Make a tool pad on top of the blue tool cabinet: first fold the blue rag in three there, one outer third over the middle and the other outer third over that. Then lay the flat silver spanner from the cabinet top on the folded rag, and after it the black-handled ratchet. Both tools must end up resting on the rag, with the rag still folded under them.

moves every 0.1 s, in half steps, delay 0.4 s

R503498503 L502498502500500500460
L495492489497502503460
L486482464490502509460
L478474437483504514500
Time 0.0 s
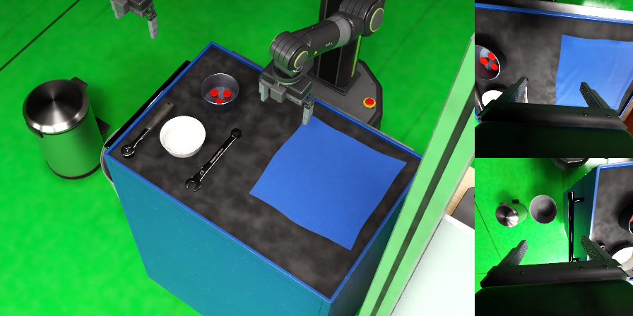C559 R426838557500600500581500442110e459809618 L521839489500600500581500442110e569809539

L473468416476506520500
L466462403472508523460
L463458400470508523460
L462456406472508523470
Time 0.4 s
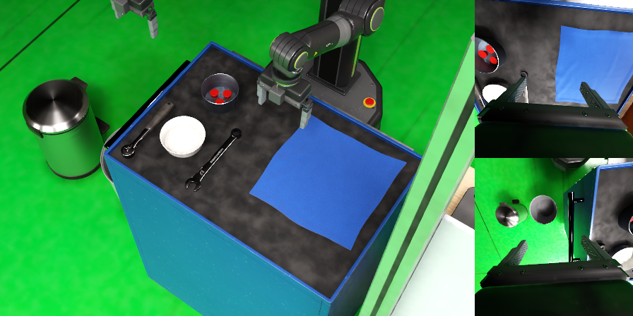C559 R426838557500600500581500442110e459809618 L519836483496600495580500441106e568807538

L464456412472506523500
L469460427476506520500
L477470446483504514500
L487480468488502509500
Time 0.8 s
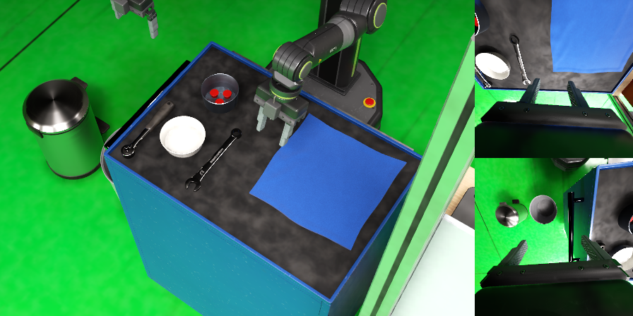C559 R426838557500600500581500442110e459809618 L512829461480595477577500436049e567797531

R500498502
L503496503498500502500
hold
hold
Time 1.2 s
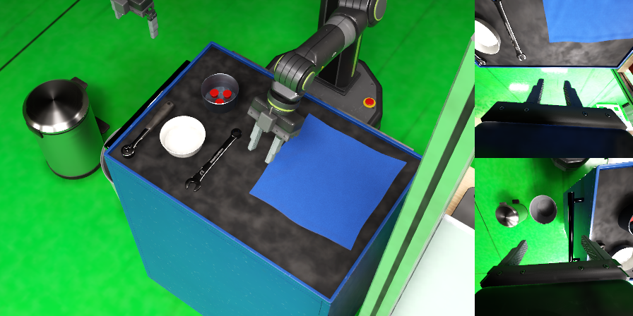C559 R426838557500600500581500442110e459809618 L505822446468588464574500433040e565786526

L501500506
Re496498493 L501506506e491494498
Re494502493 L501512506e491500498
L503508505e491498498
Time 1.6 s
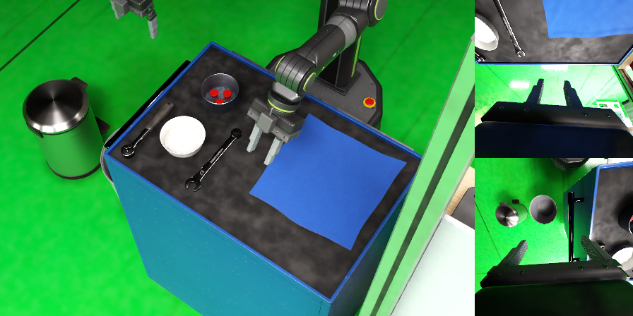C559 R426838557500600500581500442110e459809618 L505821445467587463574500433040e565785526

hold
hold
hold
hold
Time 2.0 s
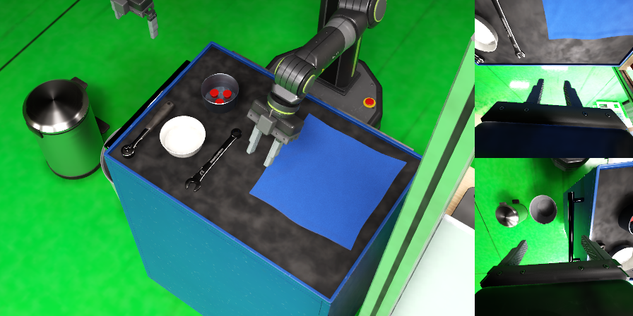C559 R426838557500600500581500442110e459810618 L505823445467587463574500433040e565787526

hold
L501508504497496503500
L499530506490486509500
L500544508484480512500
L499538504481478515500
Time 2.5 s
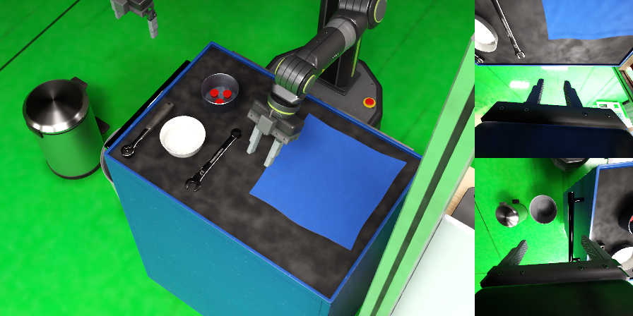C559 R426838557500600500581500442110e459810618 L505823445467587463574500433040e565787526

L500526502484482512500
L501518504491492506500
L501512504
L500506502500500500500
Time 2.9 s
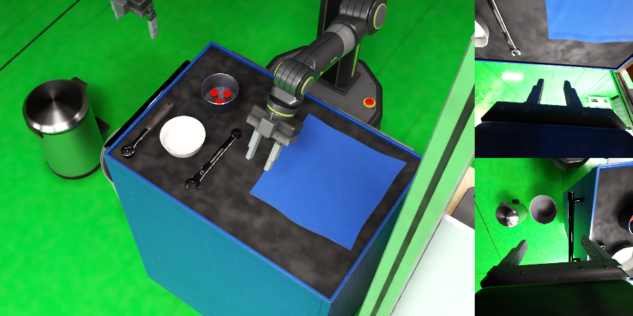C559 R426838557500600500581500442110e459810618 L505830445466581452581499442040e567796530

L500504502
hold
hold
hold
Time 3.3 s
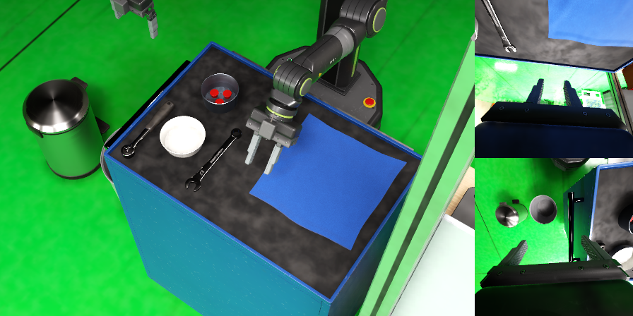C559 R426838557500600500581500442110e459810618 L504835445466576445584500446040e568803533

hold
L503500503
L503504503
L503506503
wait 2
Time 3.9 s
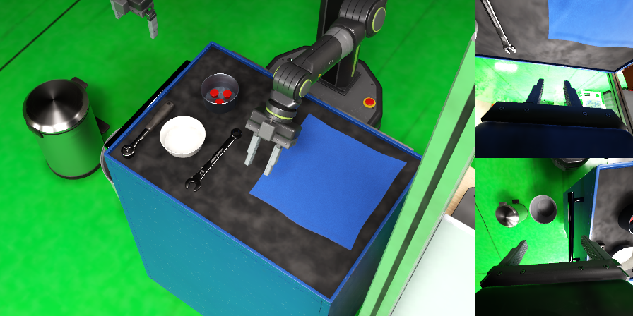C559 R426838557500600500581500442110e459810618 L504835445466577446584500446040e568803533

hold
L503498503500500500460
hold
hold
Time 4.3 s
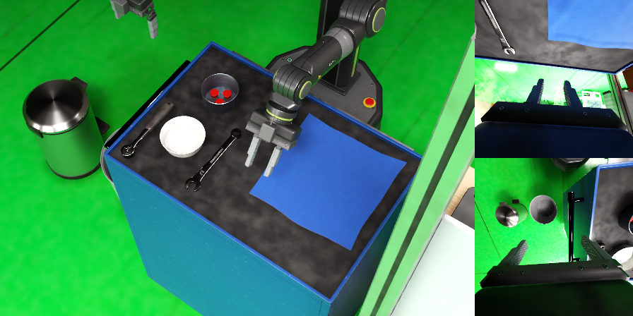C559 R426838557500600500581500442110e459810618 L504836445466577446584500446040e568803533

hold
hold
hold
hold
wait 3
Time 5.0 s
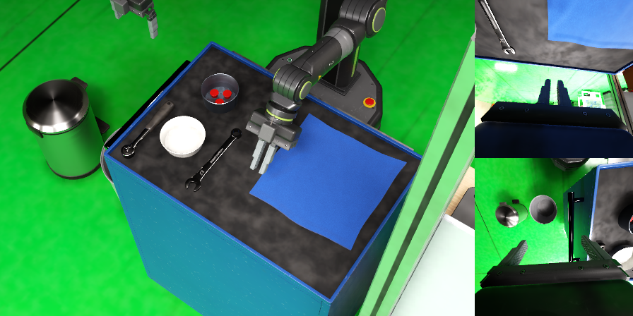C559 R426838557500600500581500442110e459810618 L504836445466577446584500446006e568803533

hold
hold
L504496507
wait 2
L501494506500500500540
L501482506
L501470504
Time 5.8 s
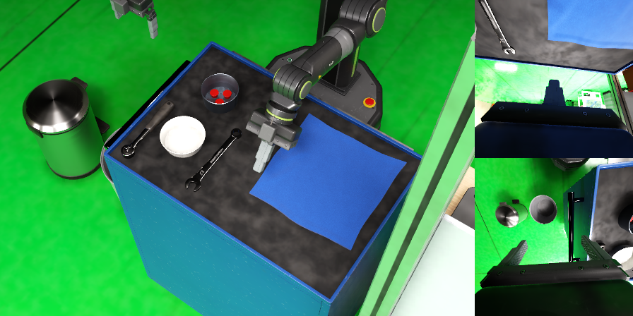C559 R426838557500600500581500442110e459810618 L504836445466577446584500446000e568803534

L500460502
L503456503
L503462503
L503472503
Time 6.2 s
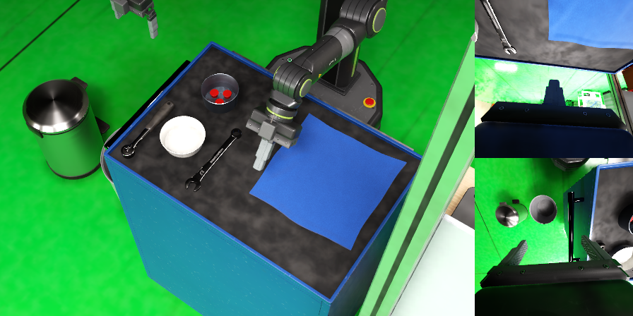C559 R426838557500600500581500442110e459810618 L504835446466577446584500446000e568804534

L503486503
hold
hold
hold
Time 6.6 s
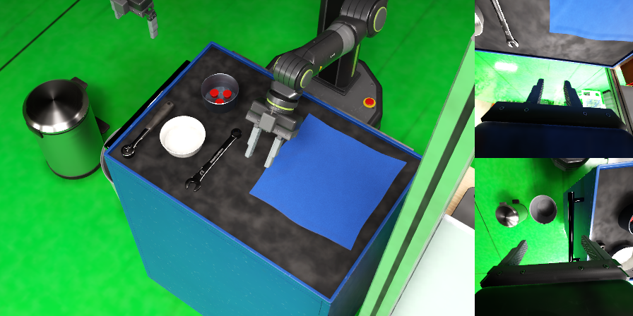C559 R426838557500600500581500442110e459810618 L504827446466577446584500446040e568801532

R503506503e499502494 L503504503e493500497
R503518503e499514494 L503516503e493512497
R501532504e499528494 L503532503e493524497
R500542502e499534494 L500542502e493532497
R500552502e501540496 L500552502e494538499
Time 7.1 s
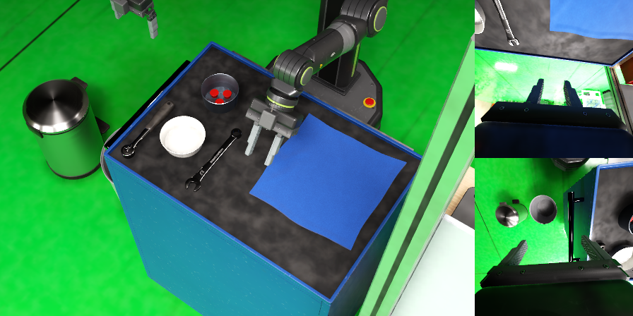C559 R426838557500600500581500442110e459810618 L504825446466577446584500446040e568801532

R502550502e501540496 L501548504e494538499
R502542502e499536496 L503542503e494534499
R503536503e499534494 L503536503e493532497
R503538503e499536494 L503538503e493534497
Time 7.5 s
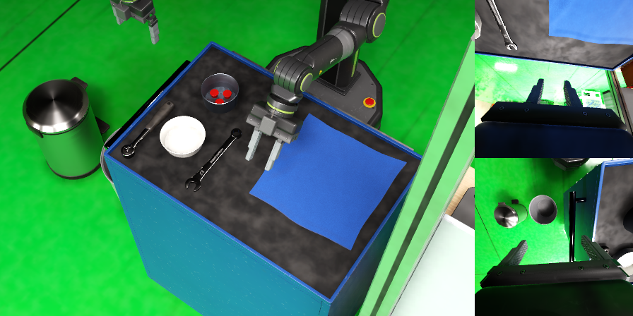C559 R426845557500600500581500442110e459817618 L505832446466577446584500446040e568807532

R500542502e499536494 L503540503e493534497
R500538502e497534495 L501538504e493532497
R500538502e499534494 L500538502e493532497
R500538502e499536494 L501538504e493534497
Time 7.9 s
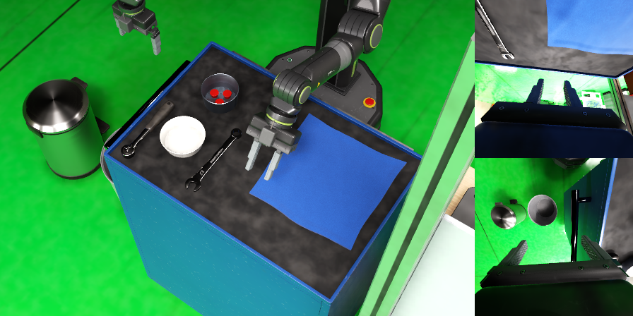C559 R426856557500600500581500442110e459827618 L504843446466577446584500446040e568817532

R503536503e499536494 L503536503e493534497
R503528503e496532493 L503528503e495530495
R500516502e497516495 L502514502e493514495
R500502502
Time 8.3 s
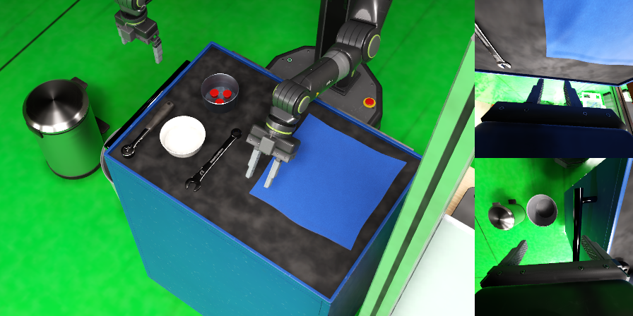C559 R426865557500600500581500442110e459836618 L504852446466577446584500446040e568826532

hold
hold
hold
hold
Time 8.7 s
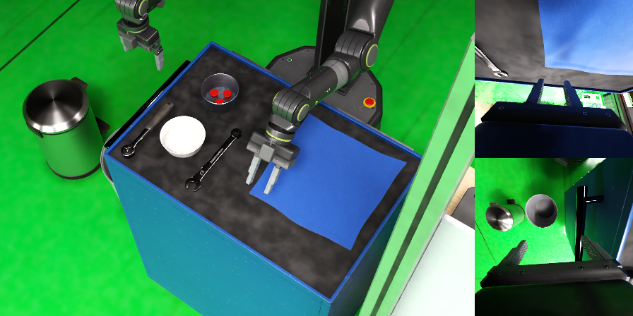C559 R426872557500600500581500442110e459844617 L504859446466577446584500446040e568834532

L500508502503504497500
L500522502510514491500
L500532502516520488500
L501536504517522486500
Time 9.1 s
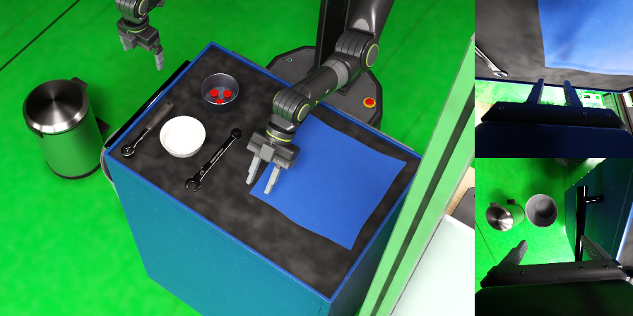C559 R426871557500600500581500442110e459843617 L505858446466577446584500446040e568834532

L501530506514516489500
L504518507507508494500
L504510507502502500500
L505506505
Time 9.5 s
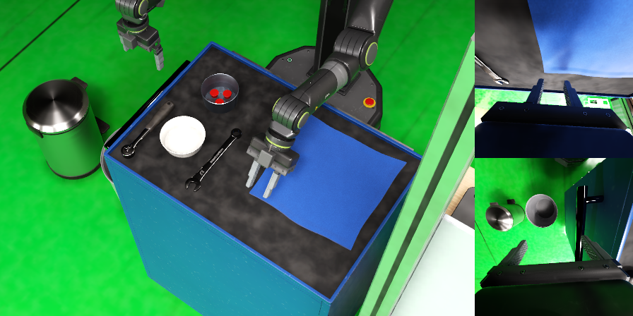C559 R426871557500600500581500442110e459843617 L504863445466582454579499439040e567829529

L506506507
hold
hold
hold
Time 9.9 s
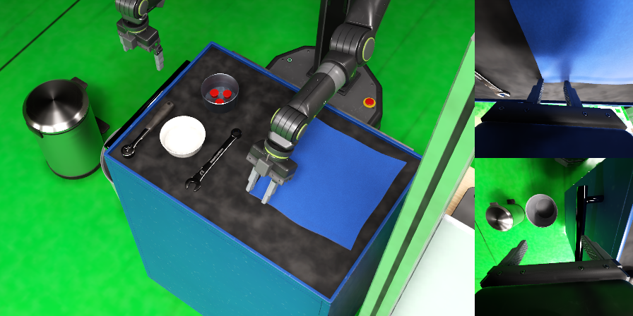C559 R426871557500600500581500442110e459843617 L504868445467587463574500433040e564823527

hold
L503506505502500500490
L503506505502500500490
L503506505502500500490
L503506505500500500490
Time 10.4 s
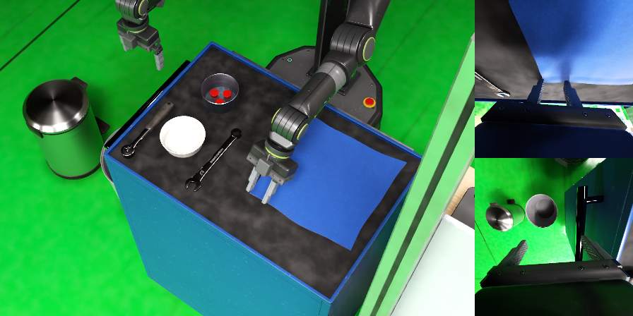C559 R426871557500600500581500442110e459843617 L504868445466586462574500433040e564823528

L506506507500498498490
L506506507502498498490
L503506505502500500490
L503506505502500500491
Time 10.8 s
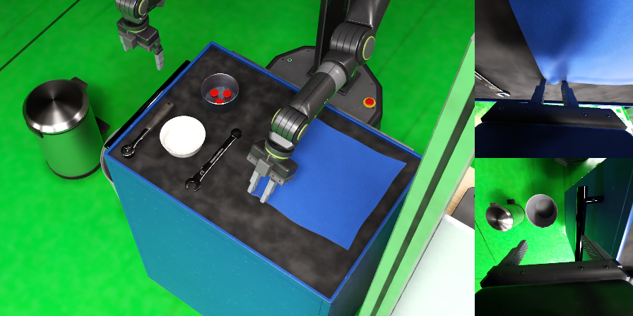C559 R426871557500600500581500442110e459843617 L504868445466586463574500433028e564822527

L503506505500500500494
L504506507500500500495
hold
L503506505
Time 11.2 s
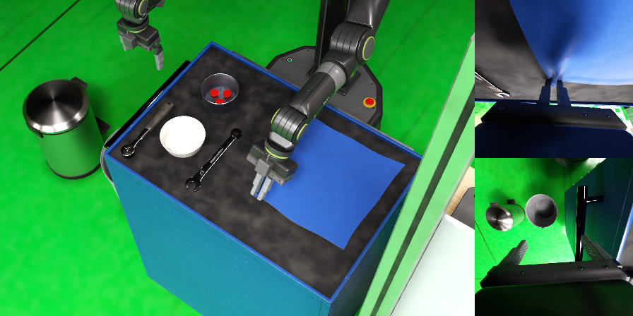C559 R426871557500600500581500442110e459843617 L504868445467586462574500433010e564823527

hold
hold
L509484502500498498500
L516460496499496496500
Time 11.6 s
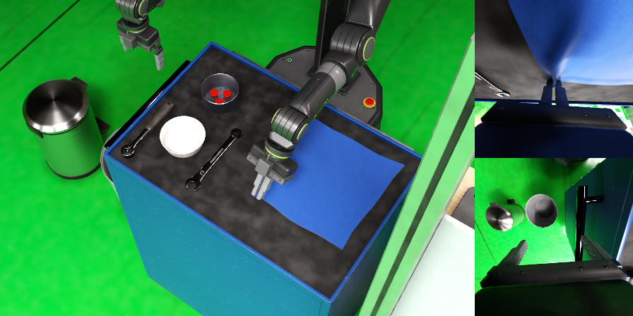C559 R426871557500600500581500442110e459843617 L504868445466586462574500433006e564823528

L528444487497492495490
L541440480494488491500
L555456473489486488500
L565474469489484486500
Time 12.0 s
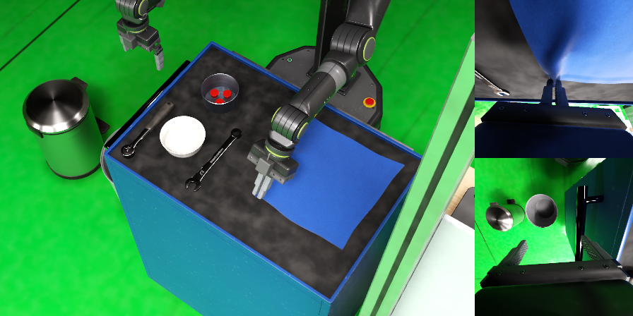C559 R426872557500600500581500442110e459843617 L505866445468587462575499434005e564823527

L565502471488482484500
L554520477491484486500
L533534491494490491500
L515534501495494497500
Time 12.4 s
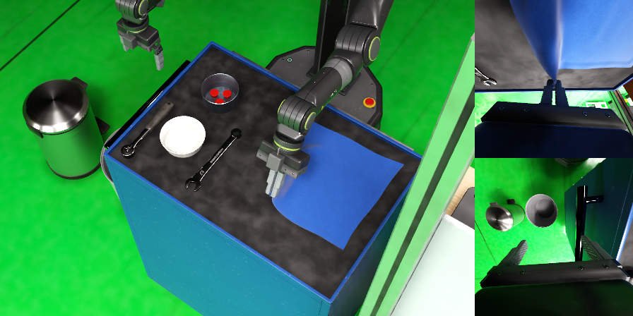C559 R426871557500600500581500442110e459843617 L515856439478586454580489441005e567821525

L503522505
hold
L501498506
hold
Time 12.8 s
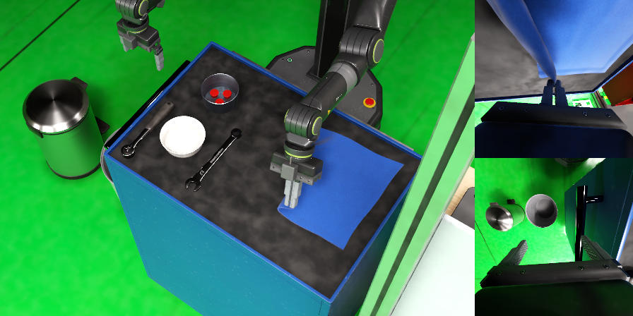C559 R426871557500600500581500442110e459843617 L524861435490585448584480450004e569823525

L501498506500500500536
hold
hold
hold
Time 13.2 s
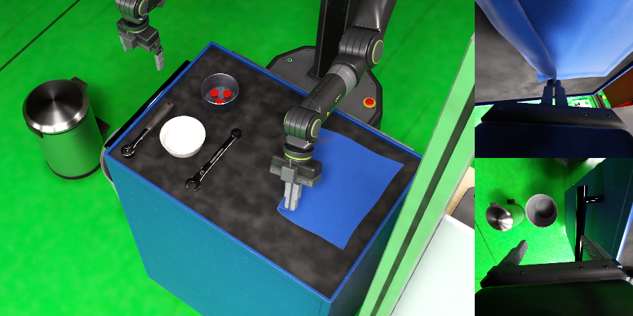C559 R426871557500600500581500442110e459843617 L524863435490585448585479451004e569824526

L503496503
hold
hold
hold
hold
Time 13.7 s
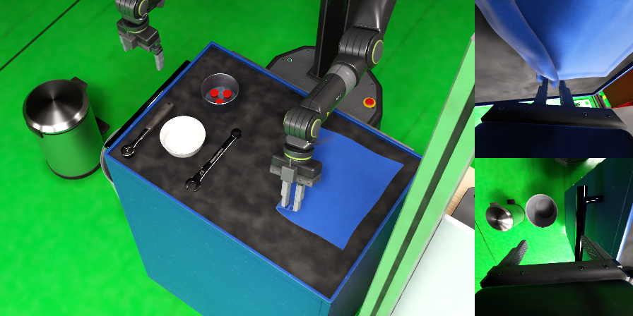C559 R426871557500600500581500442110e459843617 L524863435490585448585479451029e569824526

L508490500
L516480496
L524456505
L527442520502500502500
L527458553503500505500
L525486584504500507500
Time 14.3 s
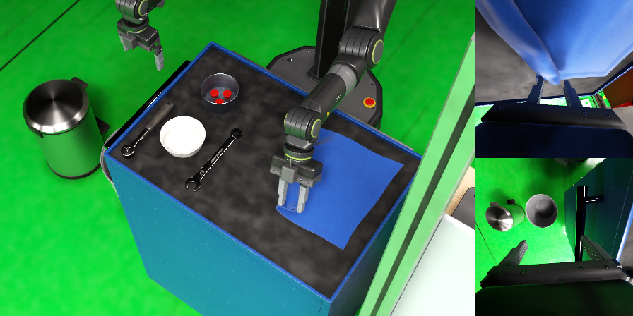C559 R426871557500600500581500442110e459843617 L524863434490585448585479451040e570824525

L527504601506500507500
L526506607506502509500
L526506613507502511500
L526506615509500510500
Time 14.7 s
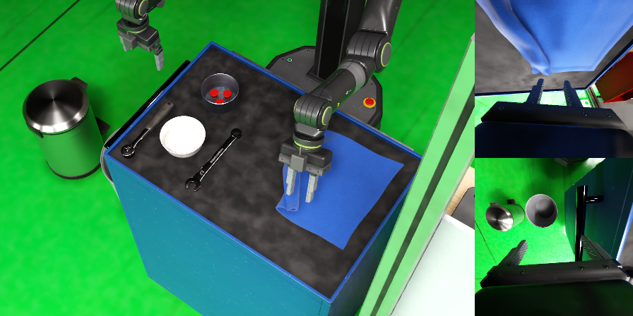C559 R426871557500600500581500442110e459843617 L529853439489585448585481450040e576829525

L526508615508500508500
L528510615508502508500
L525510603508502508500
L521508585506500507500
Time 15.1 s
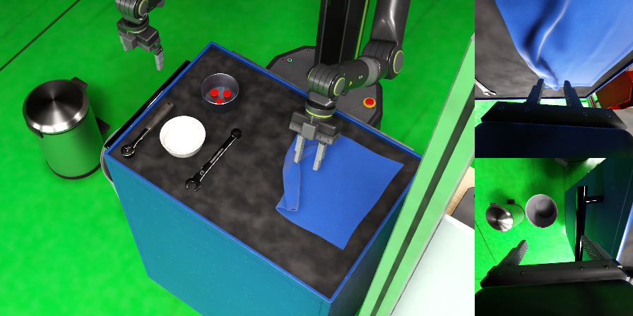C559 R426871557500600500581500442110e459843617 L535854462482586451585489449040e587846534

L513506557
L504504526502500502500
hold
L500498502
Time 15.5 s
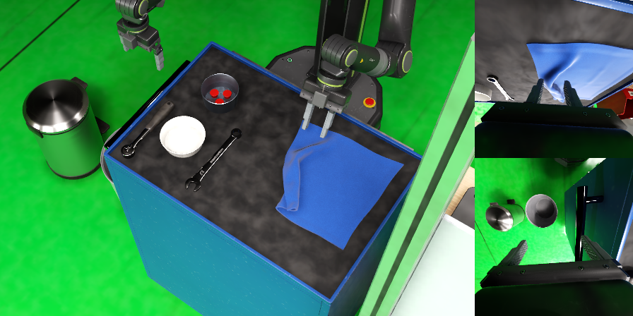C559 R426871557500600500581500442110e459843617 L540856486476586455586497448040e596857544

hold
L495512505500502500500
L483536508500504500500
L479544507500504500500
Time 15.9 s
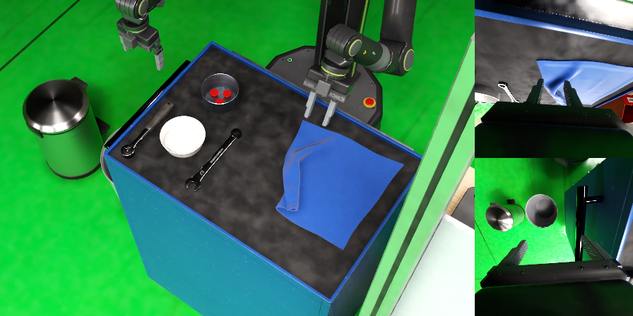C559 R426871557500600500581500442110e459843617 L542857493474586457586500448040e598860548

L483540506500504500500
L489528507500504500500
L497518505
L500510502
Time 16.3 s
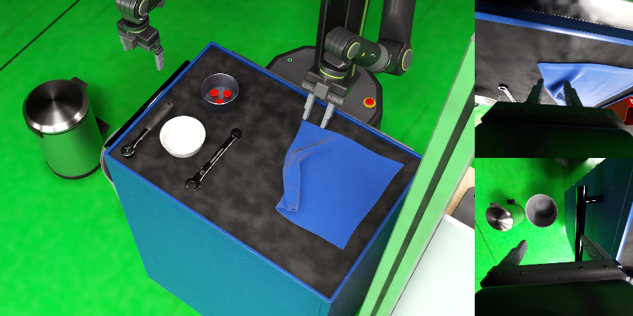C559 R426871557500600500581500442110e459843617 L540860493474587457585500447040e596862550

L502506502
L502504502
hold
hold
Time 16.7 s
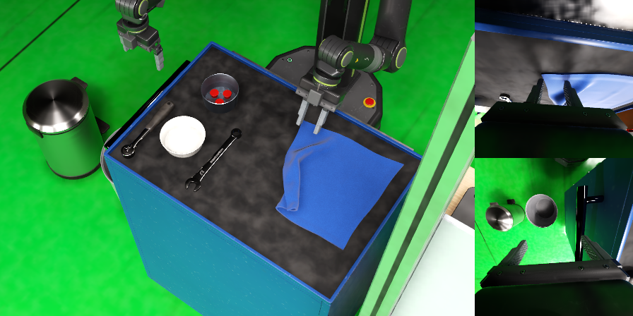C559 R426871557500600500581500442110e459843617 L537867494473587458584500445040e595865555

hold
hold
L502504502
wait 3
L502504502500500500490
L502504502500500500490
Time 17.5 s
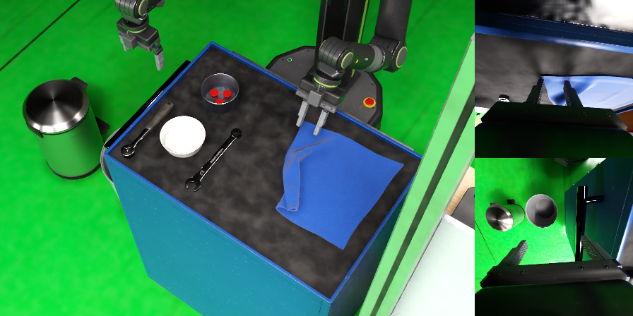C559 R426871557500600500581500442110e459843617 L537868494473586458584500445040e595866556

L502504502502500500490
hold
L502504502502500500490
L500504502500500500490
L500504502500500500490
L500504502502500500490
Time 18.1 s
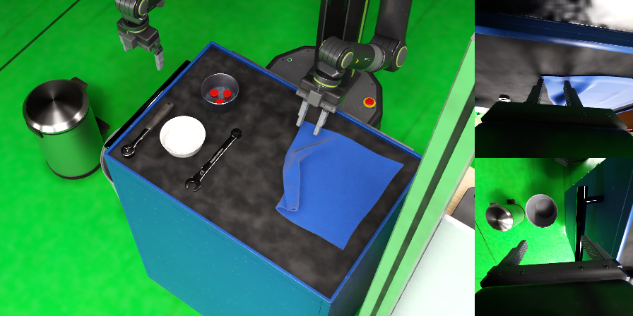C559 R426871557500600500581500442110e459843617 L537868494472586458583500445035e595866556

hold
L502504502500500500490
L502504502500500500490
L502504502502500500494
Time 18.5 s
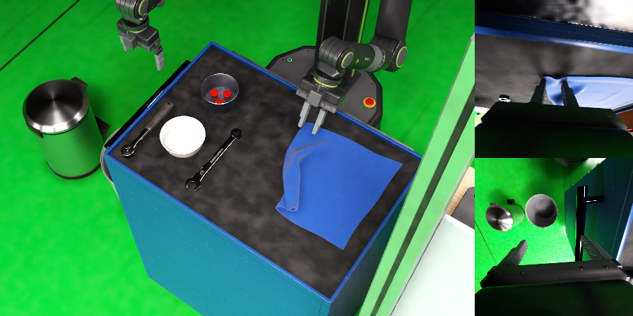C559 R426871557500600500581500442110e459843617 L537868494472586458583500445031e595866556

L502504502502500500494
hold
hold
hold
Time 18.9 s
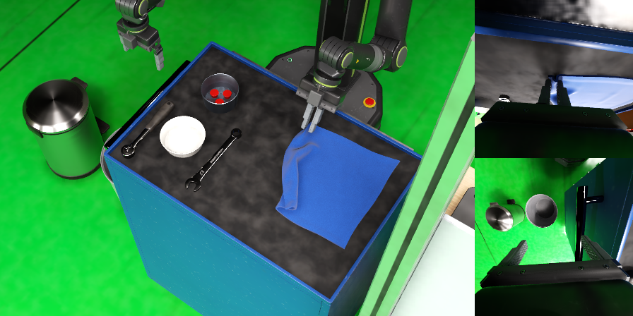C559 R426871557500600500581500442110e459843617 L537868494472586458583500445011e595866556

L500504502500500500490
hold
hold
hold
L506484501502498500500
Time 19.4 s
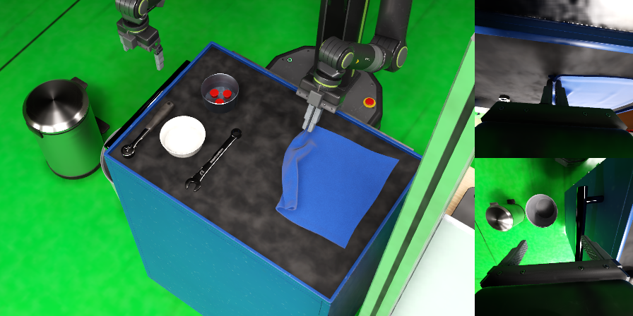C559 R426871557500600500581500442110e459843617 L537868494472586458583500445005e595866556

L514460497
L526444490500496500500
L538440487500492500500
L549446483500490500500
L559462478500488500500
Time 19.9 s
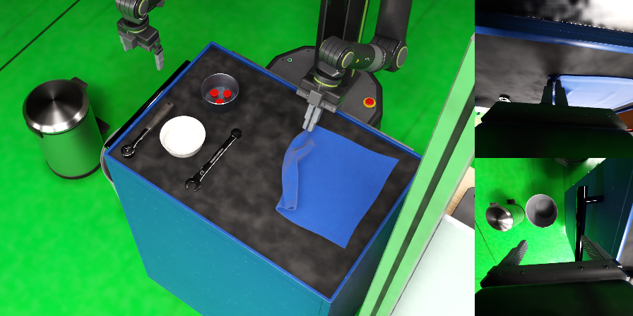C559 R426871557500600500581500442110e459843617 L538867494473586458584500445005e595865555

L565480477500490500500
L562500482500492500500
L538530497500494500500
L511554512500496500500
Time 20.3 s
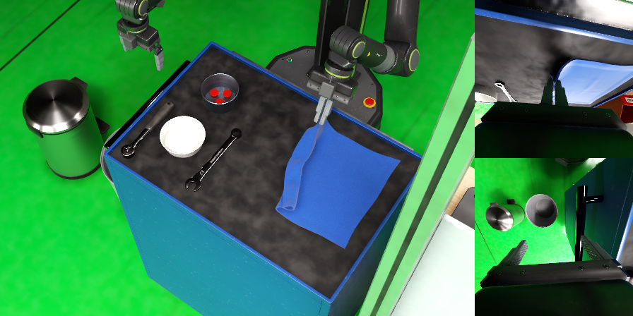C559 R426871557500600500581500442110e459843617 L545855491475587457586500450005e603858545

L498554519
L496542519
L499522513
L501506506500498500500
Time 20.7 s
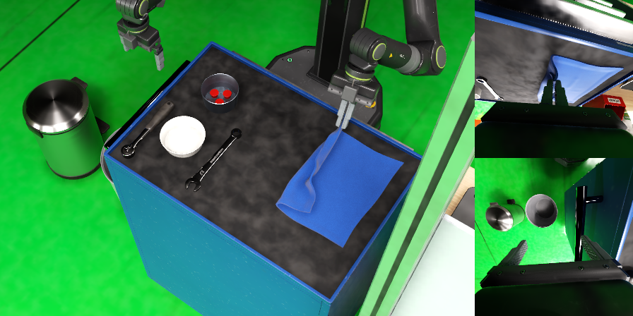C559 R426871557500600500581500442110e459843617 L557856487478587455589500455005e617854542

hold
hold
hold
L500498502
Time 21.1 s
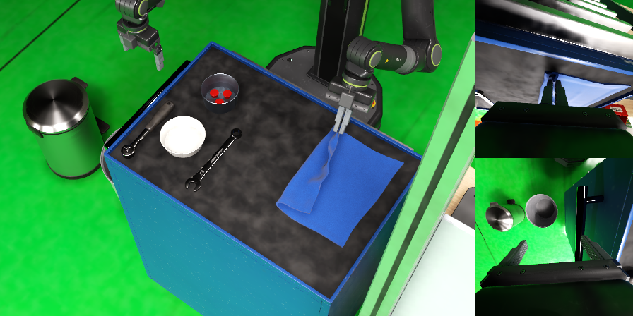C559 R426871557500600500581500442110e459843617 L557865490478587455590500456005e616861550

L500498500
hold
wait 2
L511498502
L521498501
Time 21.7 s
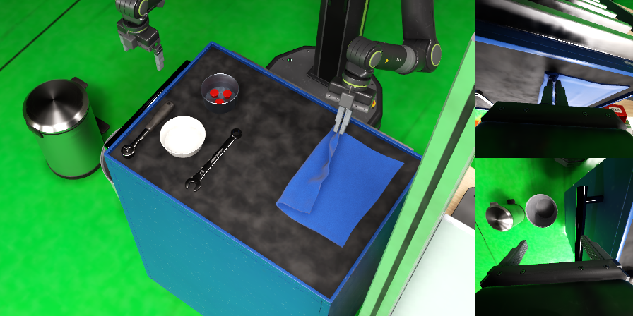C559 R426871557500600500581500442110e459843617 L557865490478587455590500456004e616861550

L527498500
L525498501
L515498503
L505498503
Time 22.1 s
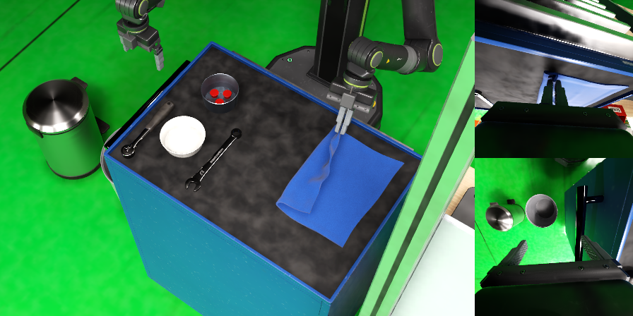C559 R426871557500600500581500442110e459843617 L558865490478587455590500456005e617860550

hold
hold
L501498504500500500536
hold
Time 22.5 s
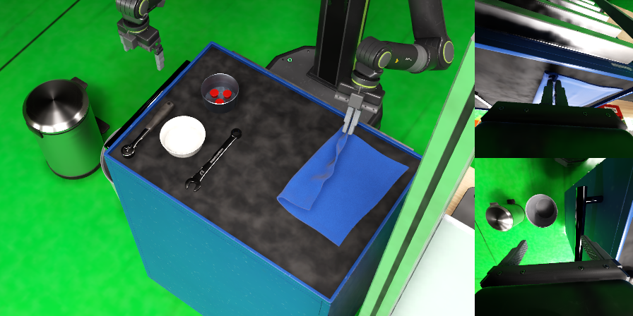C559 R426871557500600500581500442110e459843617 L562865490478587455590500456005e624858549

L500498502
hold
hold
hold
hold
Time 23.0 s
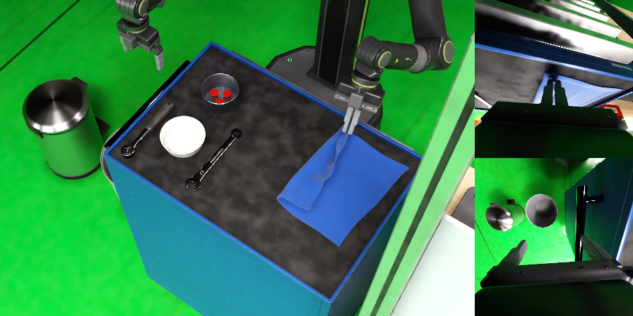C559 R426871557500600500581500442110e459843617 L562865490478587455590500456005e624858549

hold
L507498496
L518498488
L530498477
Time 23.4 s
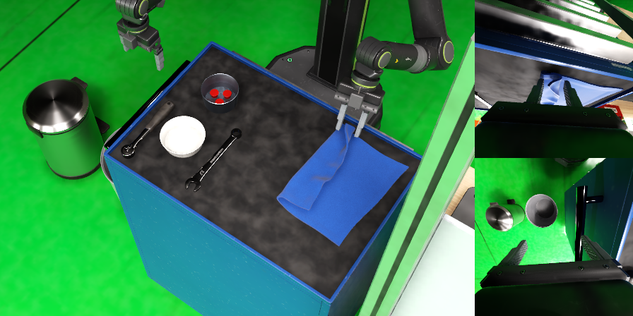C559 R426871557500600500581500442110e459843617 L562865490478587455590500456041e624858549

L537498471
L540498468
L540496466
L528490471
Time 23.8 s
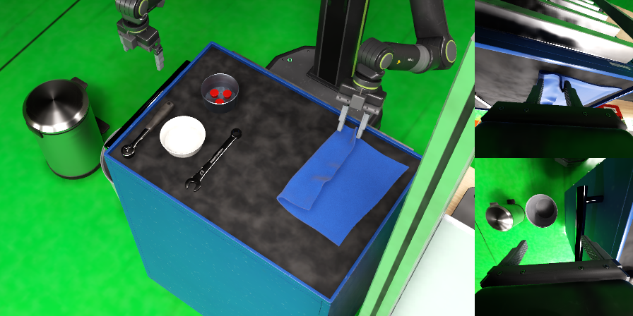C559 R426871557500600500581500442110e459843617 L564865488478587455590500456041e626857549

L512482481
L505464487500502498500
L509444488503508495500
L522450481512516489500
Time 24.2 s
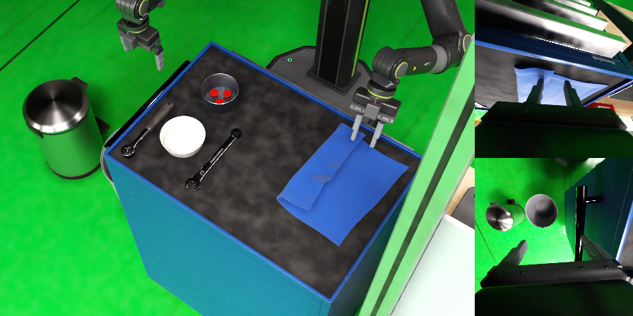C559 R426871557500600500581500442110e459843617 L572865481478587455590500456041e636850546

L541478472525528482500
L552498468530536477500
L556504467529538475500
L551506470527534475500
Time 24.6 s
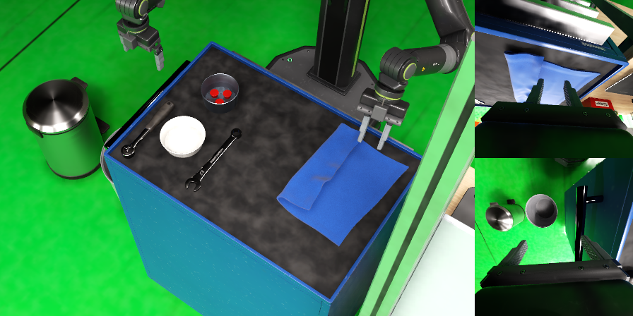C559 R426871557500600500581500442110e459843617 L575858476478588457589499454041e639843540

L540504477522528481500
L524502486515520486500
L510498498
L503498503
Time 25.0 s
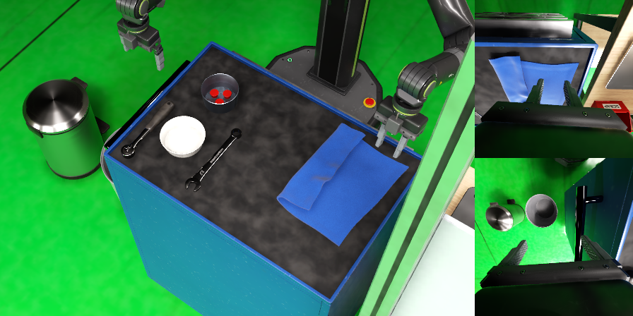C559 R426871557500600500581500442110e459843617 L585856469485597481574498433041e636833532

hold
hold
hold
hold
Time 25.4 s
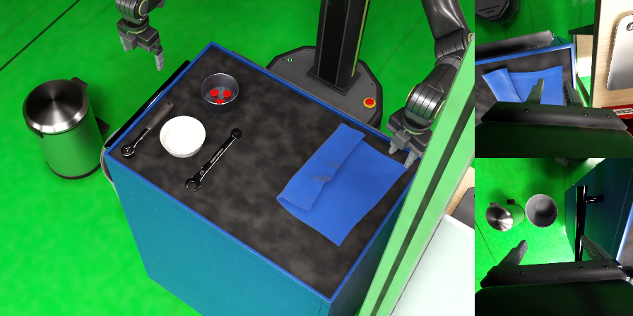C559 R426871557500600500581500442110e459843617 L591857465493600495563501422041e629830527

L497498505
hold
hold
hold
L498510502
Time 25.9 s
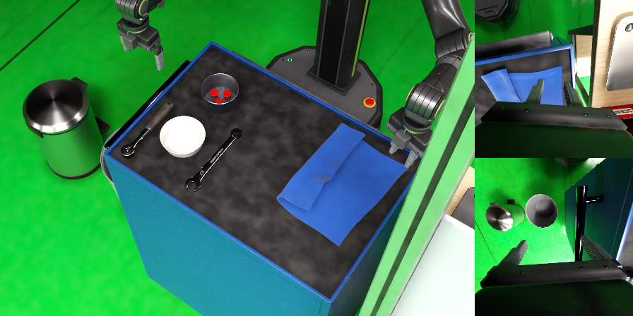C559 R426871557500600500581500442110e459843617 L591857465493600494563500423041e630830527

L498532502
L497544503500498500500
L497538503
L497528505
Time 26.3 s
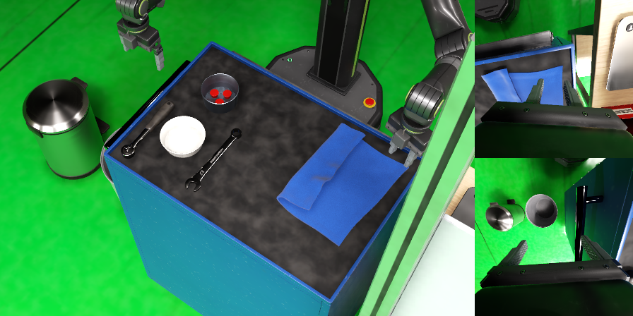C559 R426871557500600500581500442110e459843617 L591858465493600494563500423041e629830527

L501518504
L501510504
L501506504
hold
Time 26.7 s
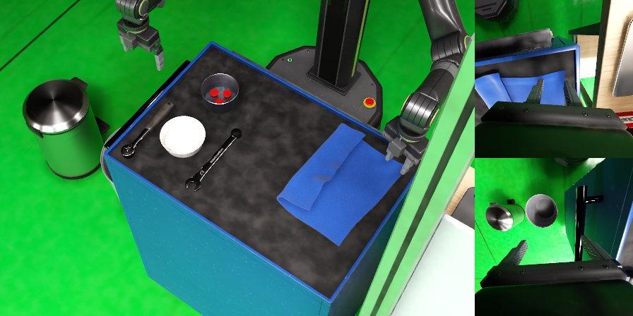C559 R426871557500600500581500442110e459843617 L590866465493600495564500423041e628834529

L499500504500498500500
hold
hold
hold
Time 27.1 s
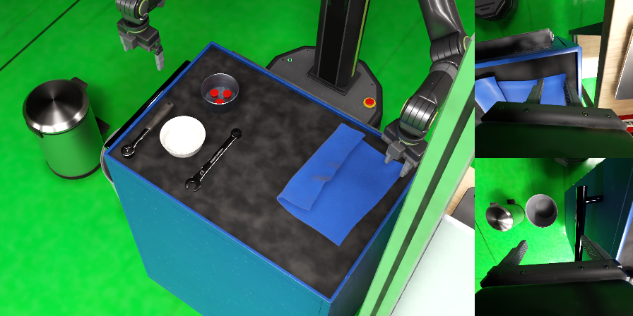C559 R426871557500600500581500442110e459843617 L591869465493600494564500423040e628835530

L500502502
hold
L499502504
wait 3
L501504504500500500490
L501504504500500500490
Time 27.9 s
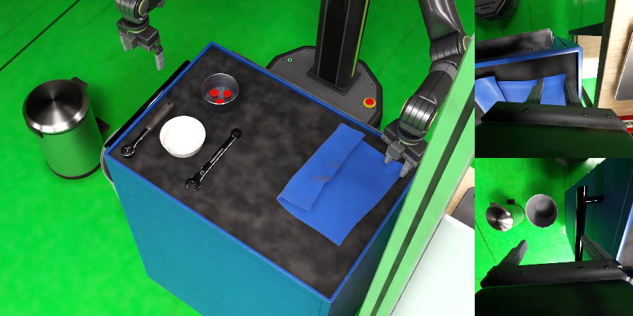C559 R426871557500600500581500442110e459843617 L590869465493600494565500424040e628836530

L501502504500500500490
hold
L500504502500500500490
L500502502500500500490
L500502502500500500490
L500504502500500500490
L499502504500500500490
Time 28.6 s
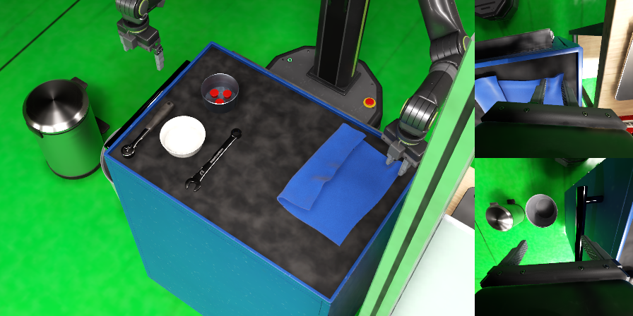C559 R426871557500600500581500442110e459843617 L590869465493600494565500424031e628836530

L499502504498500498490
L501504504498500498494
L501502504500500500494
hold
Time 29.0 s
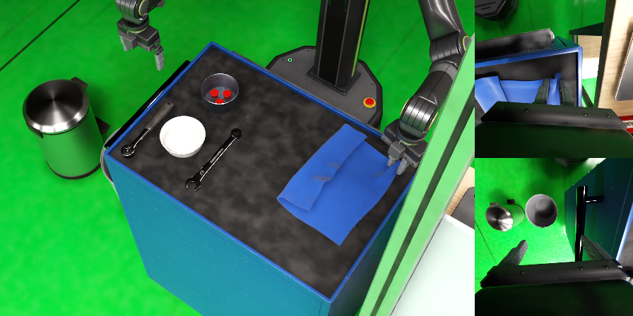C559 R426871557500600500581500442110e459843617 L591869465493600495565500424021e628835530

hold
L498482509500498502500
L491462514501496504500
L481448527500494508500
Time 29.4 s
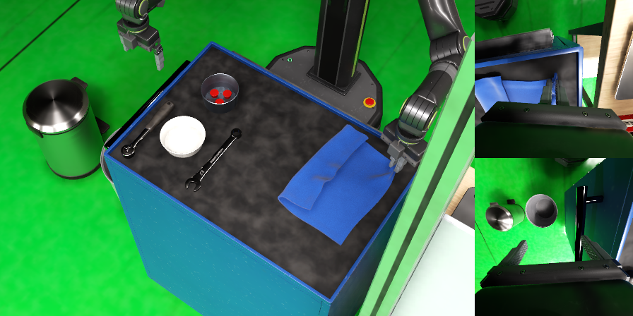C559 R426871557500600500581500442110e459843617 L590869465494600494565500424007e628836530

L470446540501492512500
L462456550501488514500
L455470555502486516500
L451484556502486516500
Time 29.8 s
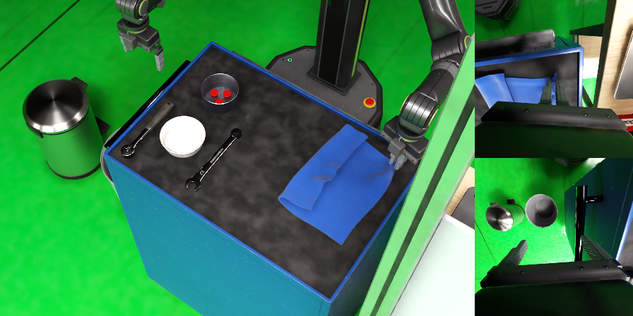C559 R426871557500600500581500442110e459843617 L590866466492600495566501425007e629834530

L449494557502486518500
L451506556502486518500
L457516553502488516500
L475526534501492512500
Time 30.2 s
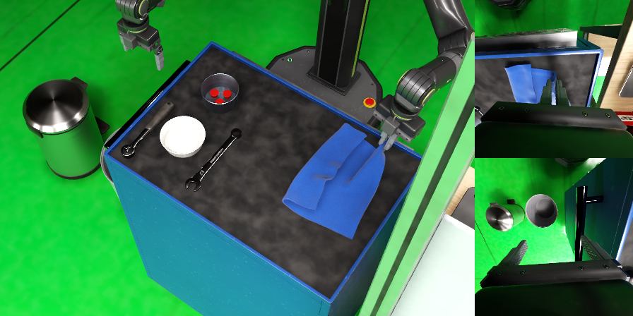C559 R426871557500600500581500442110e459843617 L581857476483598494572508431007e633833531

L493530514502496508500
L501520504501498504500
hold
hold
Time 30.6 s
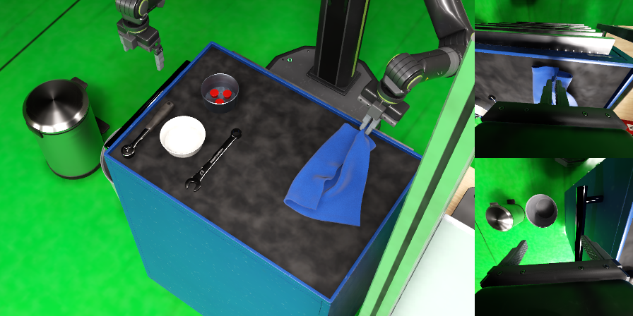C559 R426871557500600500581500442110e459843617 L571858487471595492577518438007e635839535

L501498504500500500490
L501498504500500500535
hold
hold
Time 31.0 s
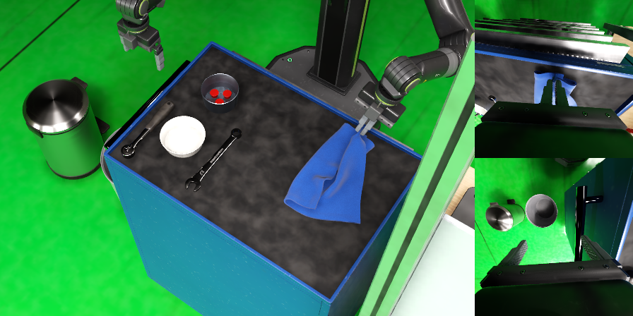C559 R426871557500600500581500442110e459843617 L570863488468594492577521440005e637841538

hold
hold
hold
L499496504
L494490510
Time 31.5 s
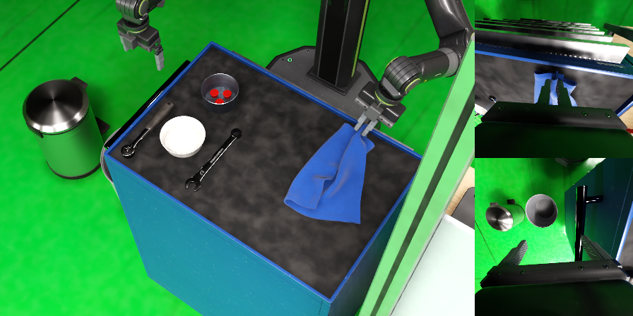C559 R426871557500600500581500442110e459843617 L570863489468594492577521440020e637841538

L487478513
L482456504498498498500
L480442484495494497500
L481460443491486496500
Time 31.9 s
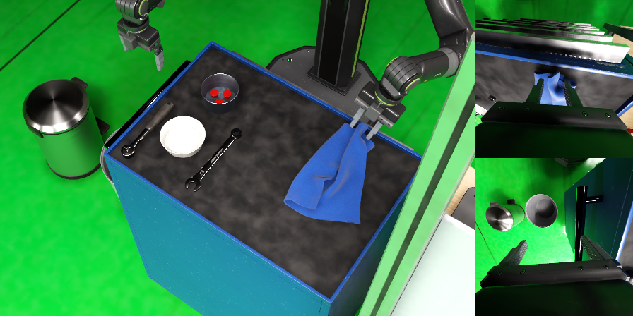C559 R426871557500600500581500442110e459843617 L570863489468594492577521440040e637841538

L481490406489480496500
L483506391487478495500
L487508388486478493500
L489504388484478493500
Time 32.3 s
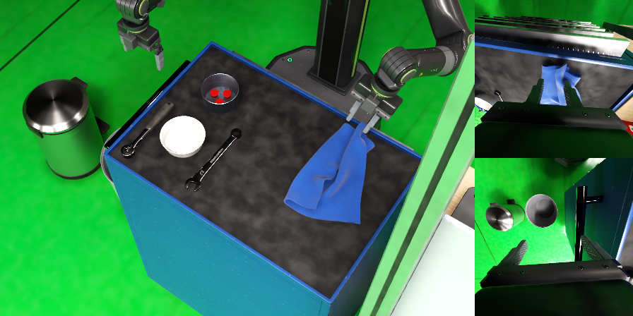C559 R426871557500600500581500442110e459843617 L567854488469595489579519442040e632839534

L486502386484478493500
L487502388484478493500
L488504392484478493500
L489506406485480495500
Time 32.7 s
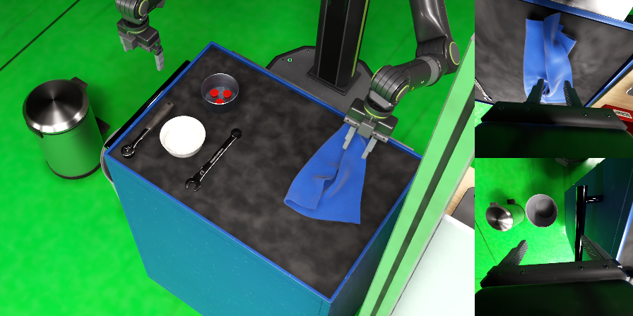C559 R426871557500600500581500442110e459843617 L563854465476594477588511453040e617837528

L491506426489486496500
L497502462493492497500
L500498492
hold
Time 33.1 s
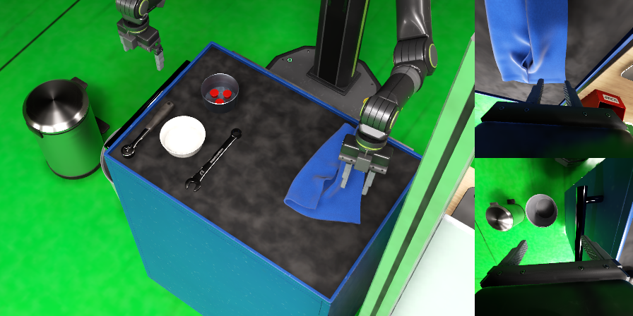C559 R426871557500600500581500442110e459843617 L561855440485592465595503468040e601828521

hold
hold
hold
L498512502
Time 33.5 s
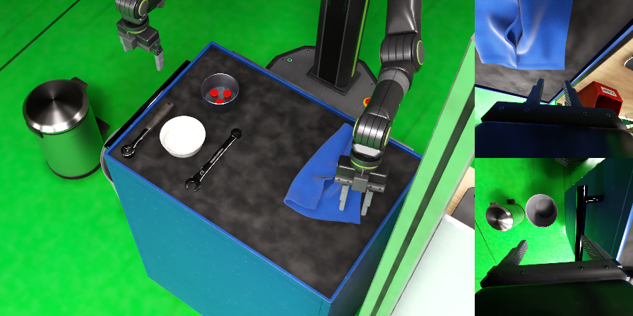C559 R426871557500600500581500442110e459843617 L559856429489591460597500474040e593821518

L498534502498502500500
L498544502498504500500
L498540502500504500500
L498528502500504500500
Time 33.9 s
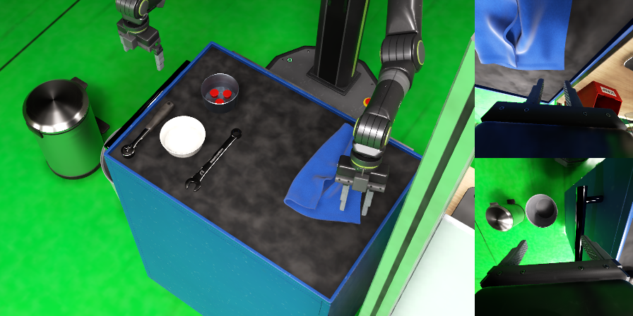C559 R426871557500600500581500442110e459843617 L560857429489591459597500474040e593822519

L499516504
L499508506
L499506506
L501504506
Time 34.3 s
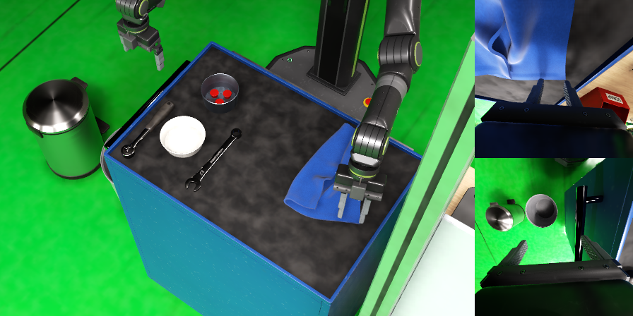C559 R426871557500600500581500442110e459843617 L559866428488591460596500472040e592824520

hold
hold
hold
hold
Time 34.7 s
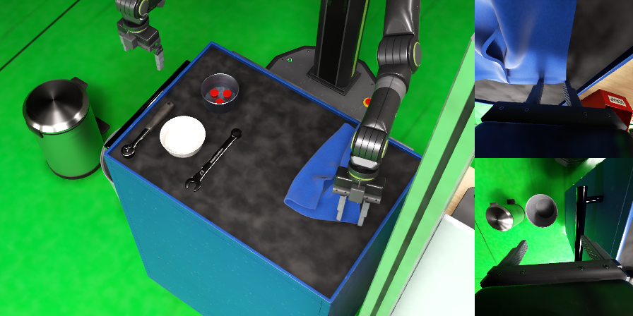C559 R426871557500600500581500442110e459843617 L559868428488590459596500471040e592824520

L501502506500500500490
L501502506500500498490
L501502506502500498490
L501502506502500500500
hold
L503502505500500500490
L503502505500500500490
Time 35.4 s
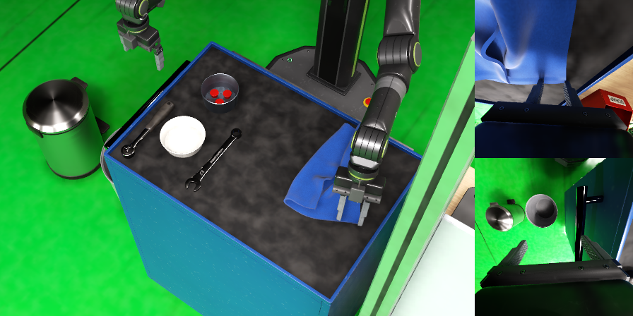C559 R426871557500600500581500442110e459843617 L559868428488590459596500471040e592825520

L503502505500498500490
L503502505500498500490
L503502505502500498494
L503502505502500498494
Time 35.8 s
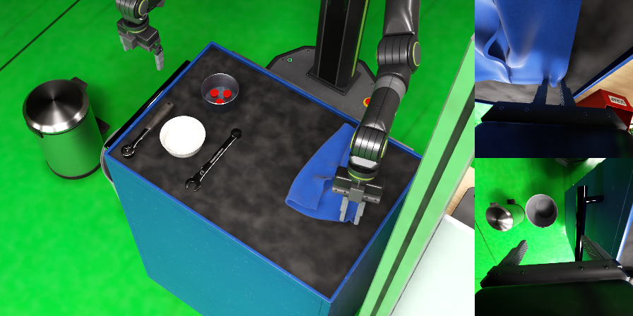C559 R426871557500600500581500442110e459843617 L559868428487590459596500471021e592824520

L501502504500500500500
hold
L503502505
L503502505500500500490
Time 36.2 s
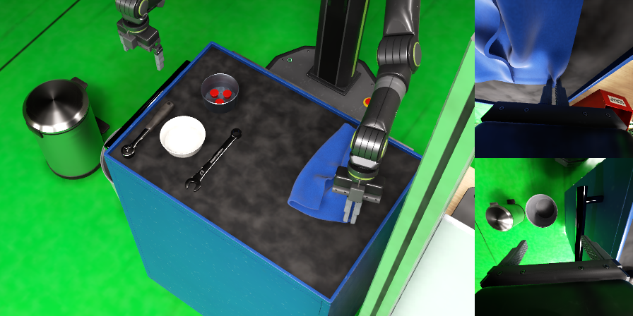C559 R426871557500600500581500442110e459843617 L559868429488591459596500471005e592824520

hold
hold
hold
L494476510502502502500
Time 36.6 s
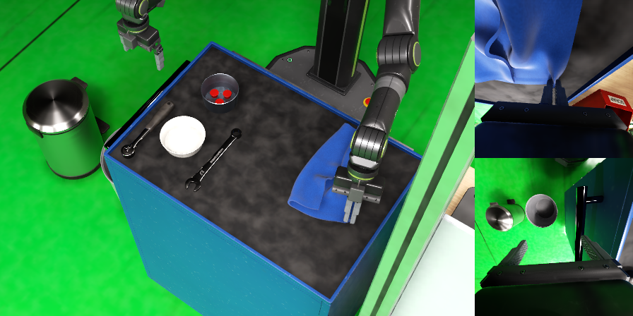C559 R426871557500600500581500442110e459843617 L559868428488590459596500471005e592824520

L483452516503506503500
L465436526504512507500
L451438538505518511500
L438446545507520513500
L431460547507520515500
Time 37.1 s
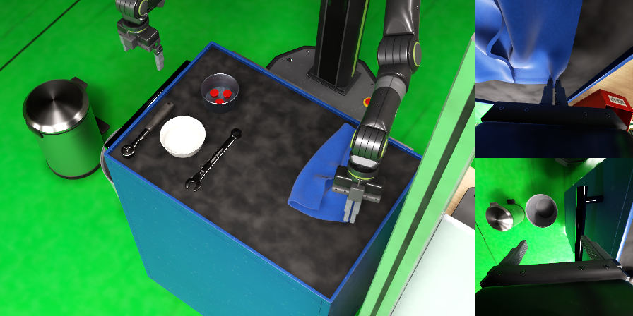C559 R426871557500600500581500442110e459843617 L558867429487591460596501471004e592824520

L424472546507520515500
L427488541507518513500
L448520522504512509500
L472552502501508506500
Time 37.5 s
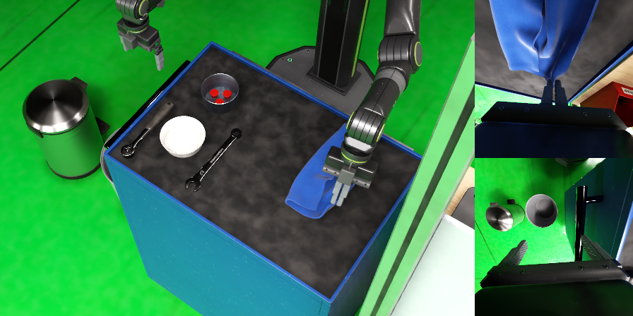C559 R426871557500600500581500442110e459843617 L548855435476591465591508460004e592823519

L491558490501506504500
L503546487
L505524495
hold
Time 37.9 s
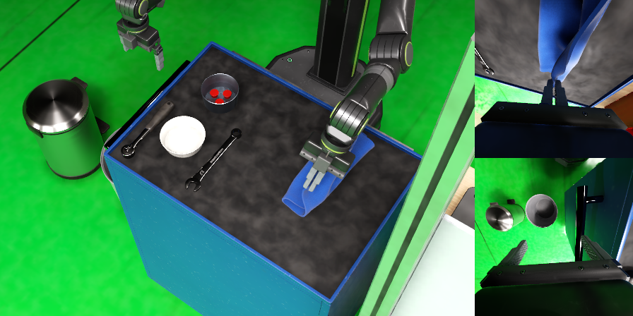C559 R426871557500600500581500442110e459843617 L533853442465589473585518450004e586824520

L501498506500500502500
hold
hold
hold
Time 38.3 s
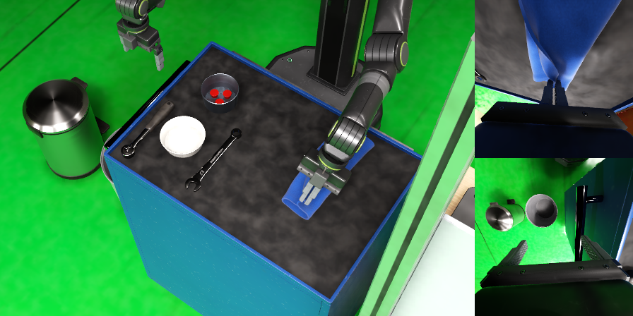C559 R426871557500600500581500442110e459843617 L532864439462589474583520448004e584823521

hold
L503496505
hold
L503496505500502500500
hold
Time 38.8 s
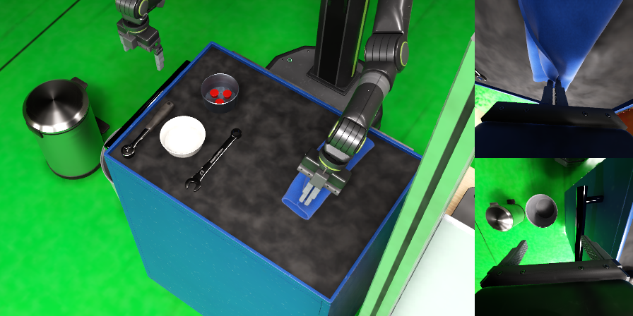C559 R426871557500600500581500442110e459843617 L532864439462589474583521448004e584823521

hold
hold
L501498506500500500536
hold
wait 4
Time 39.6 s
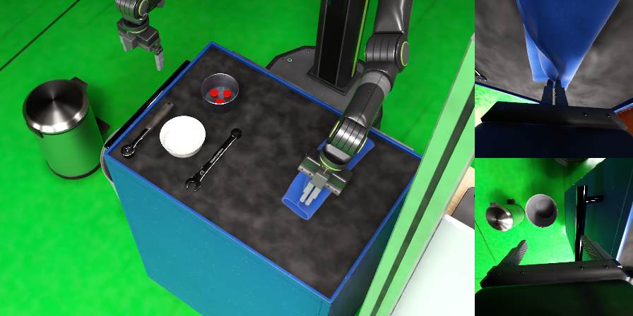C559 R426871557500600500581500442110e459843617 L533864439462589475583521448004e584823520

hold
hold
L492496510
L475496518
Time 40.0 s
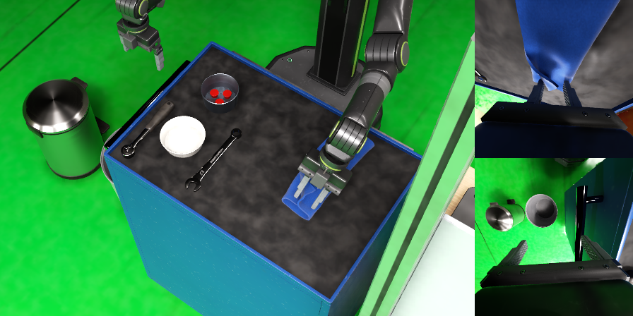C559 R426871557500600500581500442110e459843617 L533864439462589475583521448040e584823520

L461498525
L452498531
L451498536
L451498538
L462492531
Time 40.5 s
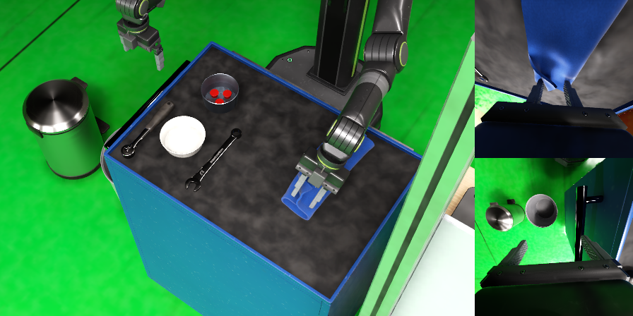C559 R426871557500600500581500442110e459843617 L530864441462589475583521448040e583824521

L483482522
L490464519498500500500
L486442522498500498500
L462442531497502497500
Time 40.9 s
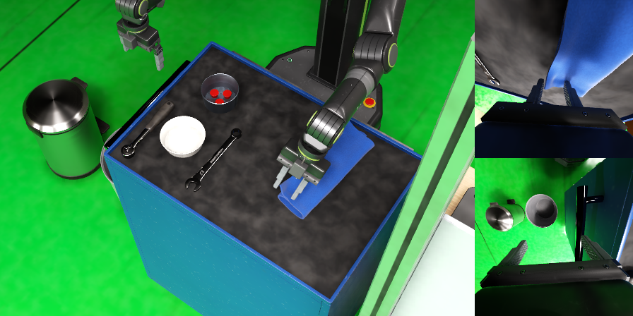C559 R426871557500600500581500442110e459843617 L519864447462589475583521448040e578827524

L432462542494504491500
L411484551493504487500
L403494553493504487500
L405502552491504490500
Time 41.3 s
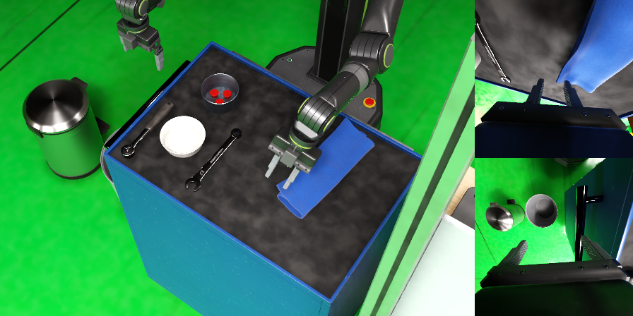C559 R426871557500600500581500442110e459843617 L515857451462589474583520448040e576828525

L409508549491504490500
L418512545491502490500
L431510538492502492500
L457508528495502495500
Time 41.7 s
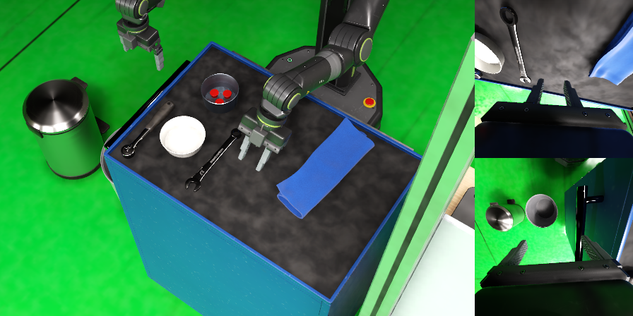C559 R426872557500600500581500442110e459843617 L497852460469590471582511444040e561824530

L485502514
hold
hold
hold
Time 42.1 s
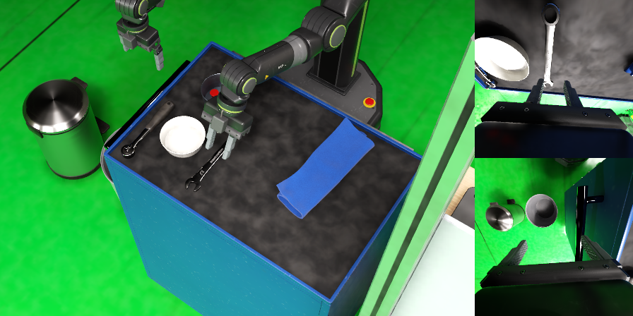C559 R426871557500600500581500442110e459843617 L478855469475591466582501442040e546818538

hold
hold
L507498503
hold
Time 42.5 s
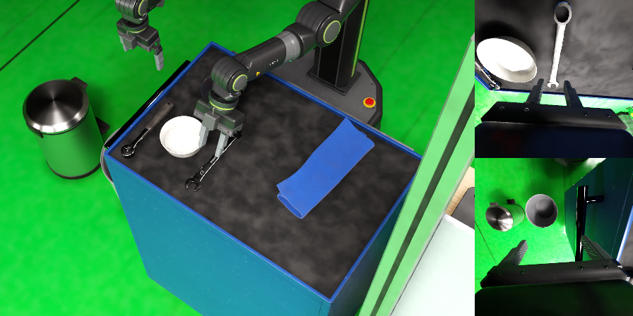C559 R426871557500600500581500442110e459843617 L476855470475590465581500442040e544816539

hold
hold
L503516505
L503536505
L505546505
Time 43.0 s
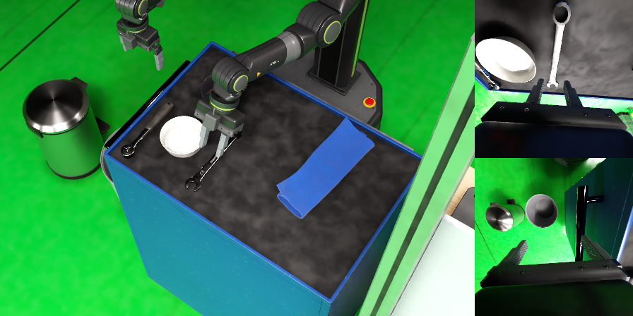C559 R426871557500600500581500442110e459843617 L476855470475590465581500442040e544817539

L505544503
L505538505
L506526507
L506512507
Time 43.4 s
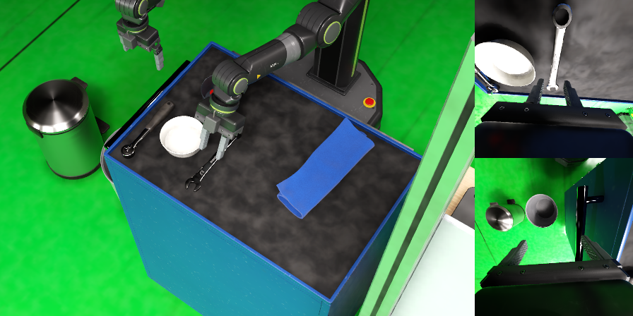C559 R426871557500600500581500442110e459843617 L476859470475591465581500442040e544818539

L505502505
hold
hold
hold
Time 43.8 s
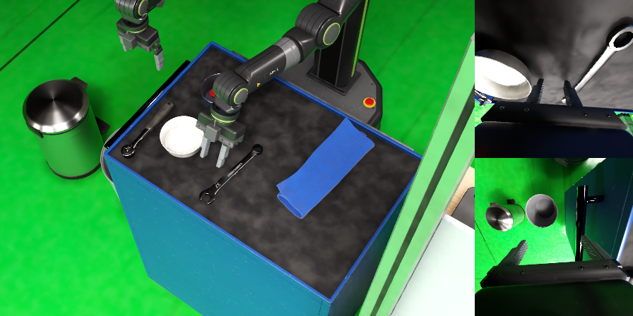C559 R426871557500600500581500442110e459843617 L476868470475590465581500442040e544820540

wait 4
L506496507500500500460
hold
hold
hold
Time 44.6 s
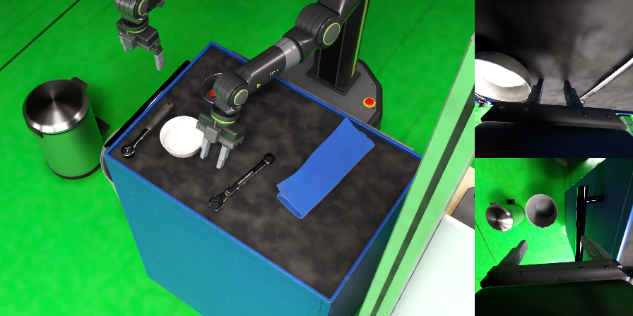C559 R426871557500600500581500442110e459843617 L476869470475590465581500442040e544819540

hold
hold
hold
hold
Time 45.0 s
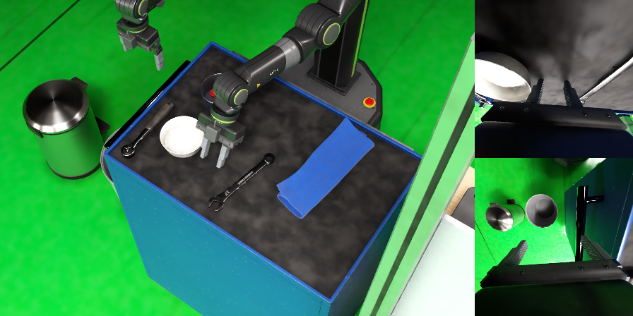C559 R426871557500600500581500442110e459843617 L476868471475591465581500442036e544820540

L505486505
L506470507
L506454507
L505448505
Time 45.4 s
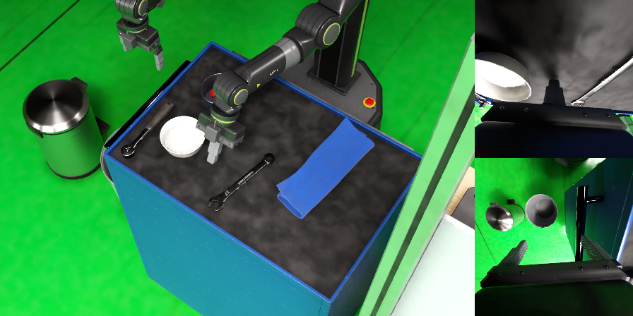C559 R426871557500600500581500442110e459843617 L476868471476591465581500442000e544820540

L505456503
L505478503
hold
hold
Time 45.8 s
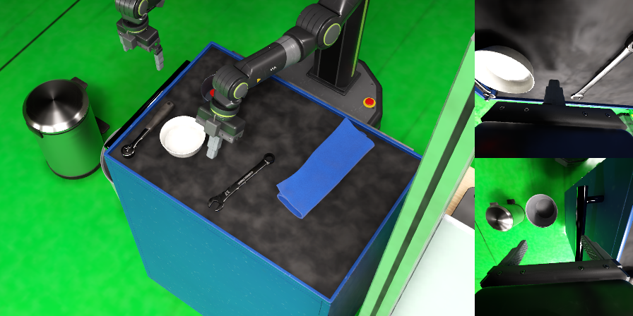C559 R426871557500600500581500442110e459843617 L476862471475591465581500442000e544820540

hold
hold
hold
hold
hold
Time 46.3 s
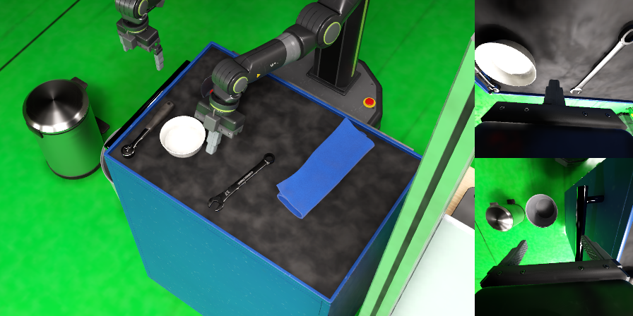C559 R426871557500600500581500442110e459843617 L476857471475591465581500442000e544818539

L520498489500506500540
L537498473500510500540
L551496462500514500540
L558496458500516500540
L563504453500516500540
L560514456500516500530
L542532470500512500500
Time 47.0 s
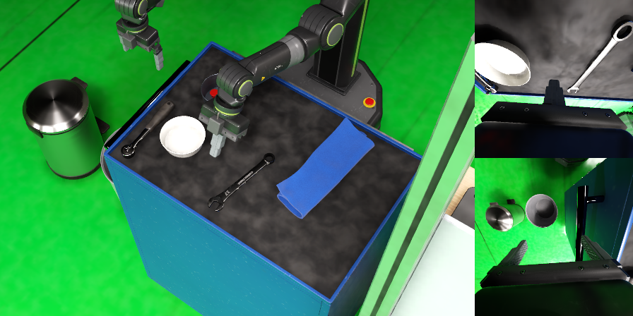C559 R426871557500600500581500442110e459843617 L479858468474591466579500439000e547818537

L522546487500506500500
L510542500
L503530505
L501516506
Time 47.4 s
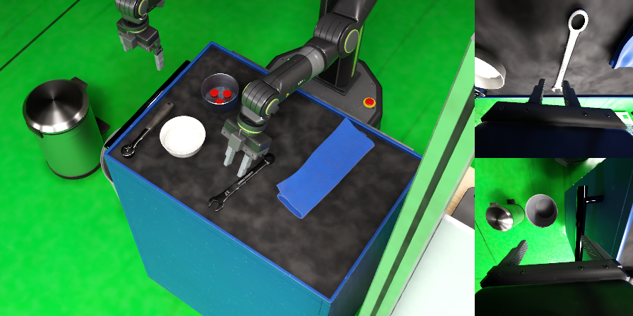C559 R426871557500600500581500442110e459843617 L492859457471591470571499430042e555818531

hold
L506498507
hold
hold
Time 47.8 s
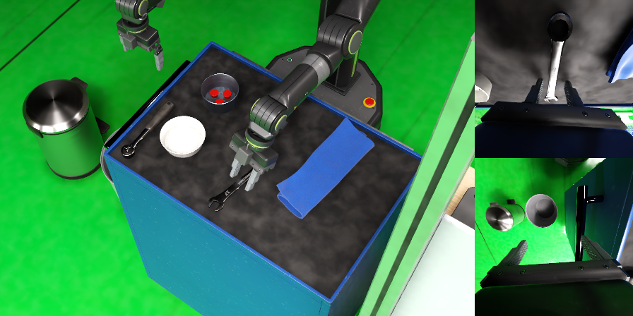C559 R426871557500600500581500442110e459843617 L494868455470591471569500428044e556818530

hold
hold
hold
L504498509
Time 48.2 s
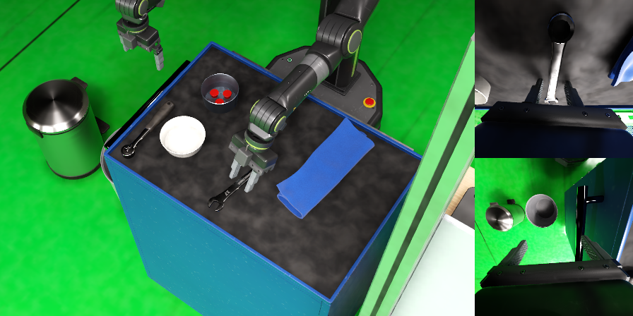C559 R426871557500600500581500442110e459843617 L494869455470591471569500428044e556818530

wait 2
L506498507500502500460
L506498507500502500460
L506498507500500500460
hold
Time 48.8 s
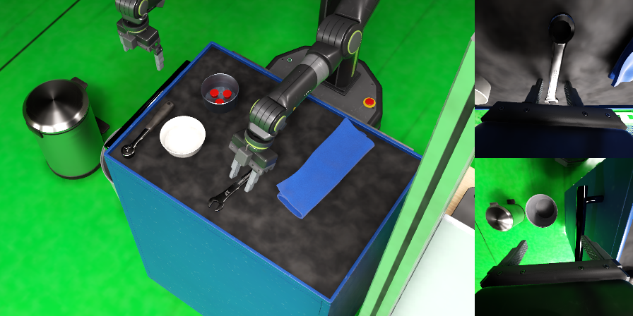C559 R426871557500600500581500442110e459843617 L494869455470591470569499428044e556818530

hold
L507498505500500500472
hold
hold
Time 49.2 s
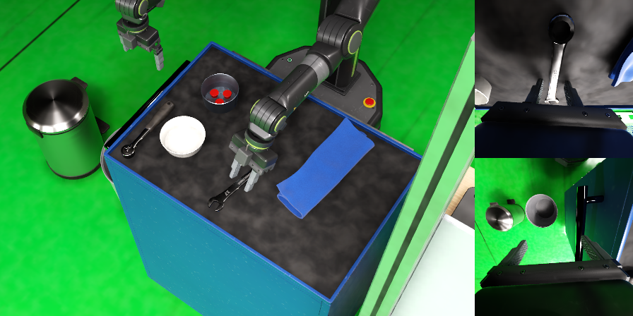C559 R426871557500600500581500442110e459843617 L494869455470591471569500427035e556818530

L505494505
L505480505
L504462507
L504448507
L504446509
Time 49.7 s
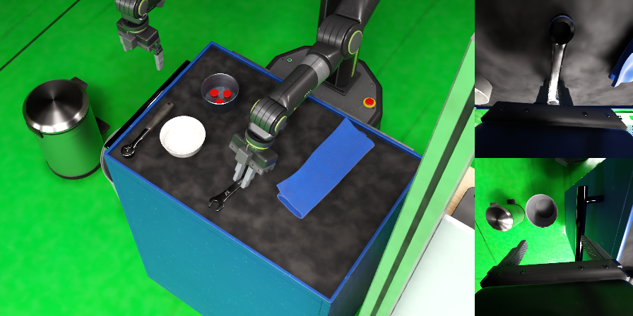C559 R426871557500600500581500442110e459843617 L494869455469591471569500427017e556818530

L504464507
L503486505
hold
hold
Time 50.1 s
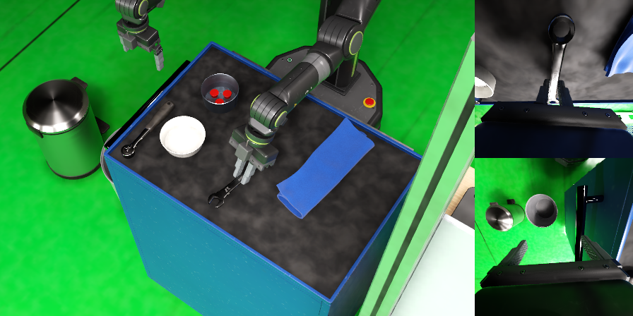C559 R426871557500600500581500442110e459843617 L494863455470591471569500427017e557818530

hold
hold
L503496503
hold
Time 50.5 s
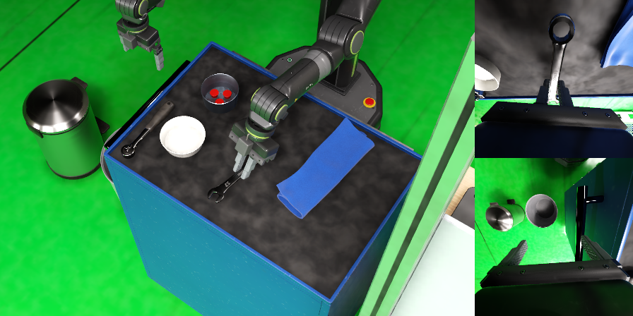C559 R426871557500600500581500442110e459843617 L494859456470591471569500427017e557818529

hold
hold
L530488507498498500500
L560480511
L585484513500496500500
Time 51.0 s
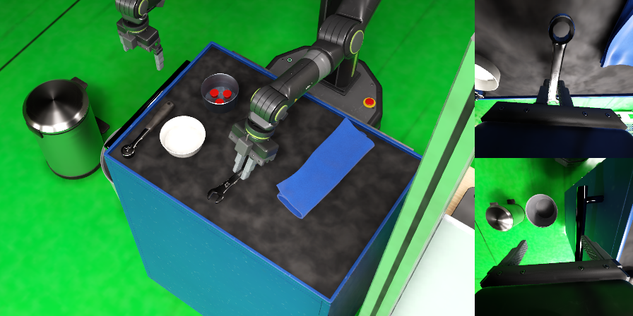C559 R426871557500600500581500442110e459843617 L494859455470591471569500427017e557817529

L598488517
L607494519502496500500
L609496518502494500500
L606498517500494500500
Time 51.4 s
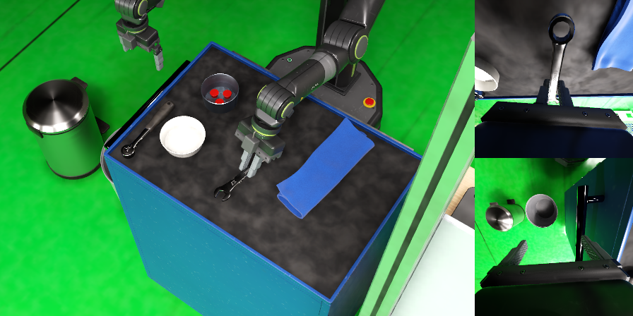C559 R426872557500600500581500442110e459843618 L500857456470590470569499428017e562824529

L604504517500496500500
L589520515500496500500
L570538511500496500500
L539544510
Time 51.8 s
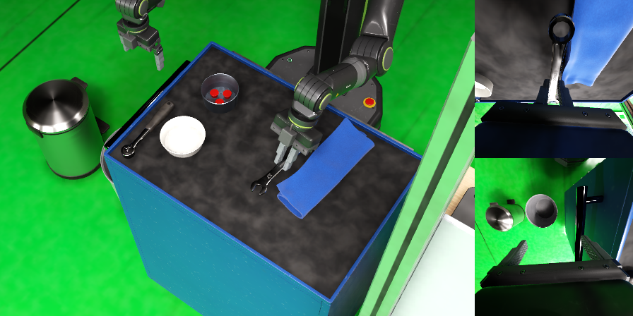C559 R426871557500600500581500442110e459843617 L522855460471591469572500431017e580836529

L514538507
L501520504
hold
hold
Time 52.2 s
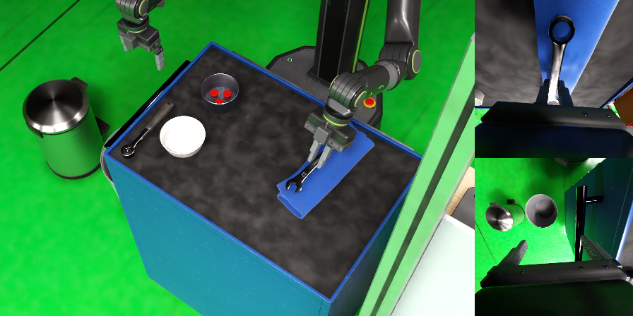C559 R426871557500600500581500442110e459843617 L541860463472590468574499433017e598844531

L501498504
hold
hold
L498498502
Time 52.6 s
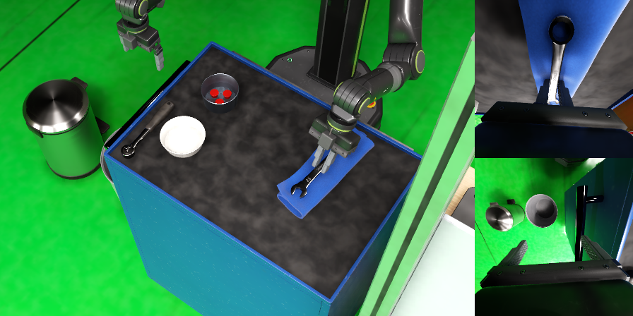C559 R426871557500600500581500442110e459843617 L543865463472591468574499433017e600846533

L496498501
hold
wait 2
L499500506500500500520
L498500509
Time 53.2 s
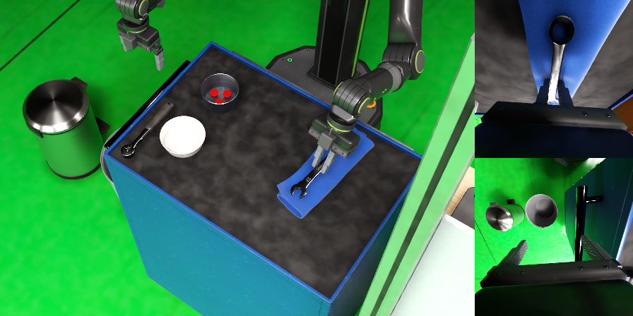C559 R426871557500600500581500442110e459843617 L543866463472591468574499433017e600846533

L497488507
L497470505
L486444509
L469430517498498502500
L433446532495498505500
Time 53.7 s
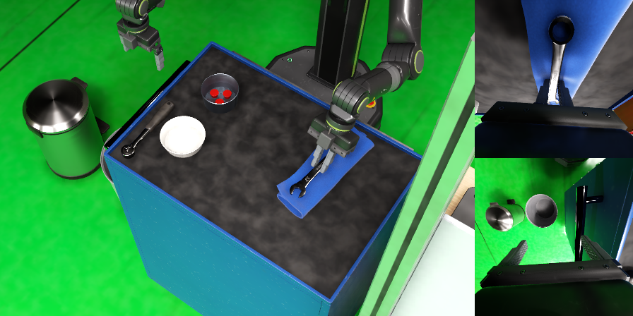C559 R426871557500600500581500442110e459843617 L542866464472591468574499433017e600847533

L400474545493496506500
L384488551493496506500
L382490549493496506500
L384490549491496506500
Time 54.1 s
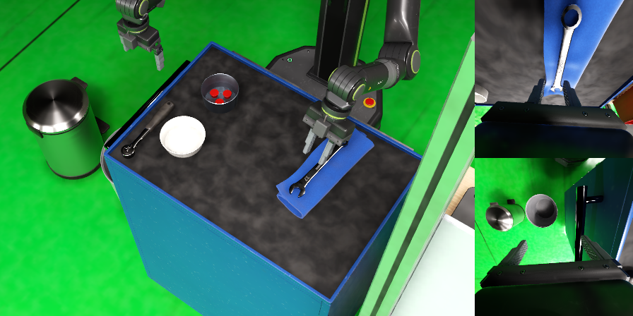C559 R426871557500600500581500442110e459843617 L537854466471590467575500434037e596843531

L386490549491496506500
R503498503 L386492549491496506500
L386496549491496506500
L386500549492496508500
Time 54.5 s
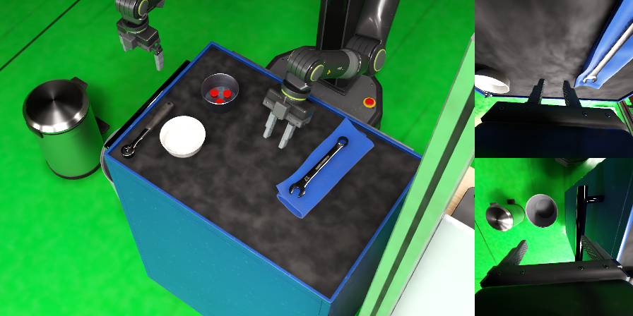C559 R426871557500600500581500442110e459843617 L511852476468587461577500436037e575846537

L386504549494496508500
L385508547493496506500
L387508546491496506500
L390512548492496508500
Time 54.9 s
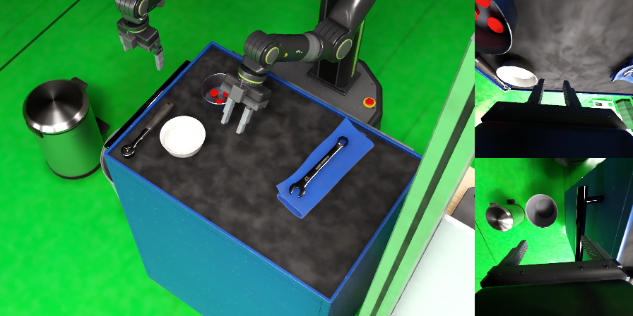C559 R426871557500600500581500442110e459843617 L486851485466583455579499439037e555844549

L392512547492496508500
L407510542494496508500
L429508532495498505500
L465504518
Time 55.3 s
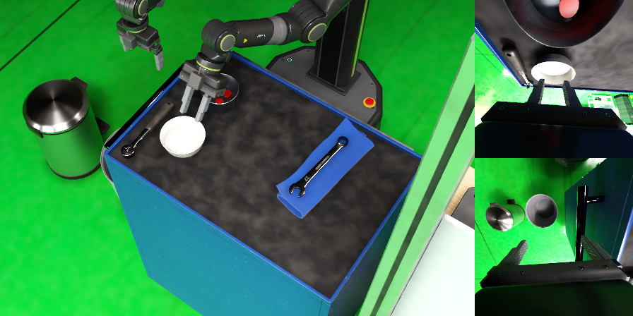C559 R426872557500600500581500442110e459843617 L459853495464578449581499441037e539837560

hold
hold
L508500498
L506500501500500502500
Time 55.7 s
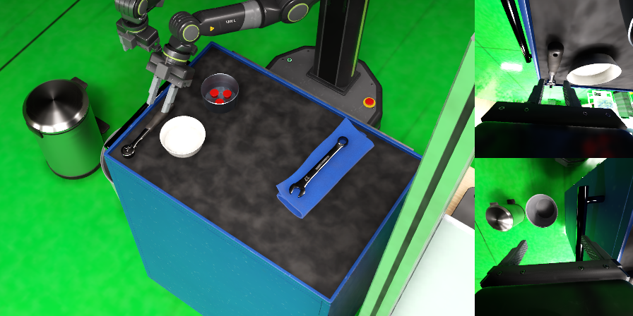C559 R426872557500600500581500442110e459843617 L440855503463574445582499443037e528823565

hold
hold
L504496501
hold
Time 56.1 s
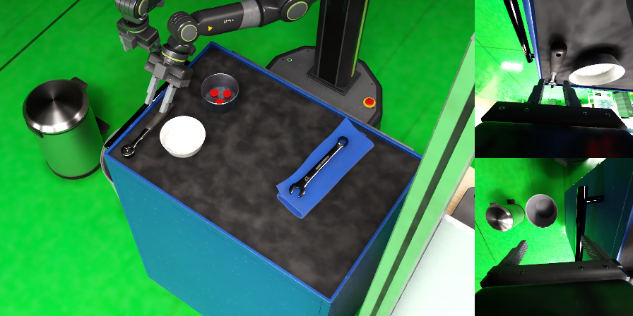C559 R426871557500600500581500442110e459843617 L439856503462574445582499443037e527822565

L507504503
L511522502
L511536502
L506540501
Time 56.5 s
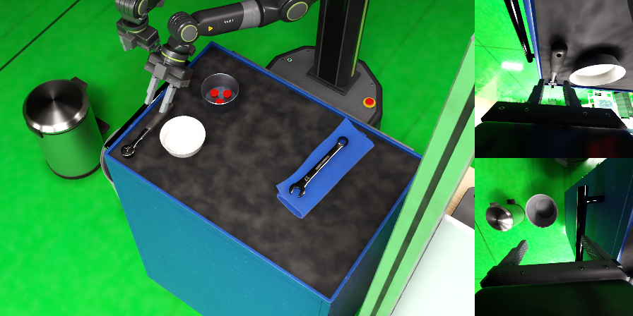C559 R426872557500600500581500442110e459843617 L439856503462574445582500443037e527822565

L505538503500502500500
L507530503
L507520503
L507506503
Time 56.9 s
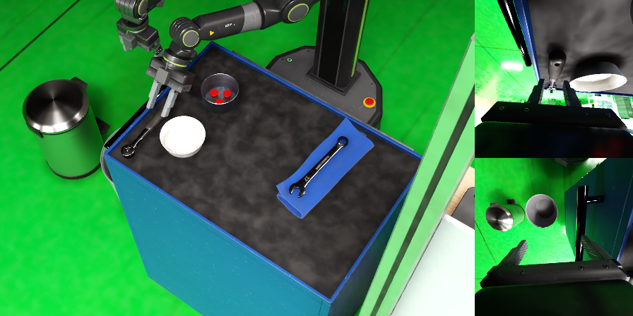C559 R426872557500600500581500442110e459843617 L440862503462574445582500443037e528824565

hold
hold
hold
hold
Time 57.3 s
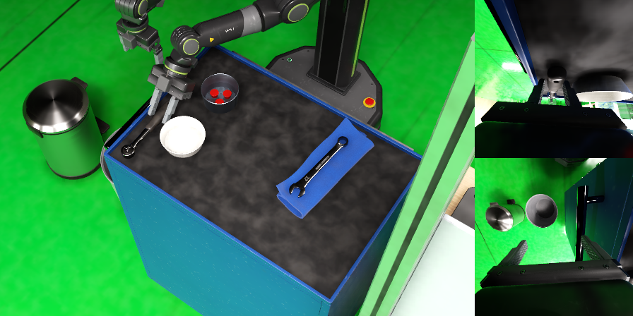C559 R426872557500600500581500442110e459843617 L440868503462574445582500443037e528824565

hold
L511496502
L513494501
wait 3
L505500505500500500463
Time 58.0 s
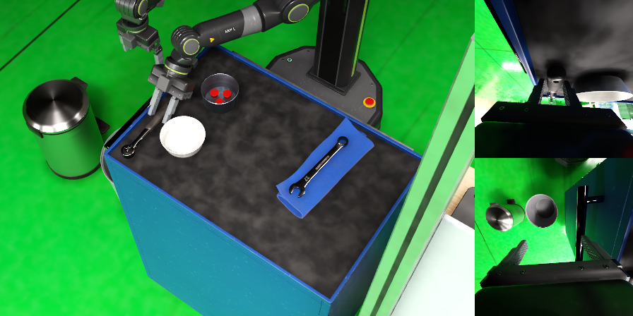C559 R426872557500600500581500442110e459843617 L440868503462574445582500443037e528825565

L503500505
hold
L505498503
hold
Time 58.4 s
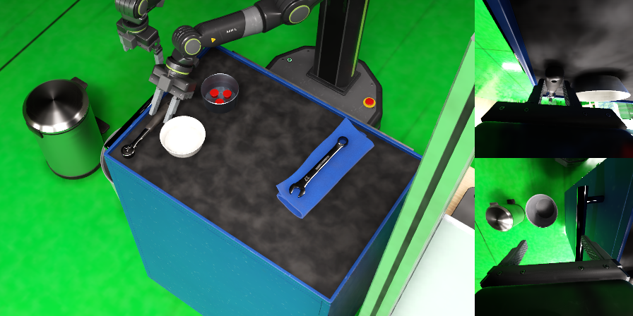C559 R426872557500600500581500442110e459843617 L441868503462574445582500443037e529825565

hold
hold
hold
L507486505
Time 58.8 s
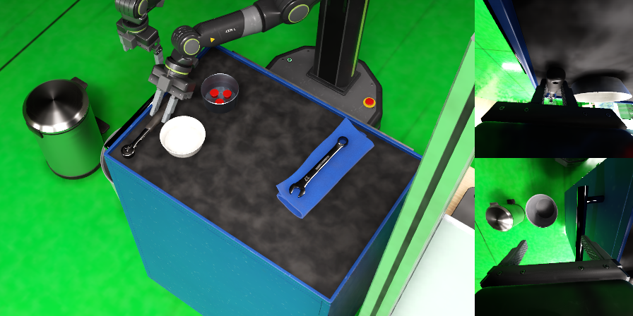C559 R426871557500600500581500442110e459843617 L440868503462574445582500443029e528825565

L507472505
L509454504
L511446504
L509450504
L507458503
L505474503
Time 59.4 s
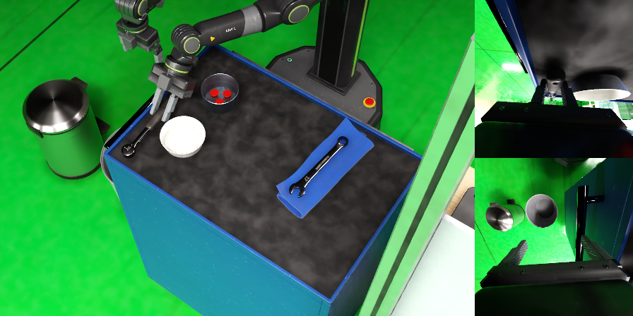C559 R426872557500600500581500442110e459843617 L440866504462575446582500443029e528825566

hold
L504496501
hold
L504496501497500503500
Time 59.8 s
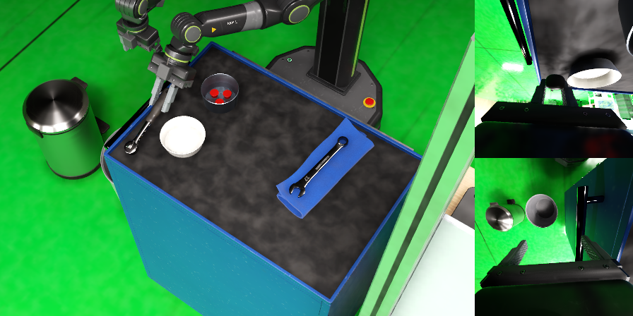C559 R426871557500600500581500442110e459843617 L441856504462575446582500443029e528825566

hold
L505490503
L507478505
L509468504
L510460506
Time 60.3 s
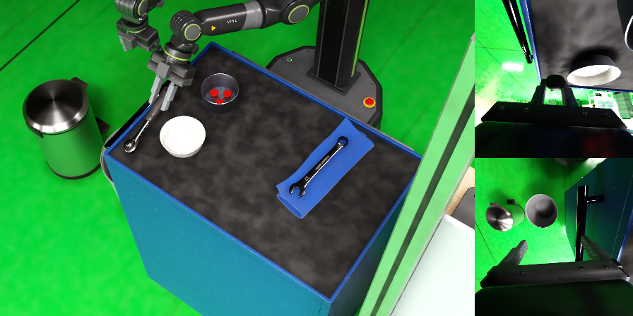C559 R426872557500600500581500442110e459843617 L441855504462574445582500443029e528825566

L509454504
L511452504
L511454502
L509460504
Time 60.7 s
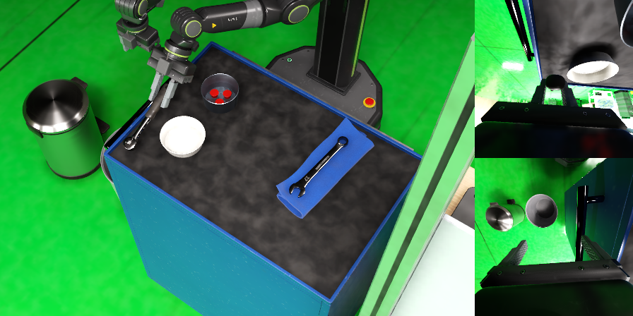C559 R426872557500600500581500442110e459843617 L442852505462574445582500443029e528826566

L509472504
L507486503
hold
hold
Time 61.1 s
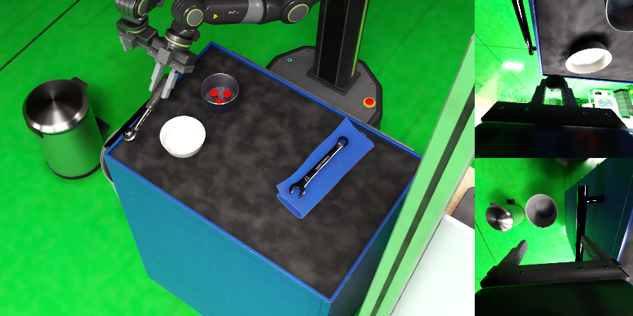C559 R426872557500600500581500442110e459843617 L443843505462574445582500443029e528824565

hold
hold
hold
L502498502
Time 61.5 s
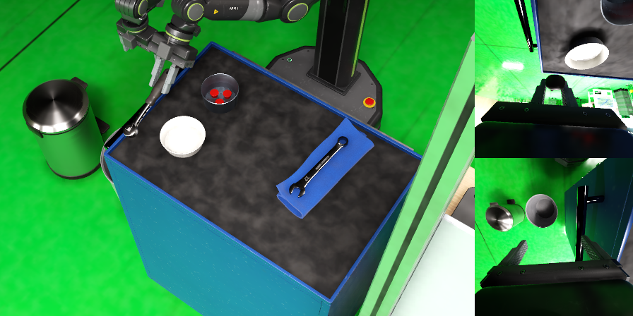C559 R426872557500600500581500442110e459843617 L443839505462574445582500443029e528823565

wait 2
L504494501
hold
L508496500
L525496492
L545496483
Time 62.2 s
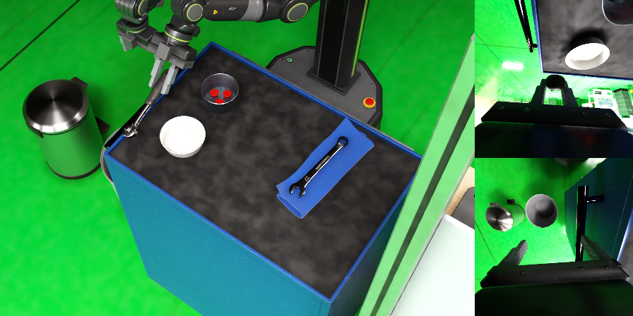C559 R426872557500600500581500442110e459843617 L443840505462574445582500443029e528823565

L566498475500502500500
L580496465498504500500
L594496460
L602498460498502500500
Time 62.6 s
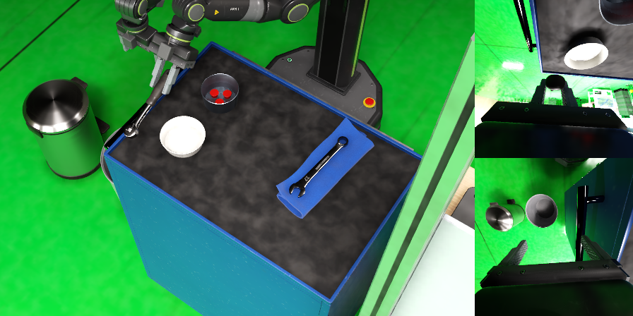C559 R426872557500600500581500442110e459843617 L445839505462574445582500443029e528825565

L604498460500504500500
L604498460
L606500461498502500500
L607500463498504500500
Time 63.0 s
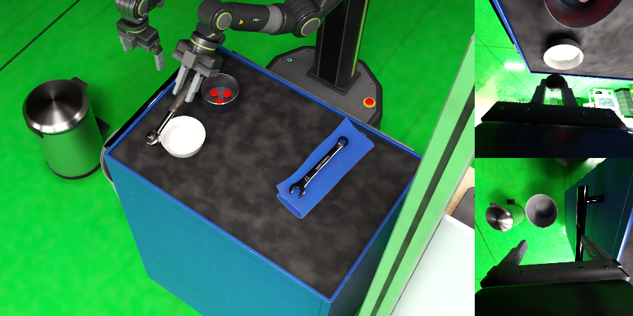C559 R426872557500600500581500442110e459843617 L461839498460574446581500441029e537836562

L605500466
L605500466498502500500
L605500468498502500500
L608500471500502500500
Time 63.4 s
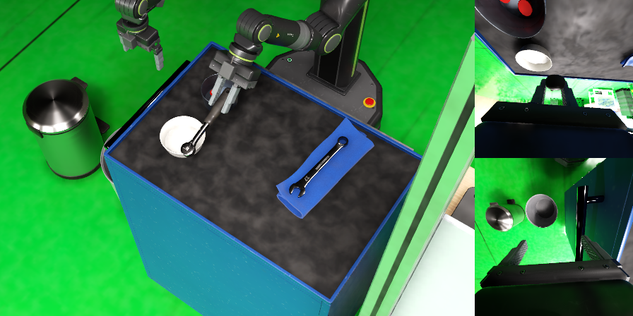C559 R426872557500600500581500442110e459843618 L483839489459574447579500439029e551845554

L609498473500502500500
L610496477498502500500
L608494479498502502500
L608494479498502500500
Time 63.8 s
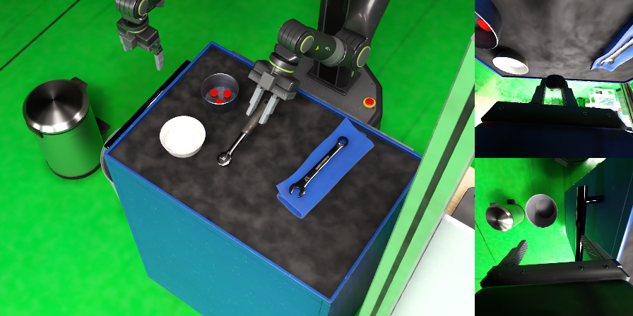C559 R426872557500600500581500442110e459843618 L506840482457574448577500436029e570850545

L610496477498502500500
L608500478500502500500
L602510479500502500500
L587522484498502500500
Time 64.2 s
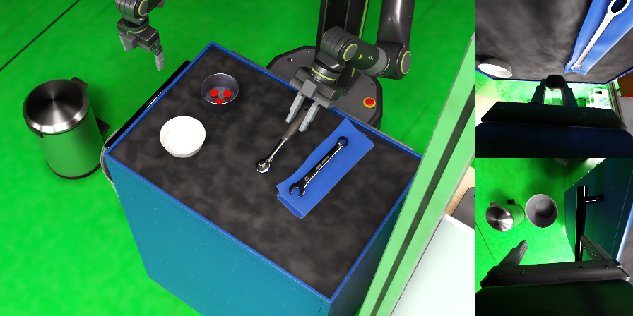C559 R426871557500600500581500442110e459843617 L530840477456574449576500435029e597850536

L555538491
L524548499
L507548503
L504542507
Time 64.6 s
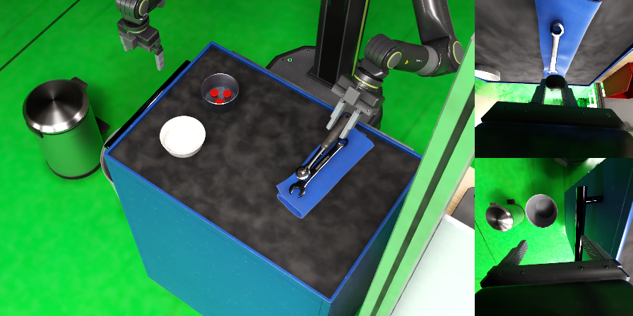C559 R426871557500600500581500442110e459843617 L553841472455574451574500433029e627842534

L506536509
L509534510
L509536512
L507536511
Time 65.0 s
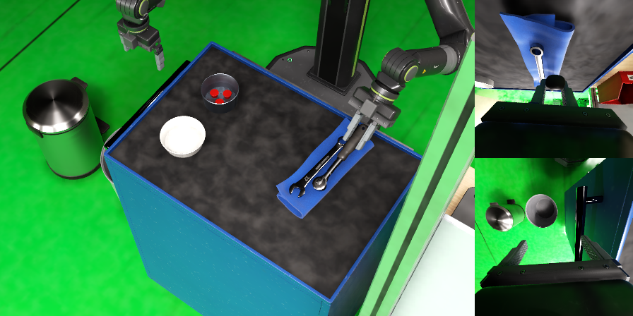C559 R426871557500600500581500442110e459843617 L561851471455574450574500433029e637843540

L506530507
L505522505
L503510503
L501502504502500498500
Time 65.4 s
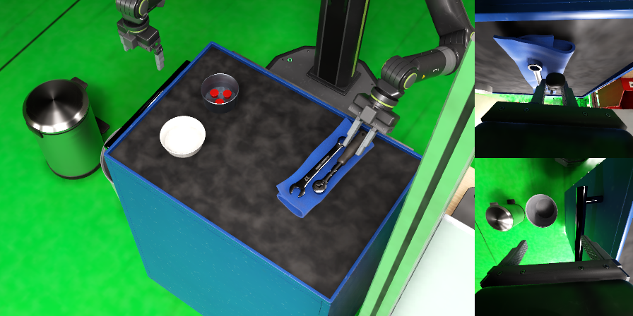C559 R426871557500600500581500442110e459843617 L563860472454573450574500433029e639847545

hold
hold
hold
L498498502
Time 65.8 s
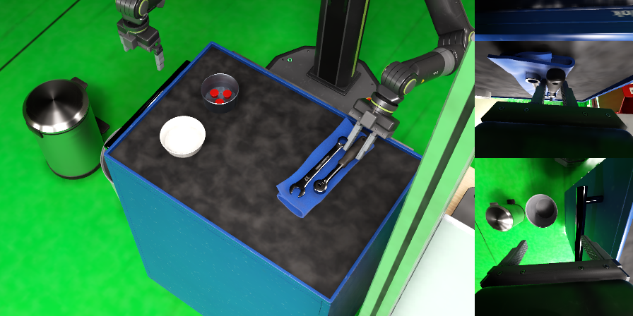C559 R426871557500600500581500442110e459843617 L563865473454574450574500433029e639850547

L497498503
L495498505
hold
hold
hold
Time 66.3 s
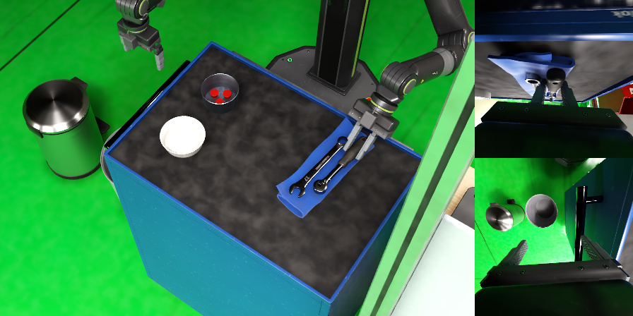C559 R426871557500600500581500442110e459843617 L563865473455574450574500433029e639850547

L500498502500500500515
L500498502500500500507
hold
hold
L498494502
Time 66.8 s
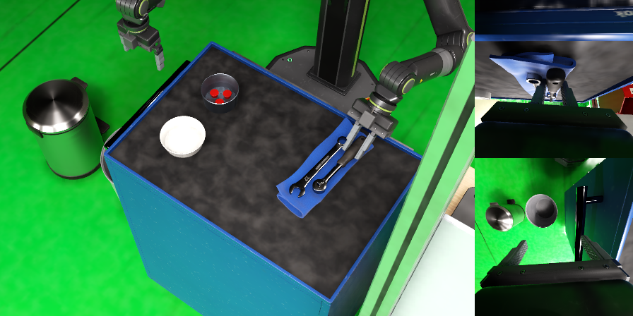C559 R426871557500600500581500442110e459843617 L563865473455574450574500433029e638850547

L499484504
L501468504
L503444503
L508424506
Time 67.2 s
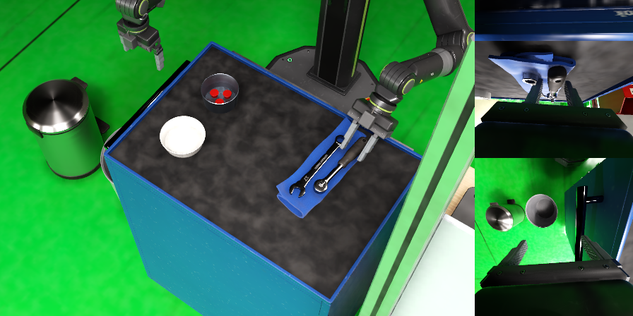C559 R426871557500600500581500442110e459843617 L563865473455574450574500433040e638850547

L515410513
L522410517
L523420519
L518442516
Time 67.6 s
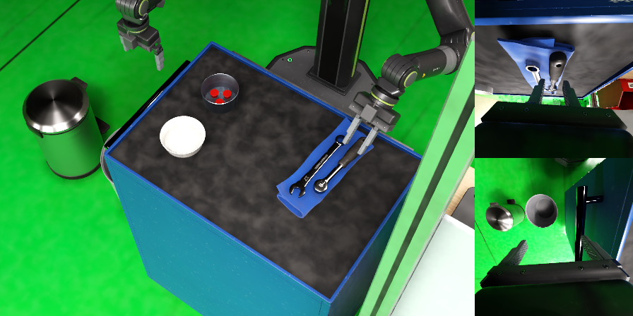C559 R426871557500600500581500442110e459843617 L563856473455574450574500433036e639846544

L509472510
L501492504
hold
hold
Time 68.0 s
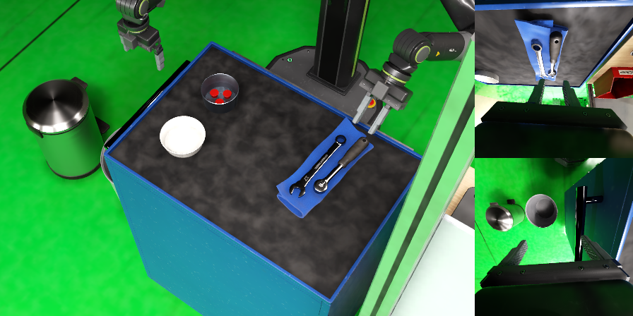C559 R426871557500600500581500442110e459843617 L568838476455574450574499433036e648831538

hold
hold
hold
hold
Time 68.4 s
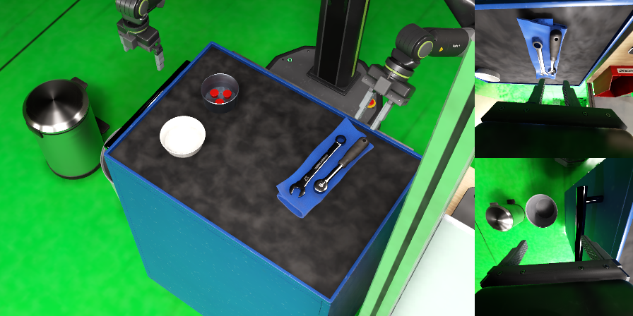C559 R426871557500600500581500442110e459843617 L568837477455574450574500433036e650828537

hold
hold
hold
hold
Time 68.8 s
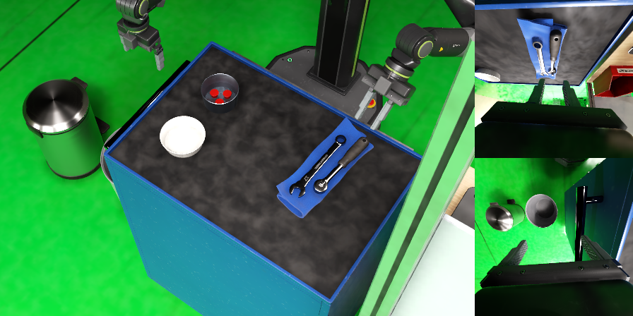C559 R426871557500600500581500442110e459843617 L568837477455574450574500433036e650828537

hold
hold
hold
hold
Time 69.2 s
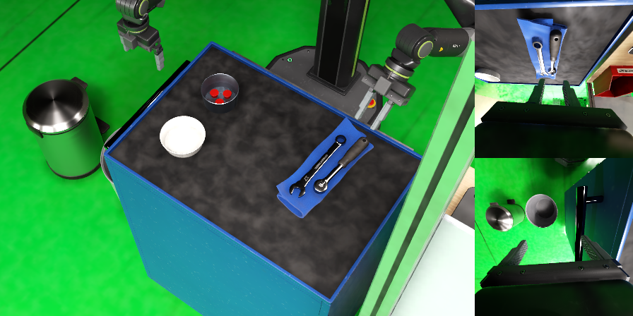C559 R426871557500600500581500442110e459843617 L568837477455574450574500433036e650828537

done
